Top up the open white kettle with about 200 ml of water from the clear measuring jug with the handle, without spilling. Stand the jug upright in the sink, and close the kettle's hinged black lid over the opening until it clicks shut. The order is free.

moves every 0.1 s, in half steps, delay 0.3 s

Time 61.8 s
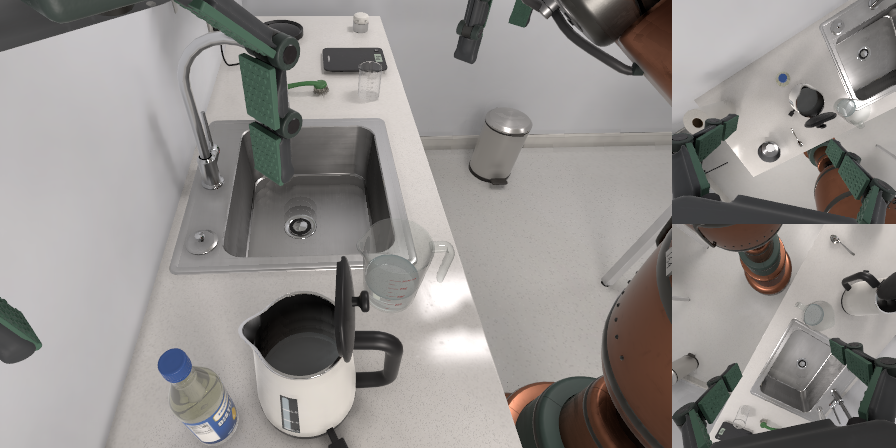C549 R552556379500600500434500425138e623523417 L478542282500600500567500575138e546516325

hold
R500504498498504500500
R499510494496512503500e511492506
R498518488493524506500e521486512
R497524484489534508500e530482518
R498530480487540509500e529492523 L502498500
R497532476486544511500
R495536475484546511500
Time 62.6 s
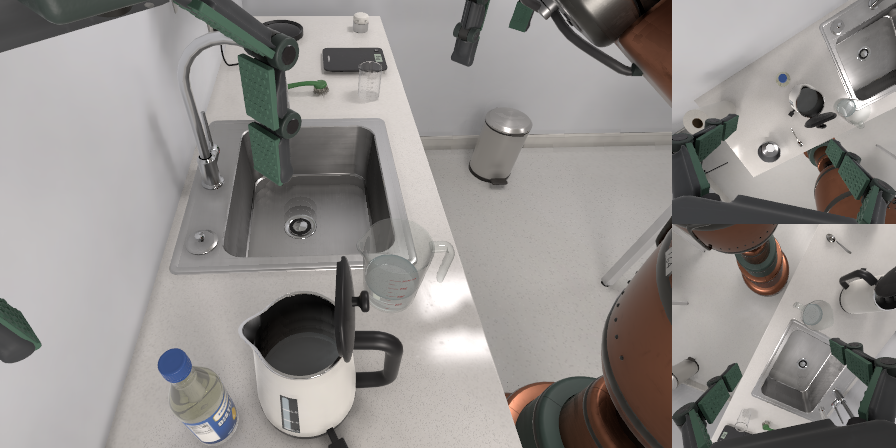C549 R552557378499600499430498429138e624522417 L478543282500600500567500575138e546516325

R495536475484548511500
R493536475484548511500
R495536476484548511500
R496534478484548511500
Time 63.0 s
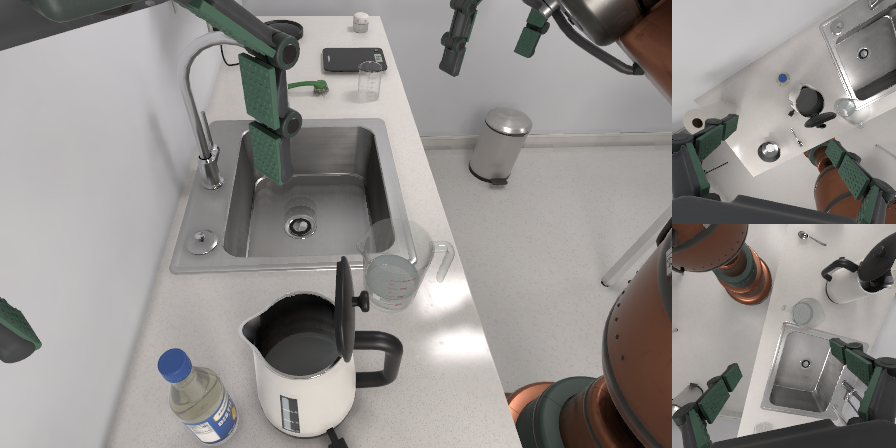C549 R551562375492599493416490447138e628522421 L478542282500600500567500575138e546516325

R496534478484548511500e518530527
R496534478484548511500
R494534479484548511500
R494536479484548511500
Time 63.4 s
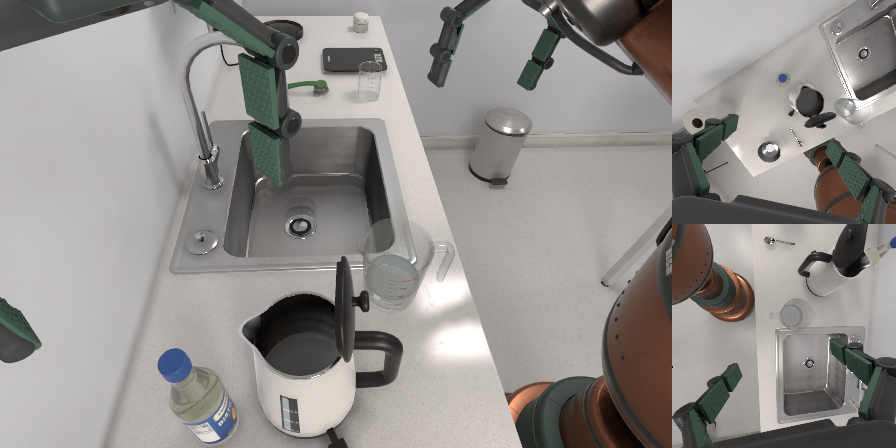C549 R550568371483598488406481473138e631525425 L478542282500600500567500575138e546516325

R493536477484546511500
R493538477484546511500
R493536477484546511500
R491536477484548511500
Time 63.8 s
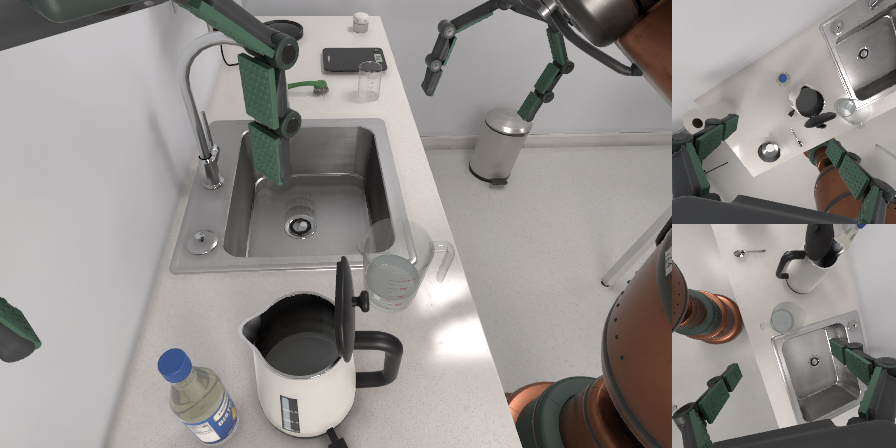C549 R549574368474595485404473500138e634529429 L478542282500600500567500575138e546516325

R493536477484548511500
R493538477484548511500
R495538476484548511500
R495538476484546511500
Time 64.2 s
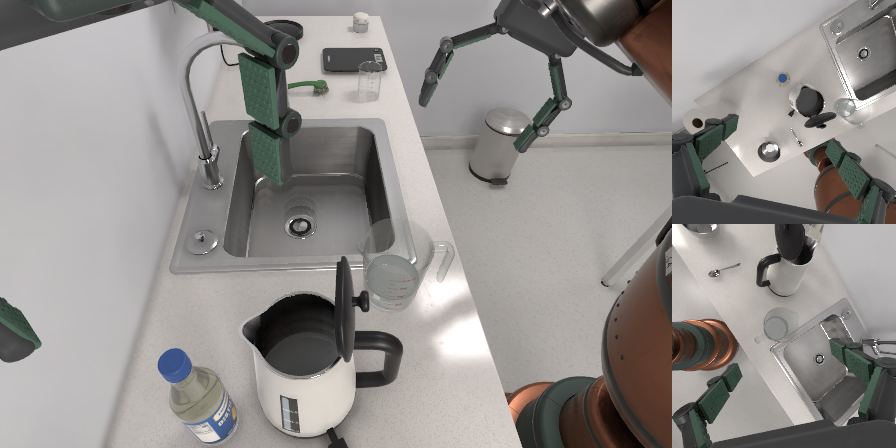C549 R547580364464592486409469527138e636531431 L478542282500600500567500575138e546516325

R495538476484546511500
R495538476484546511500
R496538478486548511500
R496538478486548511500
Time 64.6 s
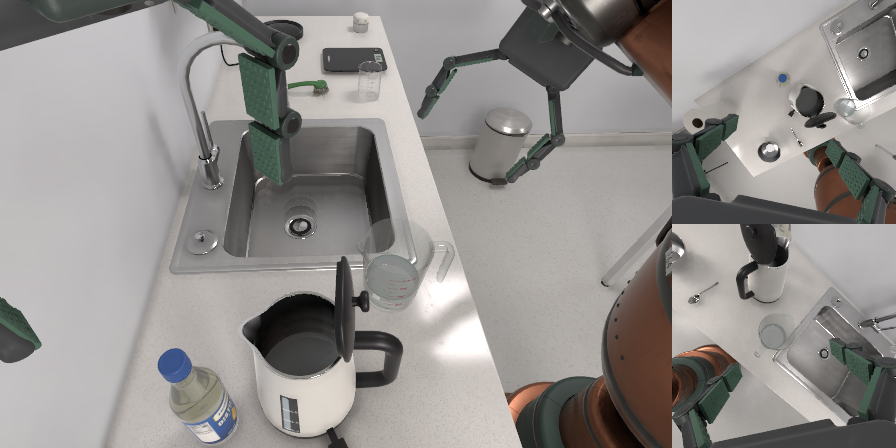C549 R546586361455589489422467553138e636532431 L478542282500600500567500575138e546516325

R496538480486548511500e475490478
R496538478484548511500
R495538476484548511500
R495540476484548509500
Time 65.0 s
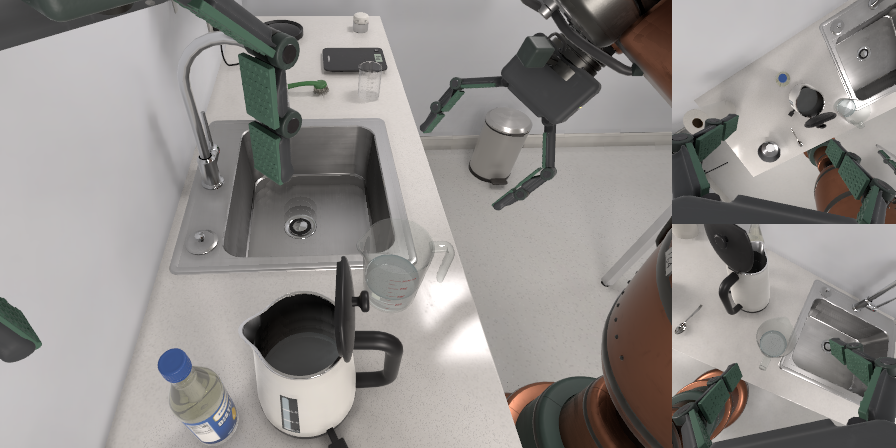C549 R545592357447585495441468574138e633531429 L478542282500600500567500575138e546516325

R495540476486548511500
R494540479486548511500
R494540479486548511500
R493538477486548511500
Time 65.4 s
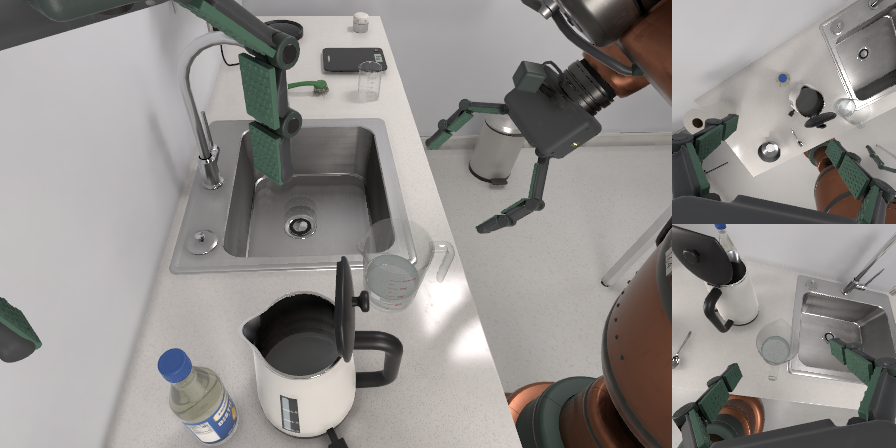C549 R544598354442581502464472589138e628531425 L478542282500600500567500575138e546516325

R493540477486546511500
R494540479486546511500
R496540478486546511500
R496542480486546511500e451528449
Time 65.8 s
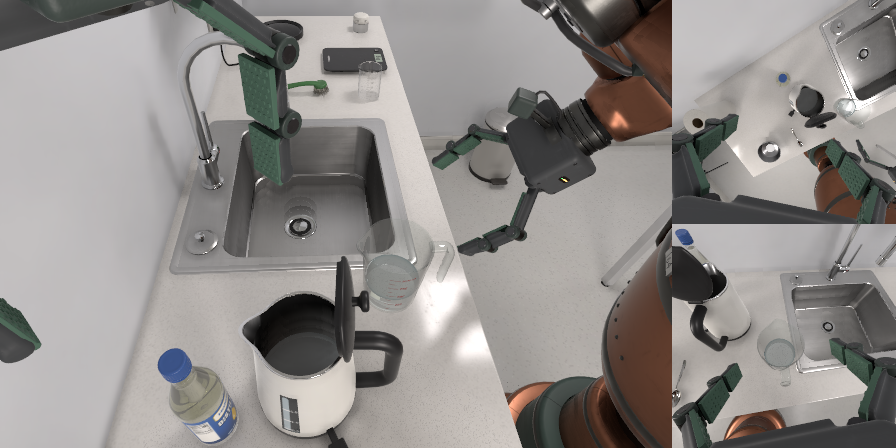C549 R543605350439578511491479597138e620533419 L478542282500600500567500575138e546516325

R496542482486546511500
R496544482486546511500
R496544482486544511500
R493546487488542511500
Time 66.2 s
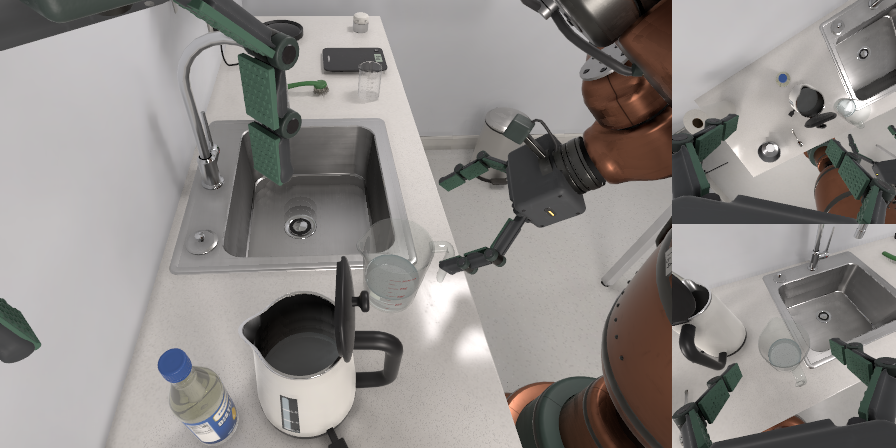C549 R542611347439576521517487598138e612538412 L478542282500600500567500575138e546516325

R491550496489536508500
R492542502493526506500
R495528503
R498510502498506502500
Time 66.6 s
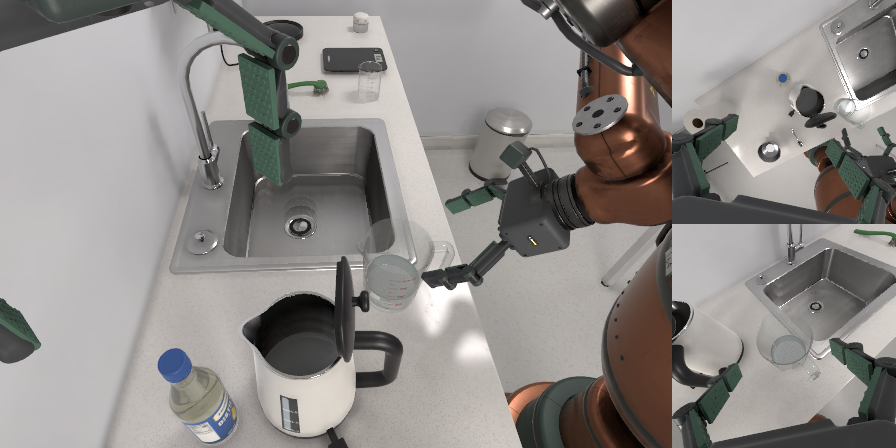C549 R541618344441575530541496591138e605544404 L478542282500600500567500575138e546516325

hold
R502500500
hold
R498504502
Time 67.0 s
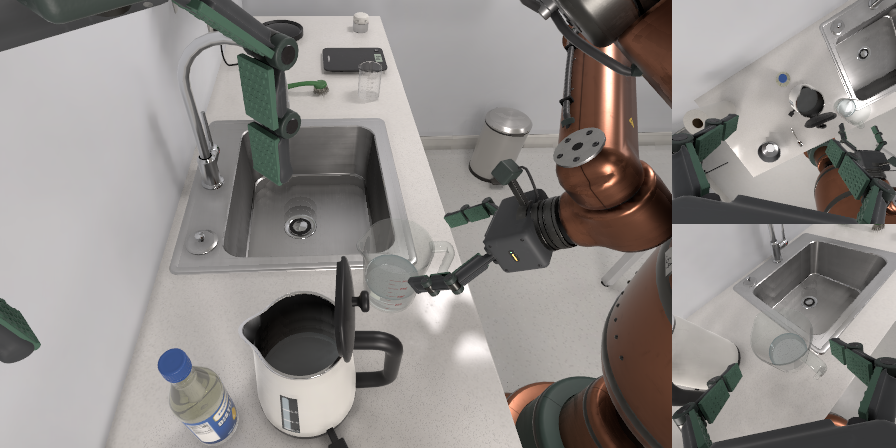C549 R540624345443574535551500586138e603549401 L478542282500600500567500575138e546516325

R489516508
R479532518500498500500
R469548527
R460556533
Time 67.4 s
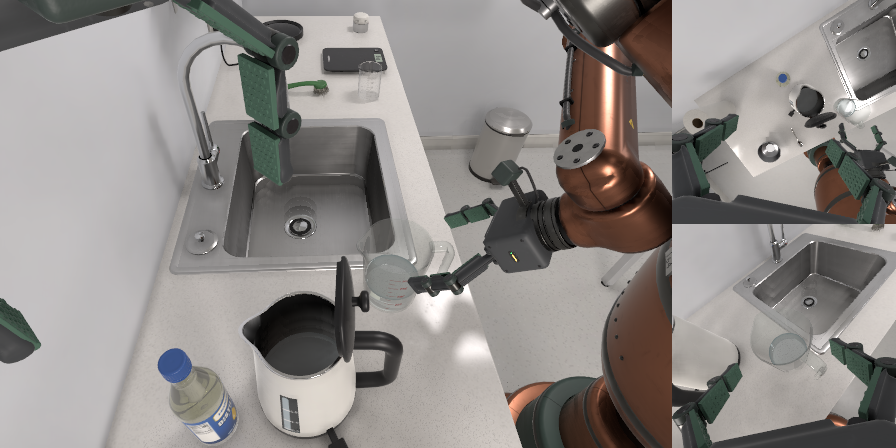C549 R540624345442574535551500586138e603549401 L478542282500600500567500575138e546516325

R458556533498498500500
R459554529
R462550524
R464546522
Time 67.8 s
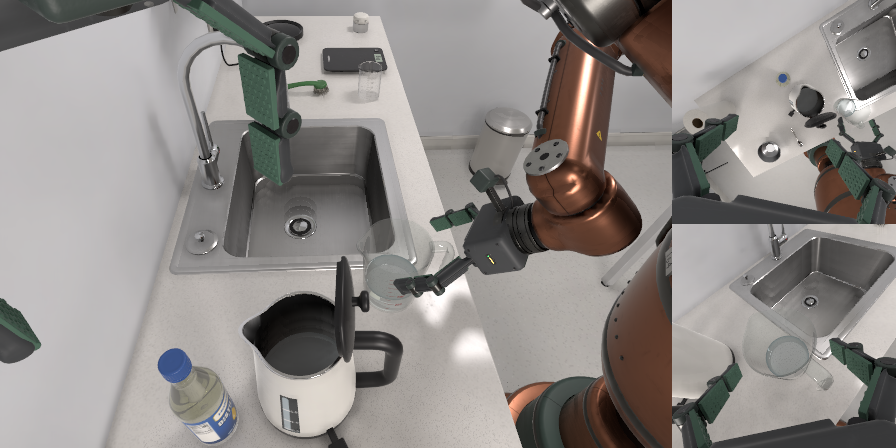C549 R535631349442574534551500586138e603553403 L478542282500600500567500575138e546516325

R466540521
R471534518
R480522512
hold
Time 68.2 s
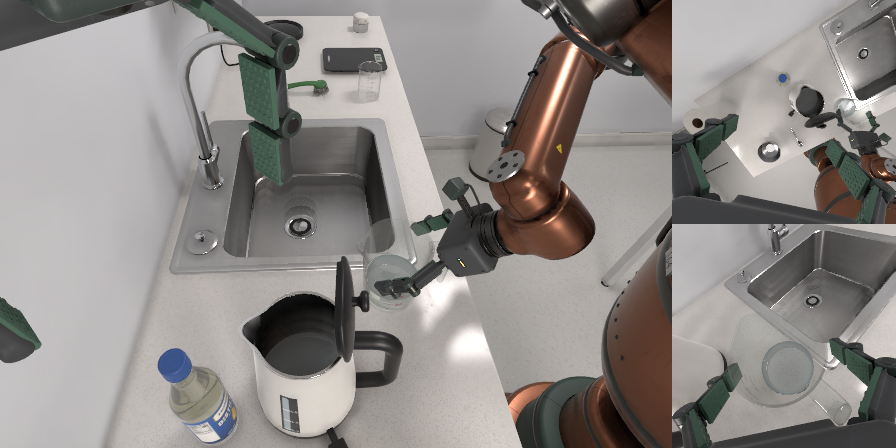C549 R529640353442574533550500586138e603559404 L478542282500600500567500575138e546516325

hold
R500500500500500500460
R500500502500500500460
R500500502500500500460e497490495
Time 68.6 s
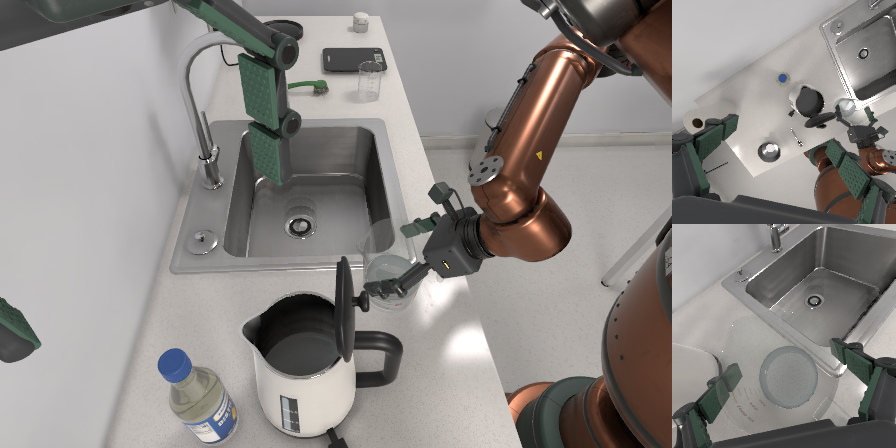C549 R525643355442574533550500586138e603562403 L478542282500600500567500575138e546516325

R502500500500500500460e497490495
R502498500500500500460e500494500
R502498500500500500460
R500498502500500500460
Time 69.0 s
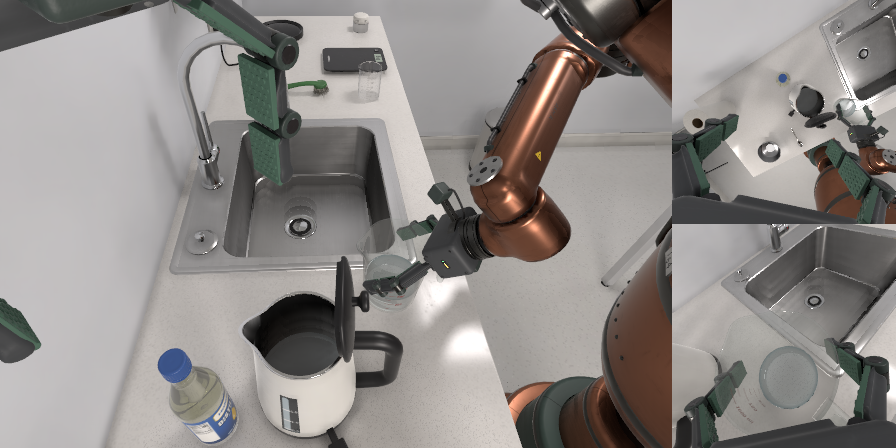C549 R525643355442574533550500586123e603562403 L478543282500600500567500575138e546516325

R500498502500500500490
R500498502500500500490
R500498502500500500490
hold
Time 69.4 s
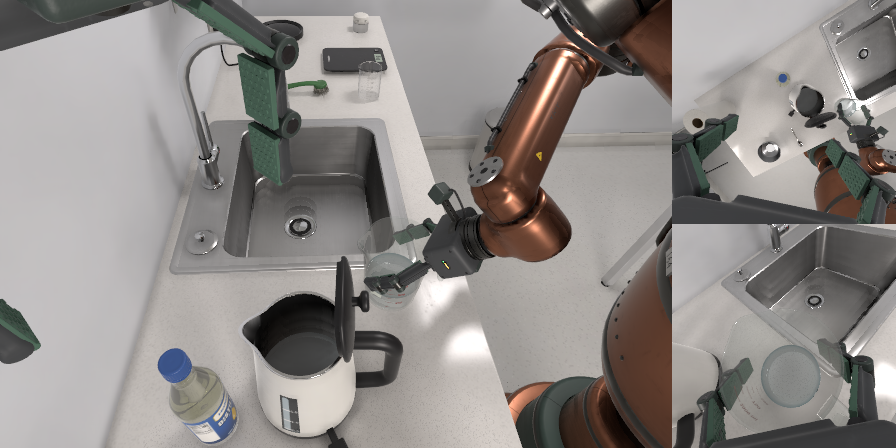C549 R525643355442574533550500587112e603561403 L478542282500600500567500575138e546516325

hold
hold
hold
R500480500
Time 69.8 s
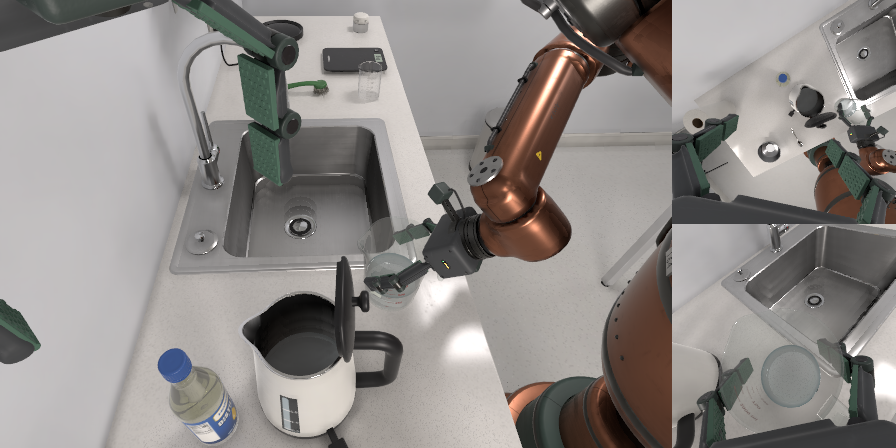C549 R525643355442575533550501586112e603561403 L478542282500600500567500575138e546516325

R500458500502498500500
R493434497502492500500
R487422495502482498500
R478424492504472497500
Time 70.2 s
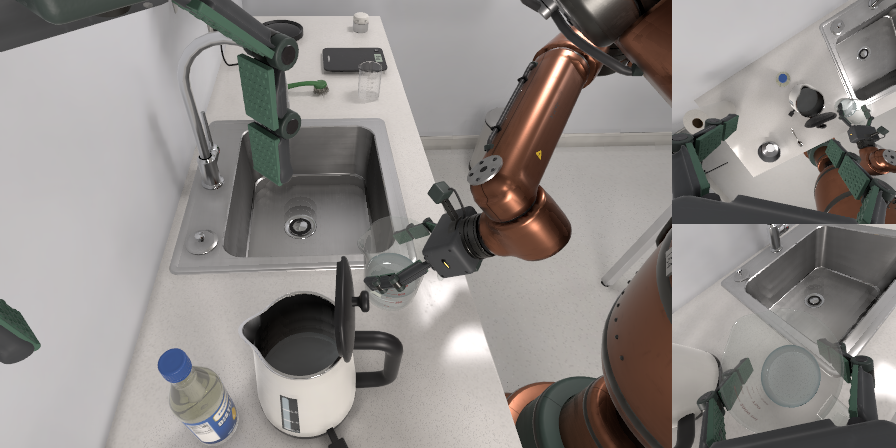C549 R525643355442574533550500586112e603561403 L478543282500600500567500575138e546516325

R468434492503462495500
R463448491505456495500
R459456490505454493500
R459462488505452495500
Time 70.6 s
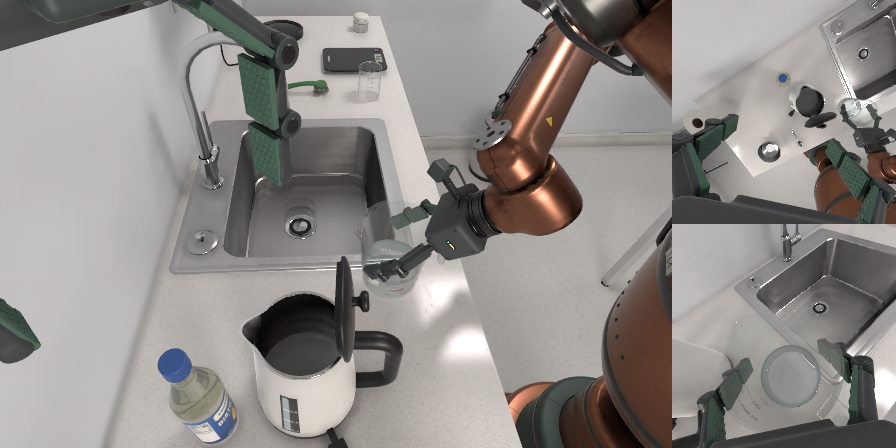C549 R523631354440575529541498591112e605555406 L478542282500600500567500575138e546516325

R457464490505452495500e516486519
R457468488503450495500e512488518
R455470489503450495500
R455472489505448495500
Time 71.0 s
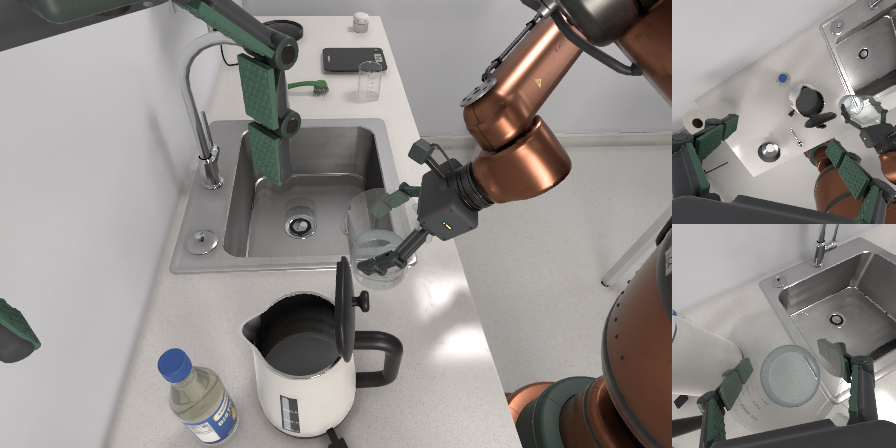C549 R516625353438577515517495598112e608551409 L478542282500600500567500575138e546516325

R457472488507448494500
R459474490507450494500
R461474490509450494500
R463474489511450494500
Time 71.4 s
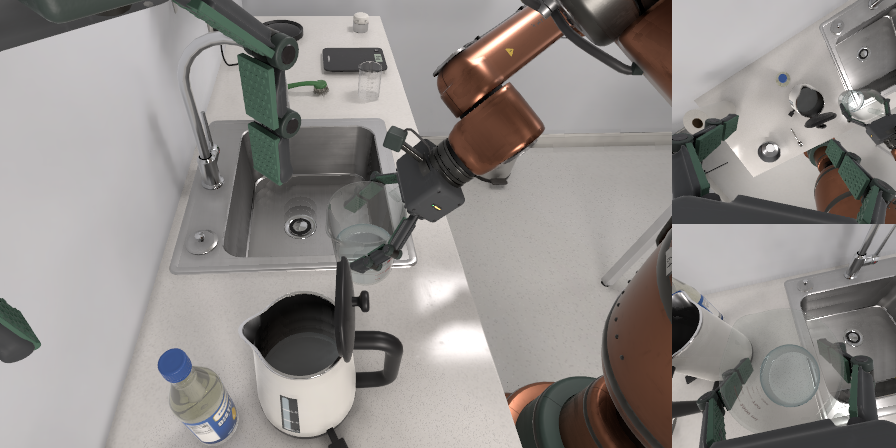C549 R509621351438579500489492599112e609550411 L478542282500600500567500575138e546516325

R465472487513450495500
R467474486515450495500
R468474484516452497500
R469476486518452496500
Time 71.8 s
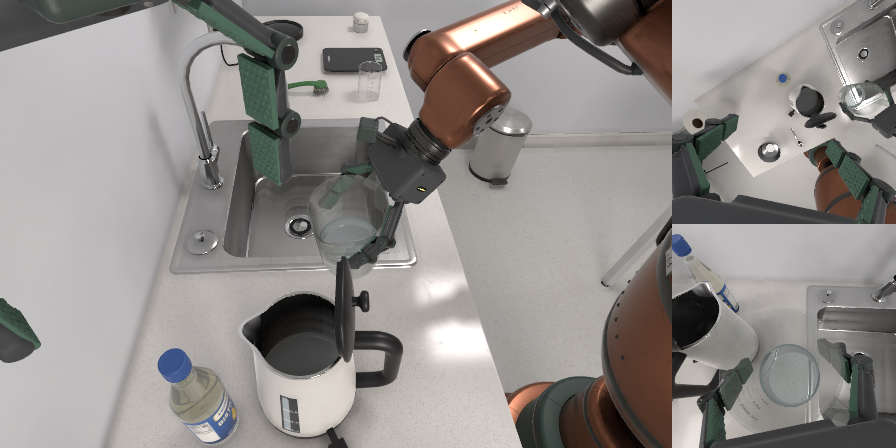C549 R502617349444582487462488592112e609553411 L478542282500600500567500575138e546516325

R470480484520452496500
R472482483524454497500
R476482482526456497500
R480482480528458498500
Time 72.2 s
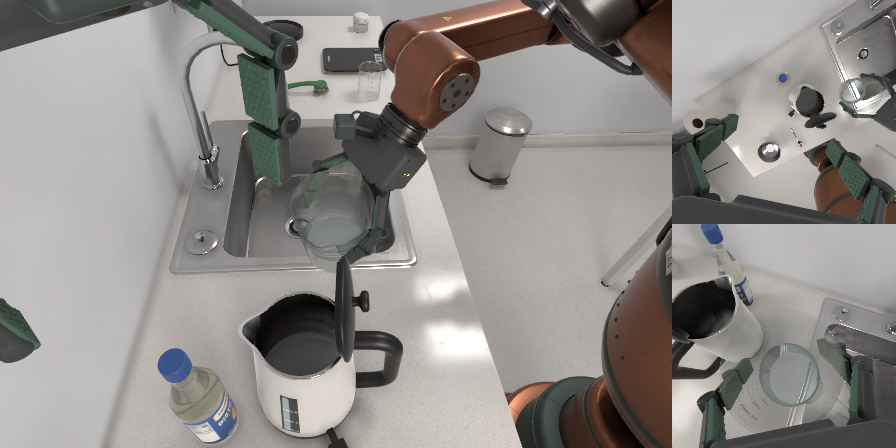C549 R497614347450585480439482577112e605555406 L478542282500600500567500575138e546516325

R482484479531458500500
R483486479531458500500
R484486481531458500500
R484486483529462500500
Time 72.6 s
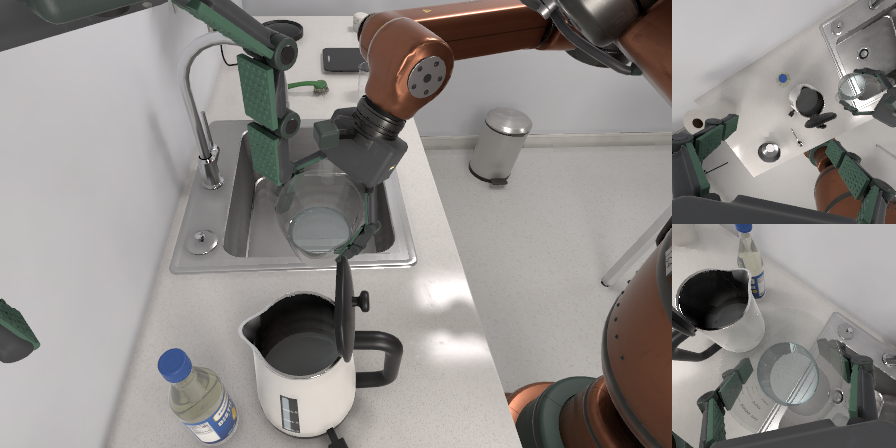C549 R493612344457588480422475557112e600555397 L478543282500600500567500575138e546516325

R484486483527466501500
R489488486522472500500
R492490489518476500500
hold
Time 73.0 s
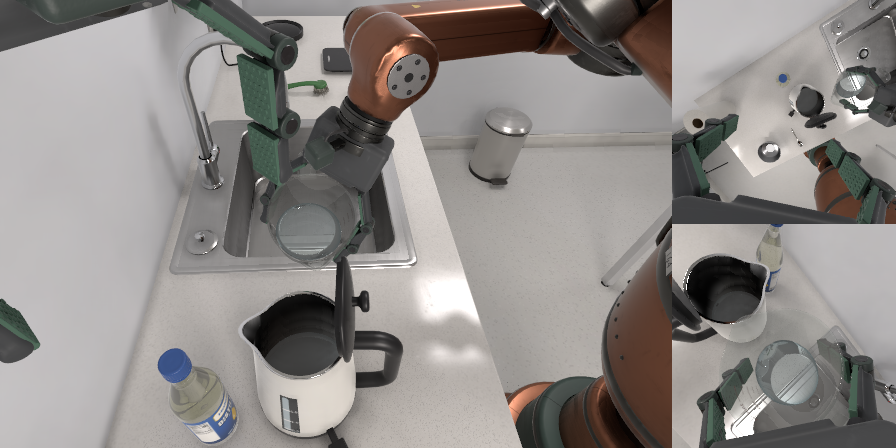C549 R490610341461591486411468533112e596553386 L478543282500600500567500575138e546516325

R498494498
hold
R502494500502500502500
hold
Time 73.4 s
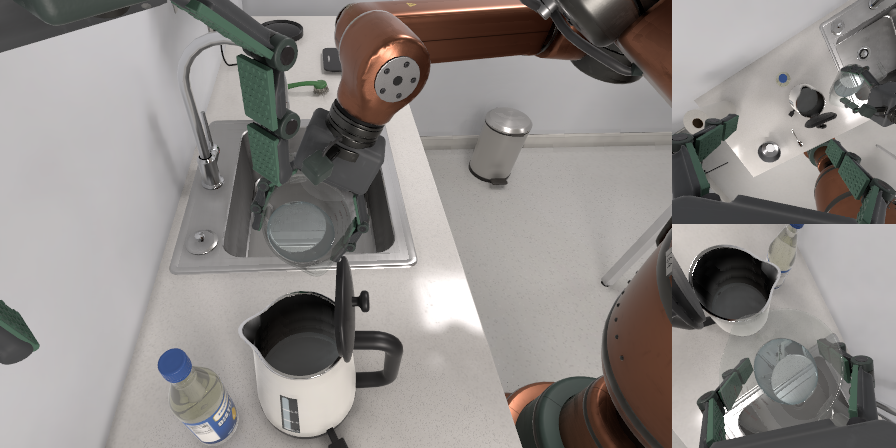C549 R488609339463592489408465519112e594552379 L478543282500600500567500575138e546516325

hold
hold
R494494493507494503500
R489492486513488505500
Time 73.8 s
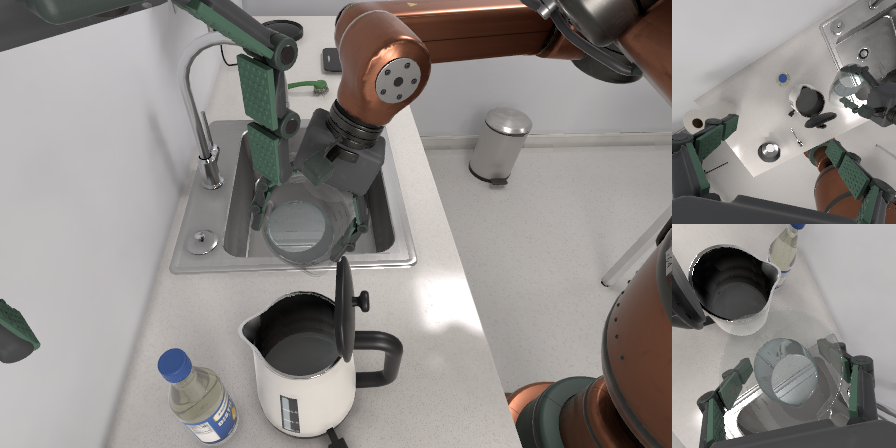C549 R488609339463592490408465518112e594551379 L478543282500600500567500575138e546516325

R482488473520480510500
R479486466527476513500
R476482462529474514500
R474482460531472514500
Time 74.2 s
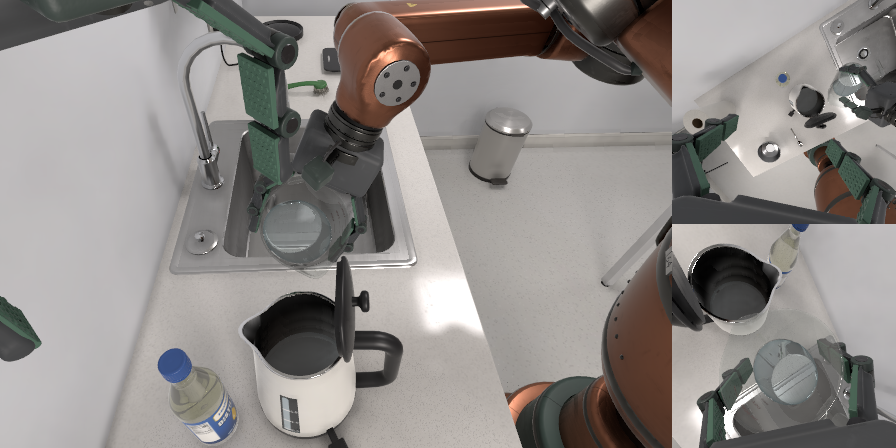C549 R487609338462592492408463513112e593551377 L478543283500600500567500575138e546516325

R474482462529472514500
R475482466527472515500
R480482471523474514500
R483484479519476513500
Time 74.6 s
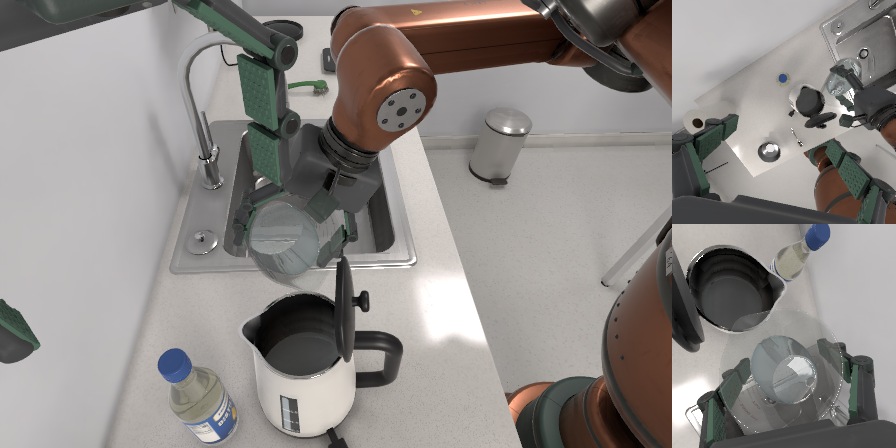C549 R483607332456590500411456494112e592549369 L478543282500600500567500575138e546516325

R487486484515480511500
R489486488512480510500
R489486488510482510500
R491486487510482510500
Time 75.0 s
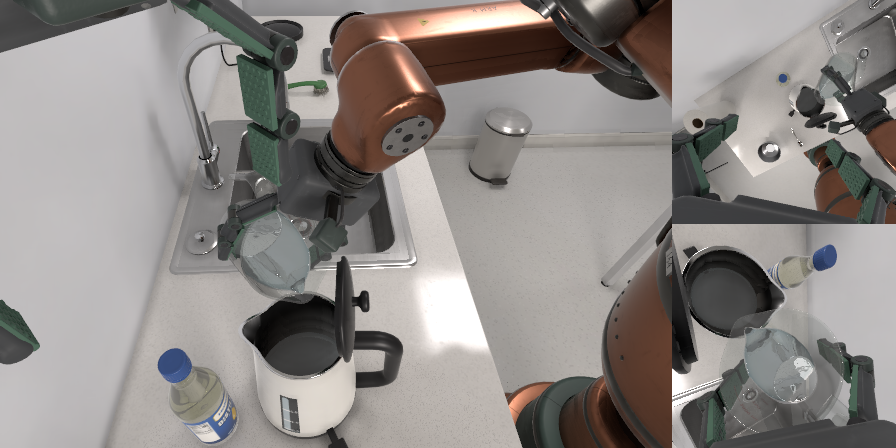C549 R479605328449586504416452475112e591548363 L478543282500600500567500575138e546516325

R491486487510482510500
R493486487510482510500
R493486487510482508500
R493488487510482508500
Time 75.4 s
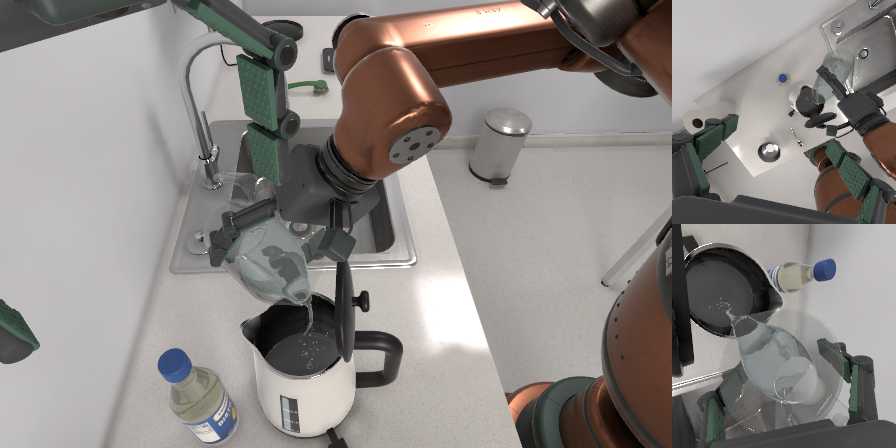C549 R477604326445583503422449464112e592547363 L478543282500600500567500575138e546516325

R493488487508482511500
R495488485508482511500
R495488487508482511500
R495486487508482511500
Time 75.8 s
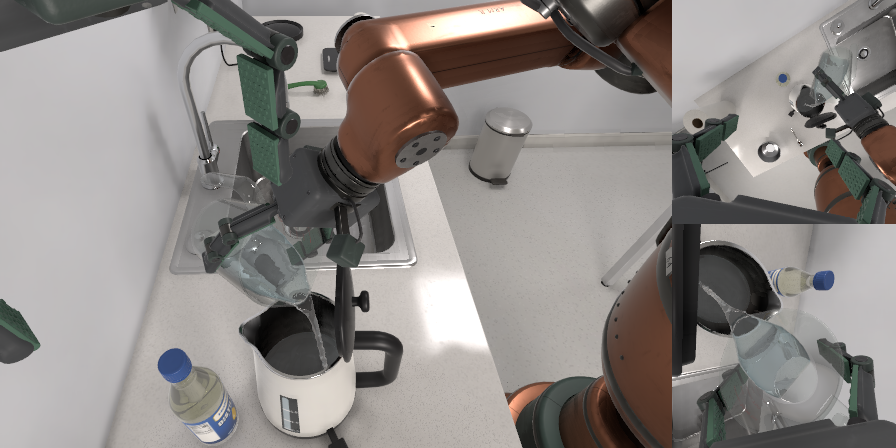C549 R476602324441580502428448454112e592546364 L478543282500600500567500575138e546516325

R495486487508482511500
R495488487508482511500
R498492490
R499494494503492505500
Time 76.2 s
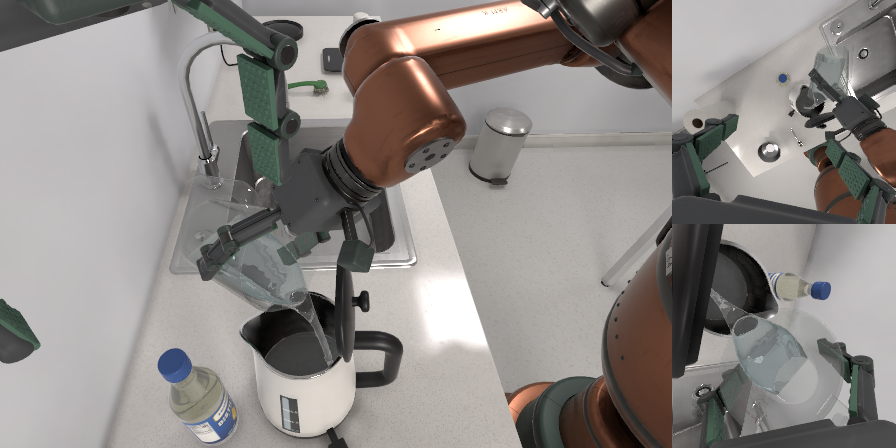C549 R475601321436577499436446445112e592546366 L478543282500600500567500575138e546516325

hold
hold
hold
hold
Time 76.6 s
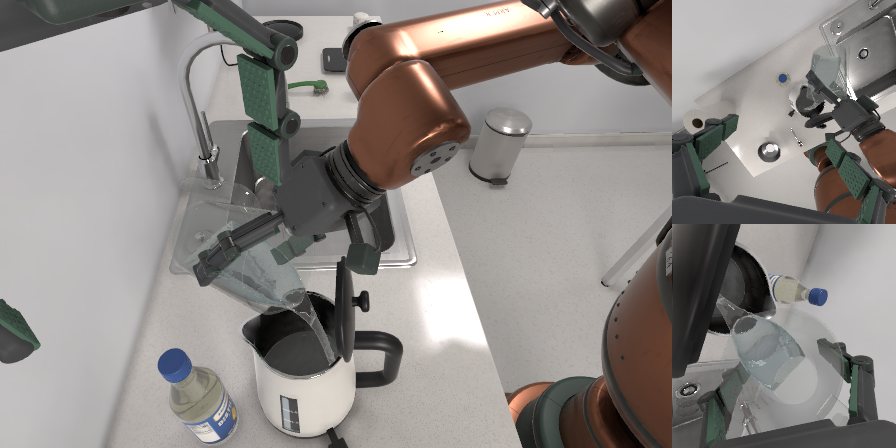C549 R474600320433574496442445439112e592546367 L478543282500600500567500575138e546516325

hold
hold
hold
R502498502500502500500
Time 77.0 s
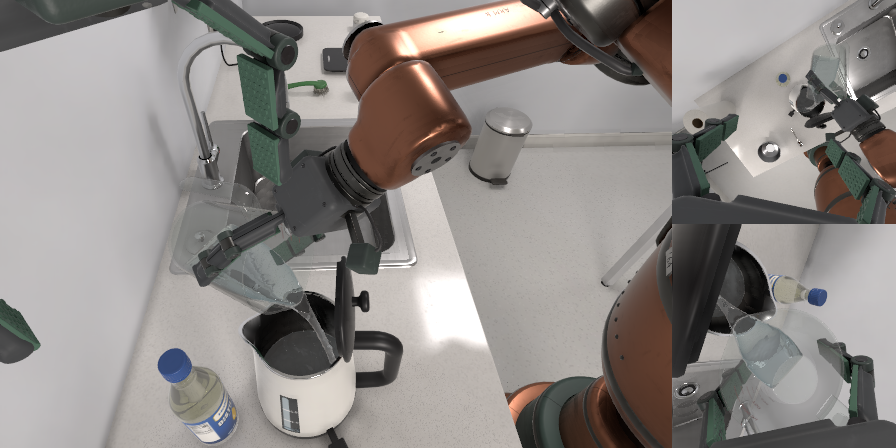C549 R474600320433574496443445439112e592546368 L478543282500600500567500575138e546516325

R506502507495510495500
R511506516492520489500
R515512523487530484500
R518514529484536481500
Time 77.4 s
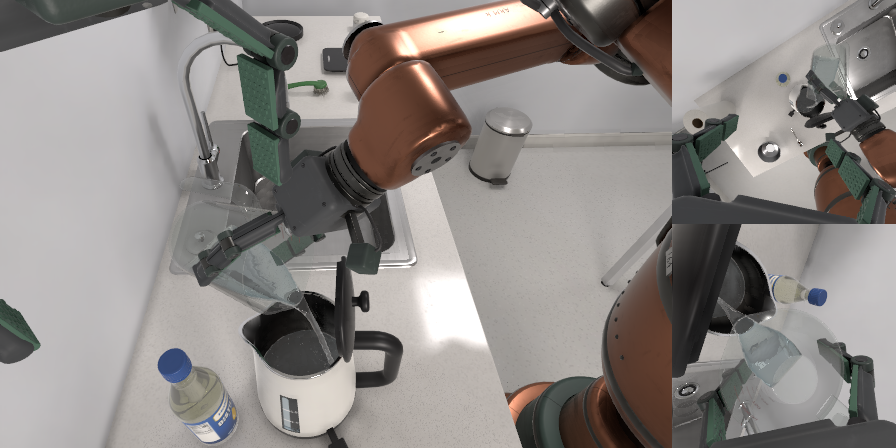C549 R474600320433574496442445439112e592546368 L478543282500600500567500575138e546516325

R522516530482538479500
R523516532480540480500
R527518531480540480500
R529518533476538480500
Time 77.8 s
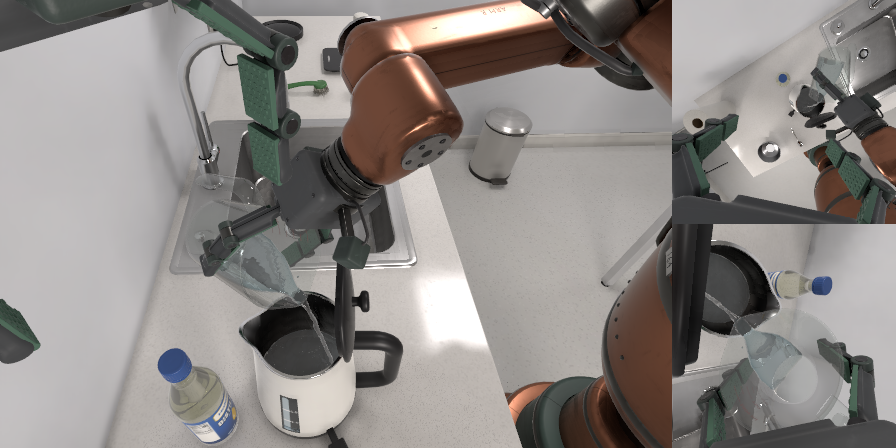C549 R476602323440580501429447454112e592546366 L478543282500600500567500575138e546516325

R531516532474538481500
R531516534472536481500
R531518532470534482500
R530520529466530482500
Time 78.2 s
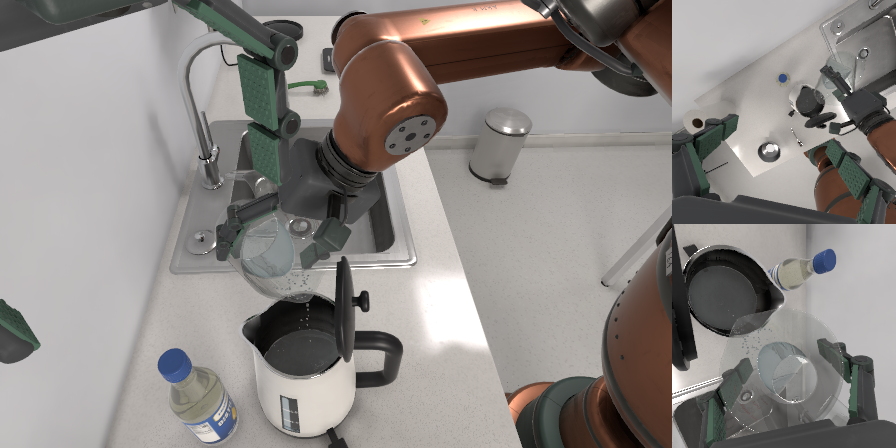C549 R480605328450586502416451477112e592548364 L478543282500600500567500575138e546516325

R529520525462526483500
R529522521460524482500
R527522521460522484500
R526522519460522484500
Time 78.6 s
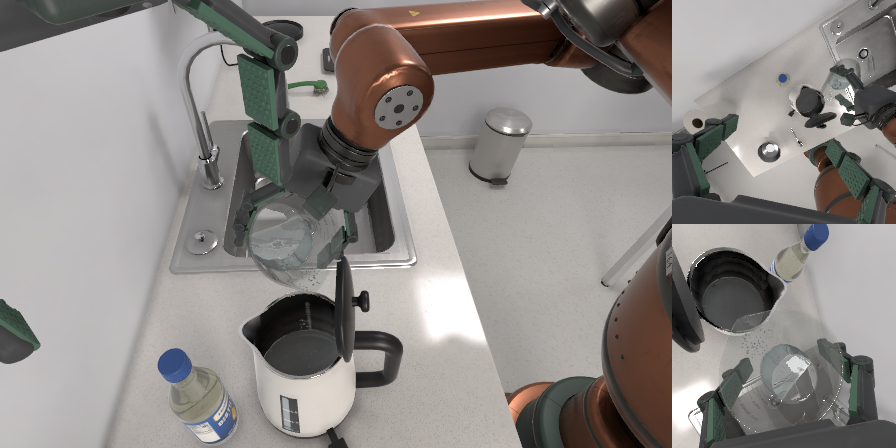C549 R484608333458591495409458502112e592550369 L478543282500600500567500575138e546516325

R524518518465520487500
R521514512471516488500
R516508507482510491500
hold
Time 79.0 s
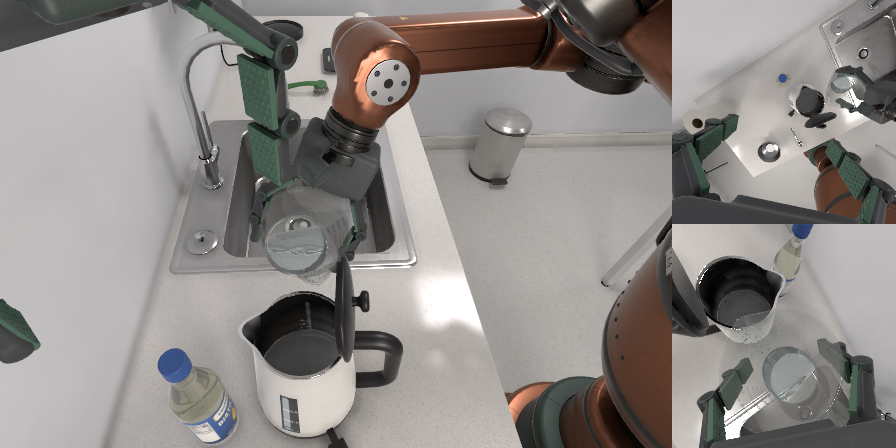C549 R488612336465592481407468519112e593555378 L478543282500600500567500575138e546516325

hold
hold
hold
hold
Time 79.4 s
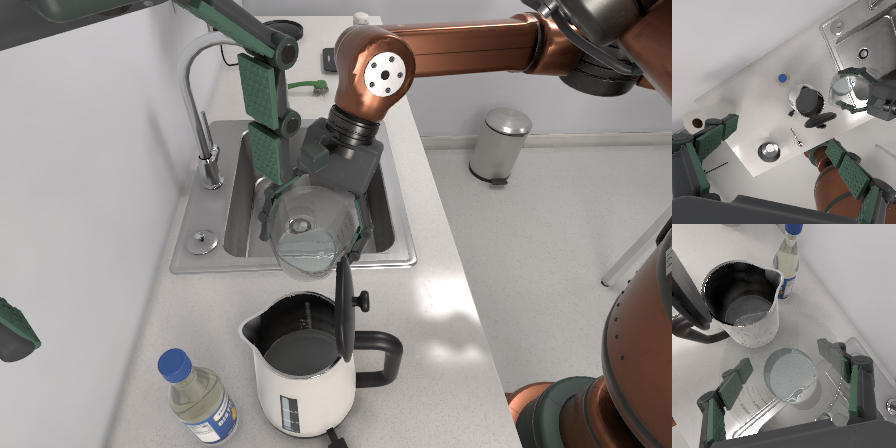C549 R490614338468590471407477530112e594559383 L478542282500600500567500575138e546516325

hold
hold
R502496500
hold
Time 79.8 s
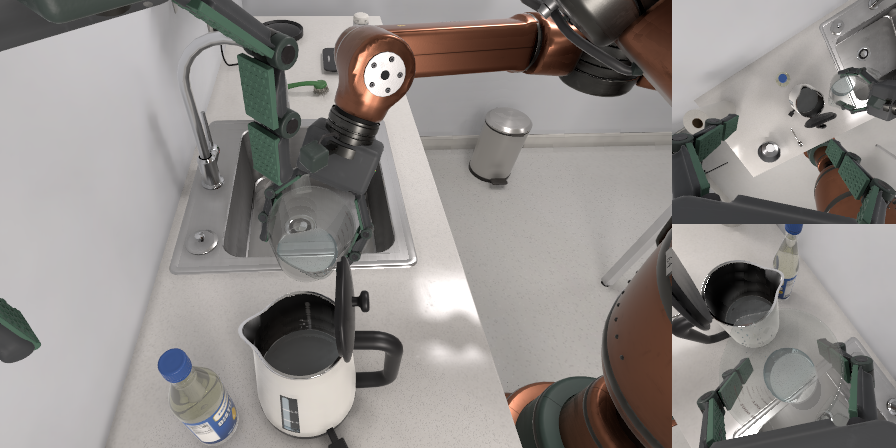C549 R491614338468590471407477530112e594559383 L478542282500600500567500575138e546516325

hold
R502498512496506501500
R500502522494514501500
R500506539490524502500
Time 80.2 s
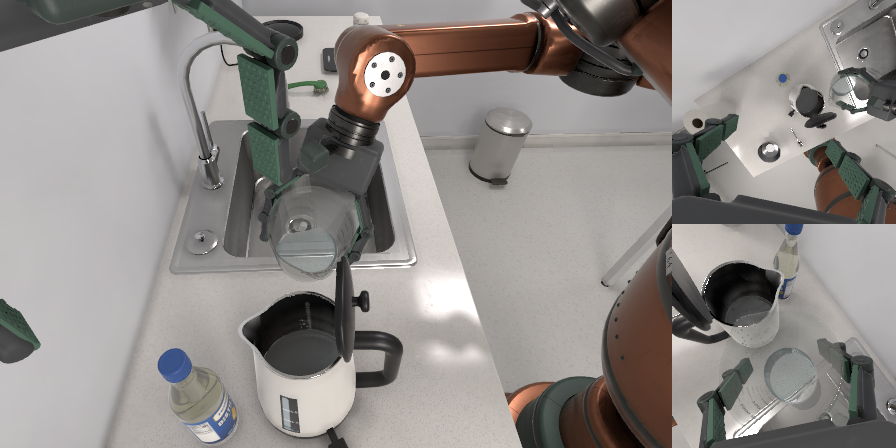C549 R491614338468590471407477530112e594559383 L478543282500600500567500575138e546516325

R498512551486532503500
R496514560484538503500
R495516566482544502500
R494518571480546502500
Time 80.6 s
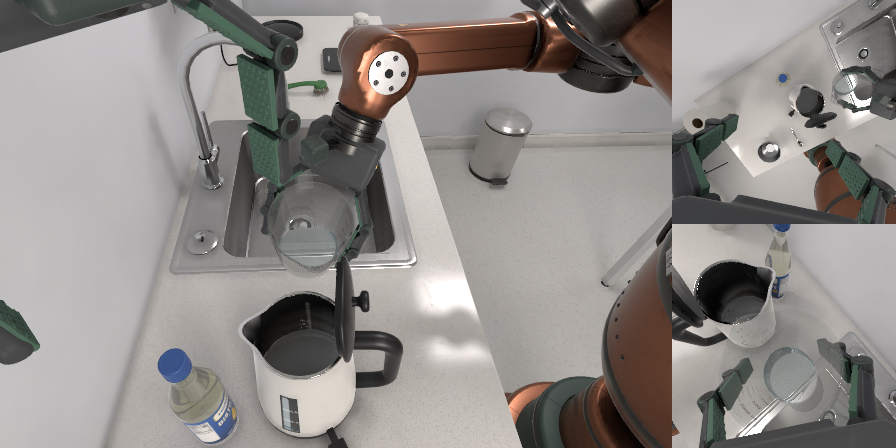C549 R490615341465589471410477538112e596560387 L478543282500600500567500575138e546516325

R494518573480548502500
R495518575480548504500
R497516576482548504500
R499516576484548503500
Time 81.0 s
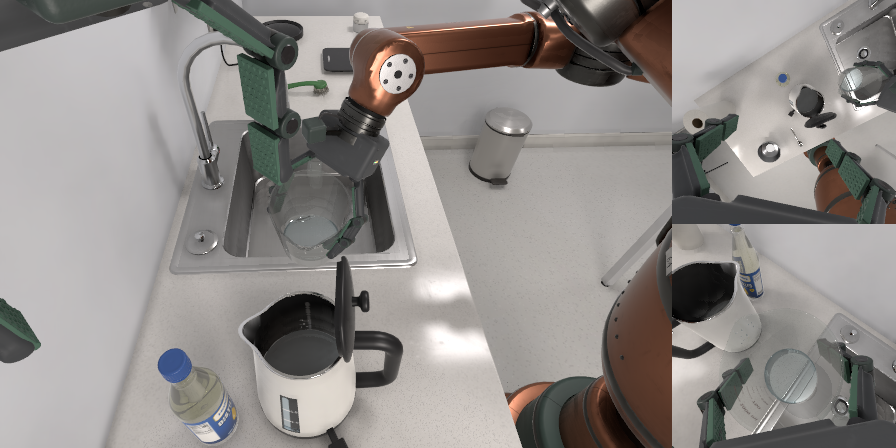C549 R489618351457586471422481560112e600563397 L478543282500600500567500575138e546516325

R501516575484548503500
R501520575487550505500
R503522575489550504500
R503524573489550504500
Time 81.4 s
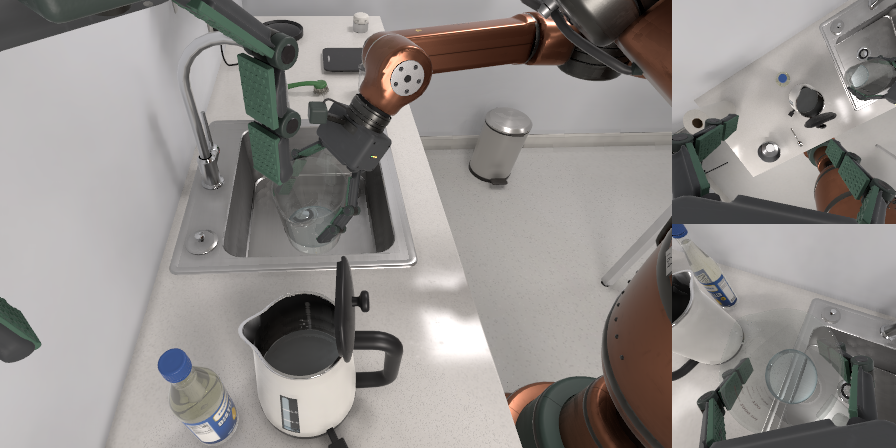C549 R488621364448582476442487580112e605565406 L478542282500600500567500575138e546516325

R504522571491550504500 L504500499500500500492
R506524570491552504500 L513508503e518492511
R508522570493552506500 L526518509502502502478e537482521
R508522572495552505500 L542530516503504504500e564468534
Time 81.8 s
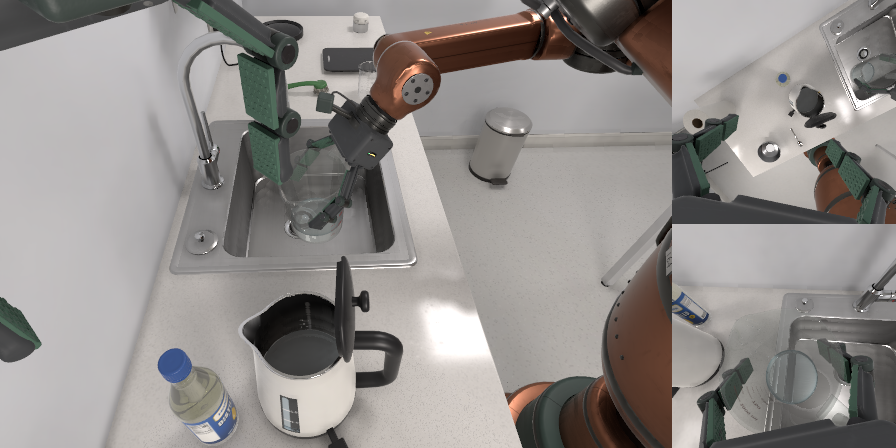C549 R488625375440579485466492594112e609566413 L478542282500600500567500575138e546516325

R508520572497552505500 L555540521503504505475e581460539
R508522572496552503500 L562548526503504505500e596454540
R508522570496552503500 L567552529503504505476e594466540
R508522572497552505500 L569554529505506503500e584486542
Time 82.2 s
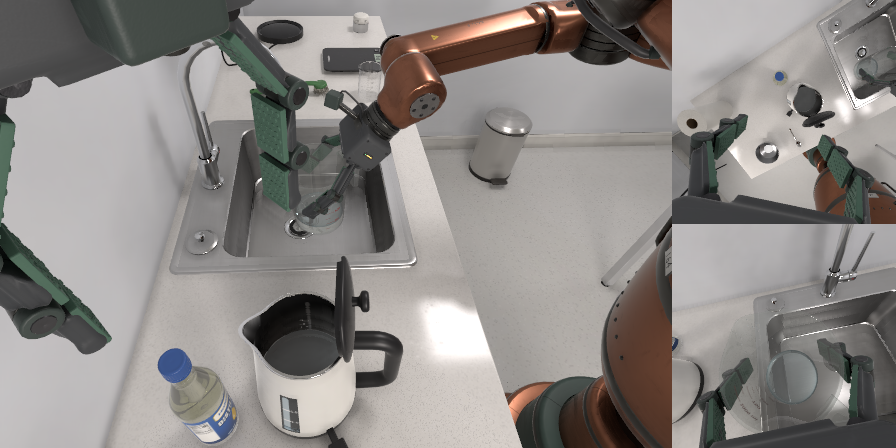C549 R489629387436577500494495600112e612563416 L482546284499600501567500574114e551514328

R510524571499552504500 L571556530505506503476e575508546
R510536571499552504500 L571558528505506503500e569520547
R510552567499552504500 L571558528503504504475e567526548
R510582557498544502500 L569556529505504503500
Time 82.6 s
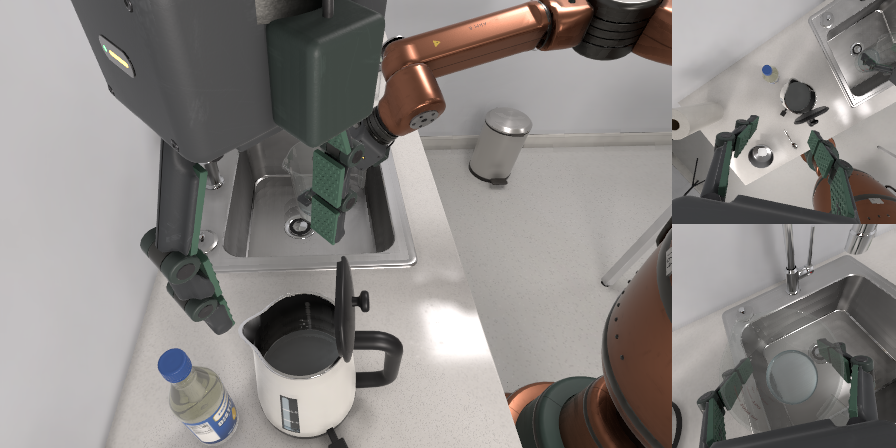C549 R490633398437576517523498597112e611561415 L492554288496600504569500572084e565508335

R509612545498534502500 L569556527505506503477
R507638525 L567556529505506503500
R506648509 L567554527505506505476
R504644499 L565554528
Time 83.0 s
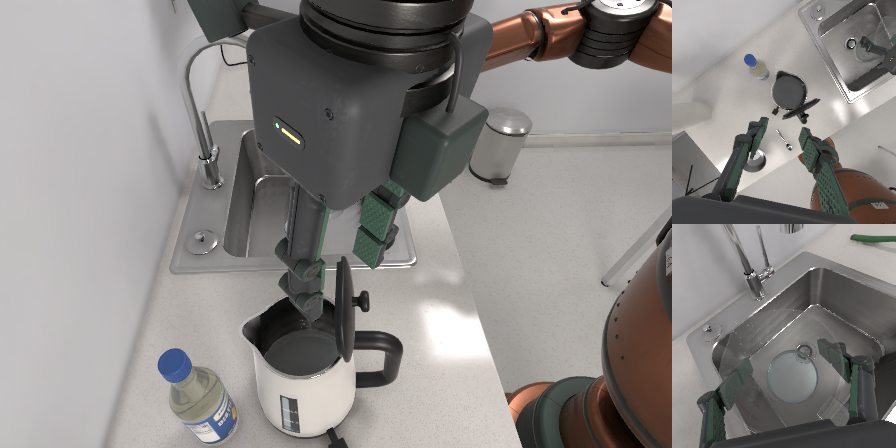C549 R491642408442575532548499588112e609563412 L503563293494600506571500570054e576512342

R501630496 L563554528505504503478e563534530
R501606496 L561558528505504503500e563536528
R501586496 L557560527505506503477
R504568497500500500500 L550564527505506503500e555532521
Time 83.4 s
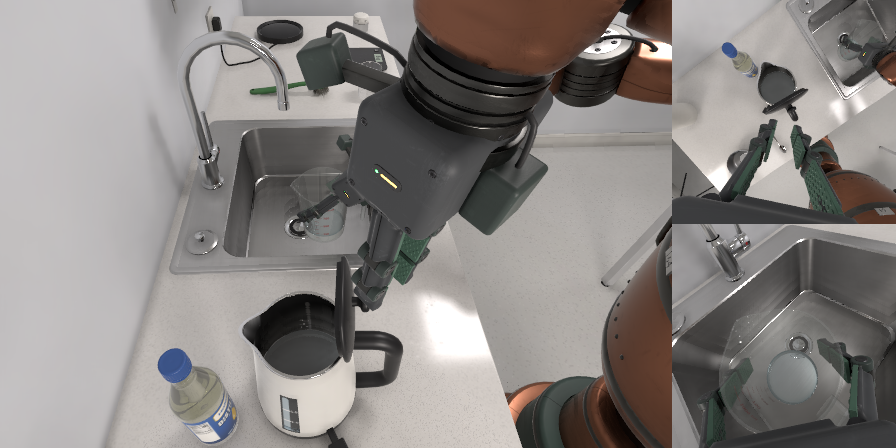C549 R492665411443574535553500585112e606577406 L514572298491599509573500568026e586517348

R504556497 L540566525505504503500e551516512
R502548498 L512566518e529496502
R502542498 L484560511502502502500e501484494
R500530498 L476540505e486484493
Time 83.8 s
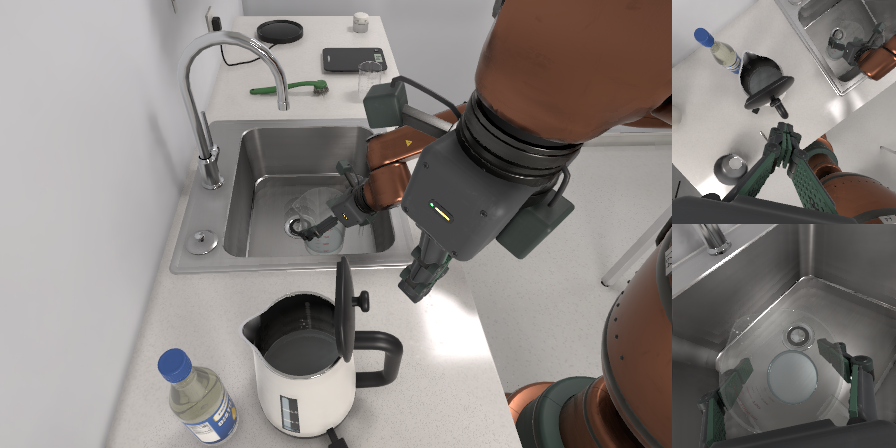C549 R492679410443574535553500585112e605587399 L522582302490599512575500566000e596523352

L482522502e489490496
hold
hold
hold
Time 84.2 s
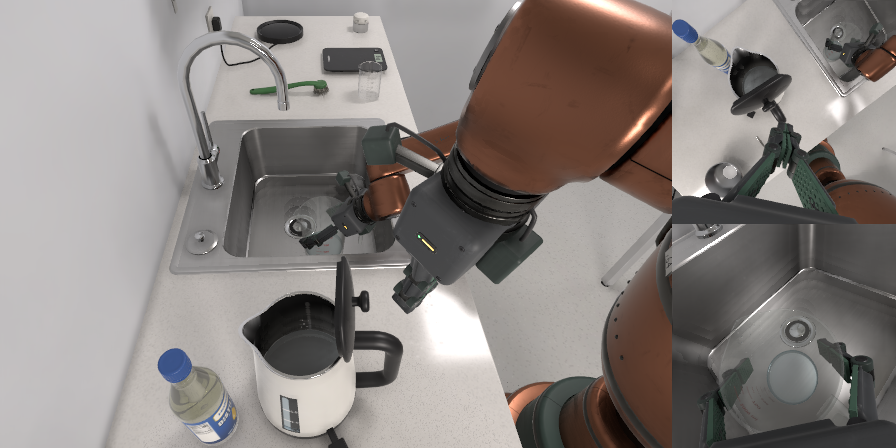C549 R492686410443574535553500585112e605593395 L521591304489599513576500565000e598522352

hold
R502504500500500500525 L480500500
L461500500
L443500499
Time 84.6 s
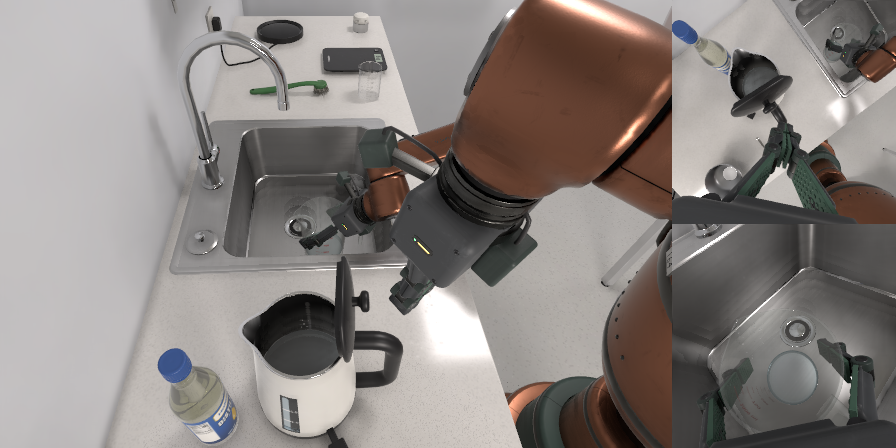C549 R492686410443574535553500585112e605593394 L520591304489598513576500565000e597522352

L433502499
L422508499
R500494500 L415514503e430504486
R500474502 L409524506e428510486
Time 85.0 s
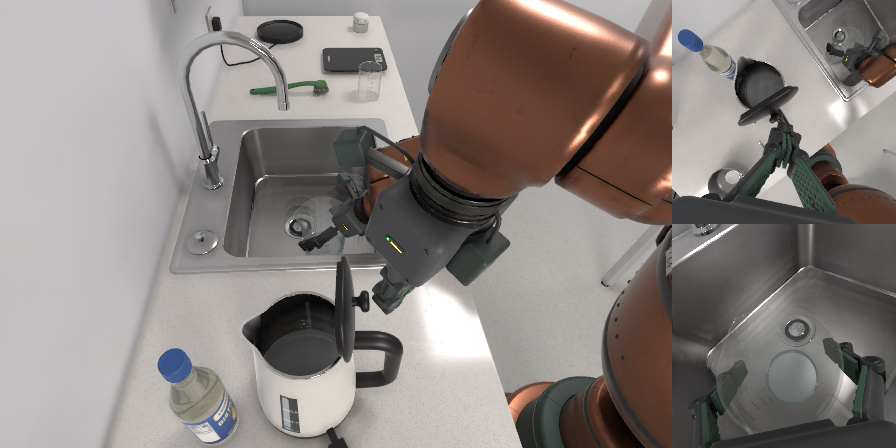C549 R492686410443574535553500585128e605594394 L515592304489598513576500565000e593521351

R500448502 L408532508e428518486
R506414499 L412538508e430524488
R513392493 L420540508e436524486
R527376482 L438540506e451526492
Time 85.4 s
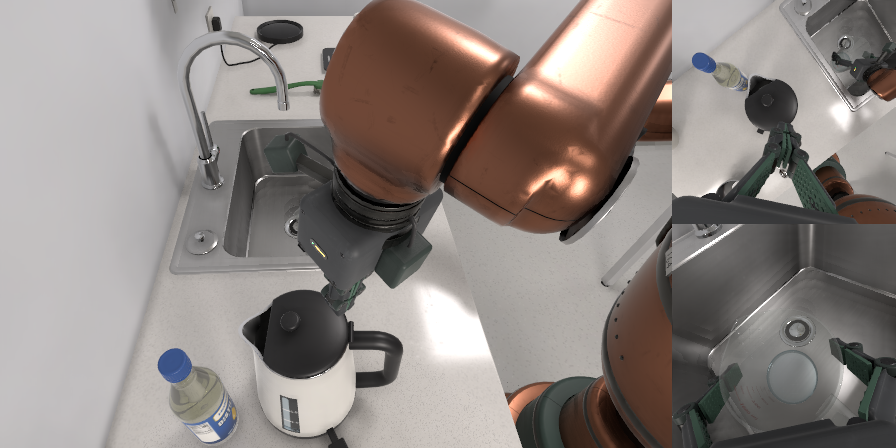C549 R492685410443574535553500585138e605593395 L501594305489599513576499565000e582522349

R540372474 L458538504
R554372467 L480536502
R564378463 L492530500
R562390463 L500520498
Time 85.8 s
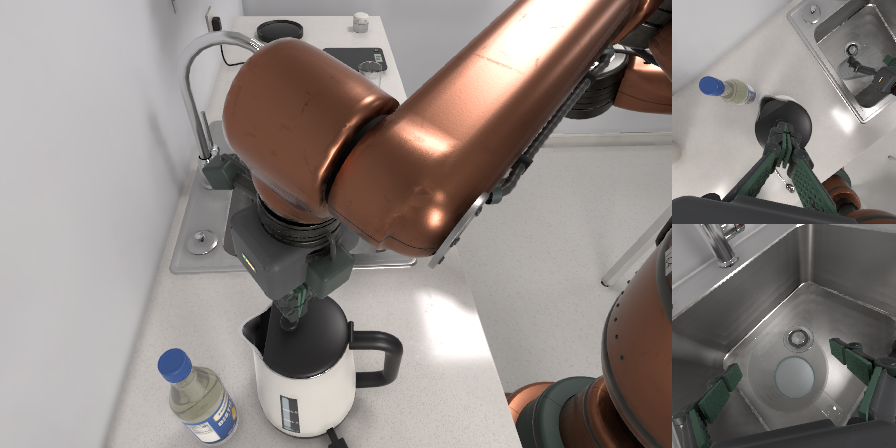C549 R494668409443574535553500585138e606581404 L489600306490599513576499565000e571526347

R553410469 L500516498
R532442479
R516470489
hold
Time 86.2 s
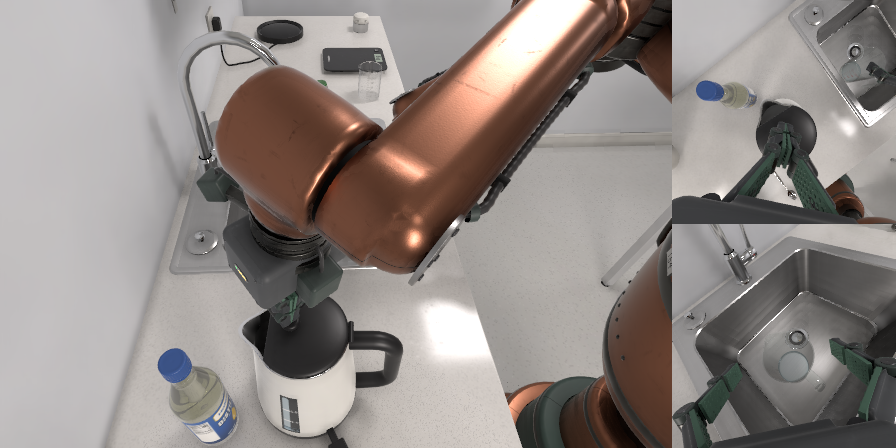C549 R504649403442574535553501585138e611565415 L487603306488598514576500565000e568528347

hold
hold
hold
hold
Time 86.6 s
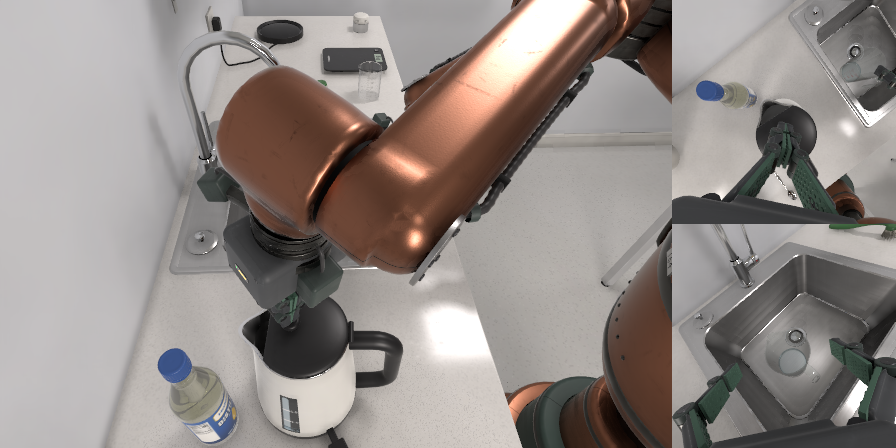C549 R507644401443574535553500585138e613560417 L487603306488598514576500565000e568529347

hold
R494502499
hold
hold
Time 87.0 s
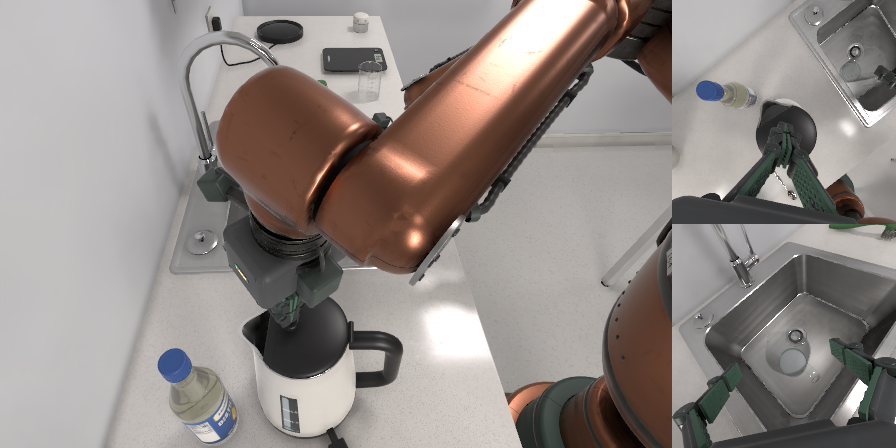C549 R507644401443574535553500585138e613560417 L487603306488598514576500565000e568529347

hold
hold
L498492498
L498466498500500500540
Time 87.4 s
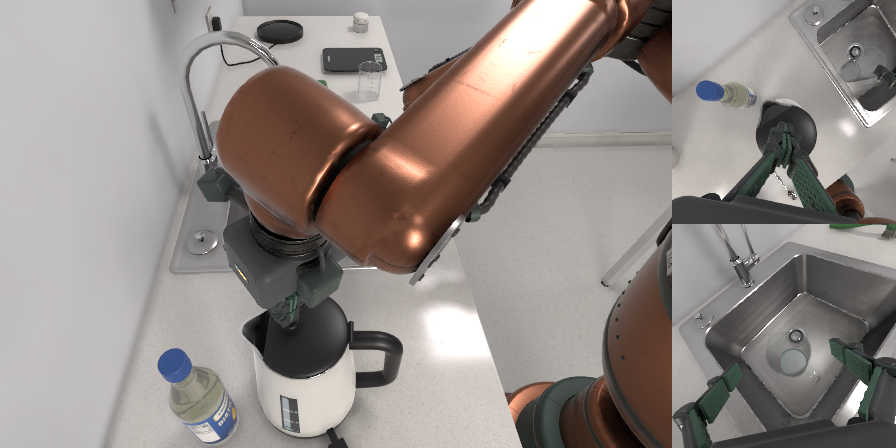C549 R506644401443574535553500585138e613560417 L487603306488598514576500565000e568529347

L499428494500500500540
L505392493500500500540e517440482
L512372489500500500540e520430478
L512366487500500500540e519428474
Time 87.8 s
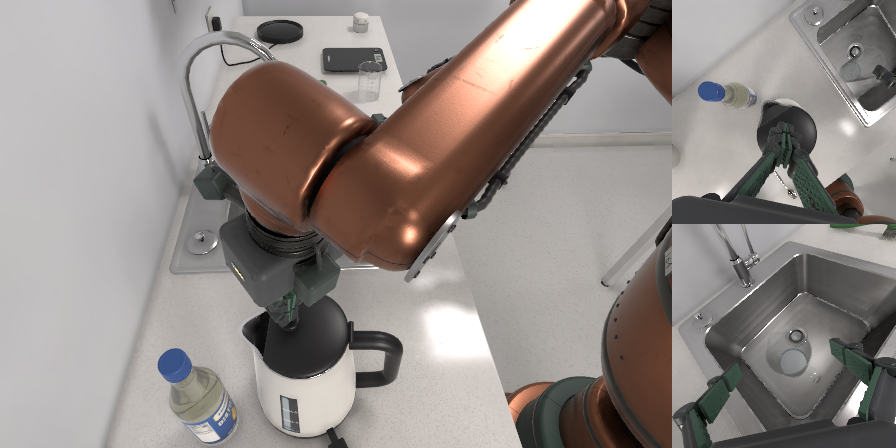C549 R506644401443574535553500585138e613560417 L486602306489598513576500565002e568528347

R500502498 L510376488500500500540e517438474
L508394488500500498540e512450477
L507428493500500498540e507468484
L503460495500500500540e504480491
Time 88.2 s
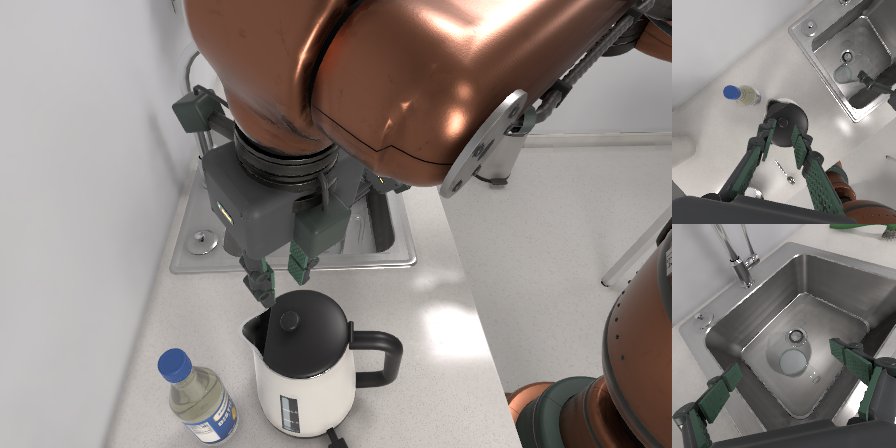C549 R506644401443574535553500585138e613560417 L488582305488598513576500565035e571518344

L502486498500500500532
hold
L500500500
hold
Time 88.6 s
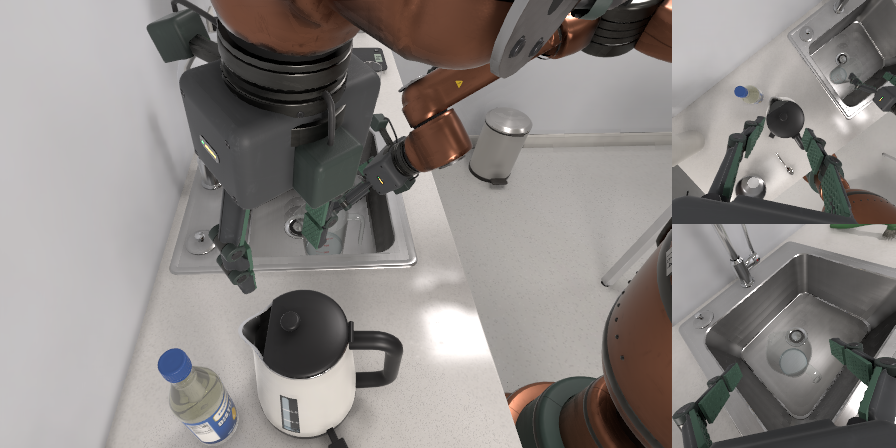C549 R506644401443574535553500585138e613560417 L489571303489598513576500565071e573512341

hold
hold
hold
hold
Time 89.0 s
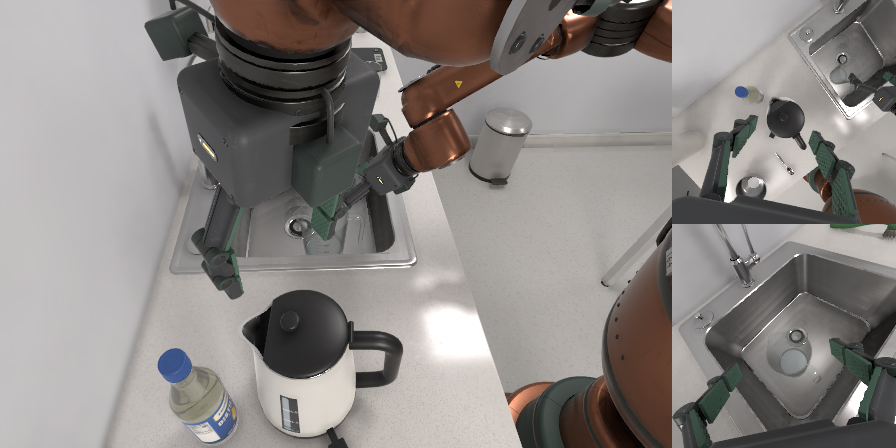C549 R506644401443574535553500585138e613560417 L489570303489598513576500565090e573511341

hold
hold
hold
hold
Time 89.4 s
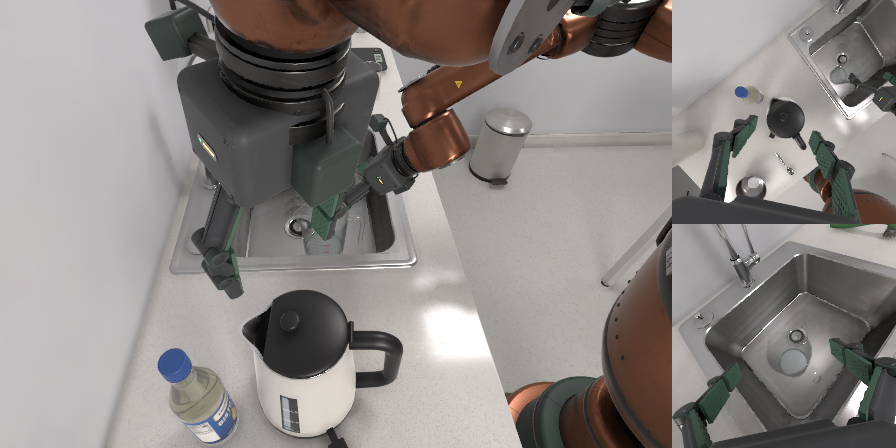C549 R506644401443574535553500585138e613560417 L488570303489598513576500565090e573512341

hold
hold
hold
hold
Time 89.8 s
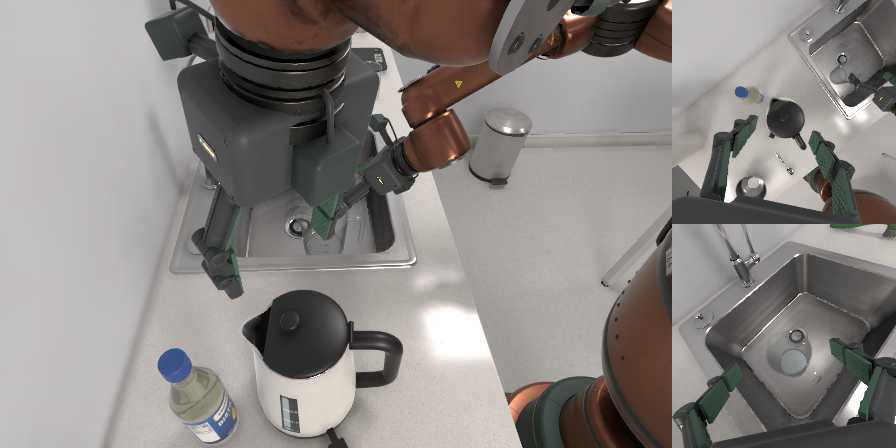C549 R506644401443574535553500585138e613560417 L488571303489598513576500565090e573512341

hold
hold
hold
hold
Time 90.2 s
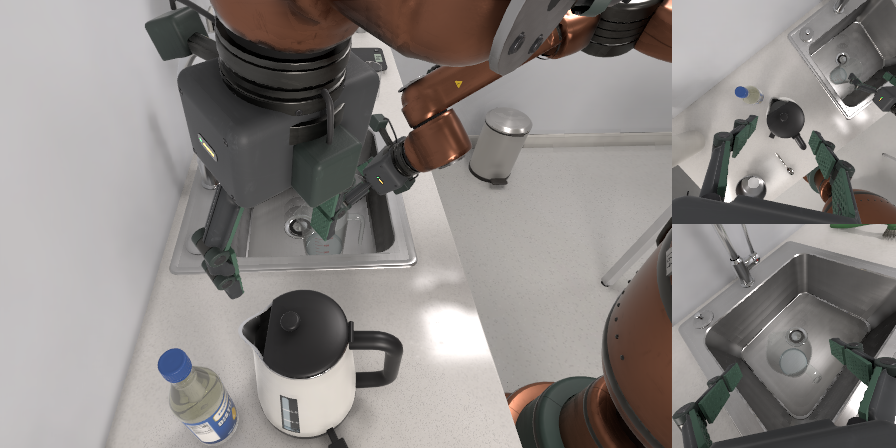C549 R506644401443574535553500585138e613560417 L488571303489598513576500565090e573512341

done
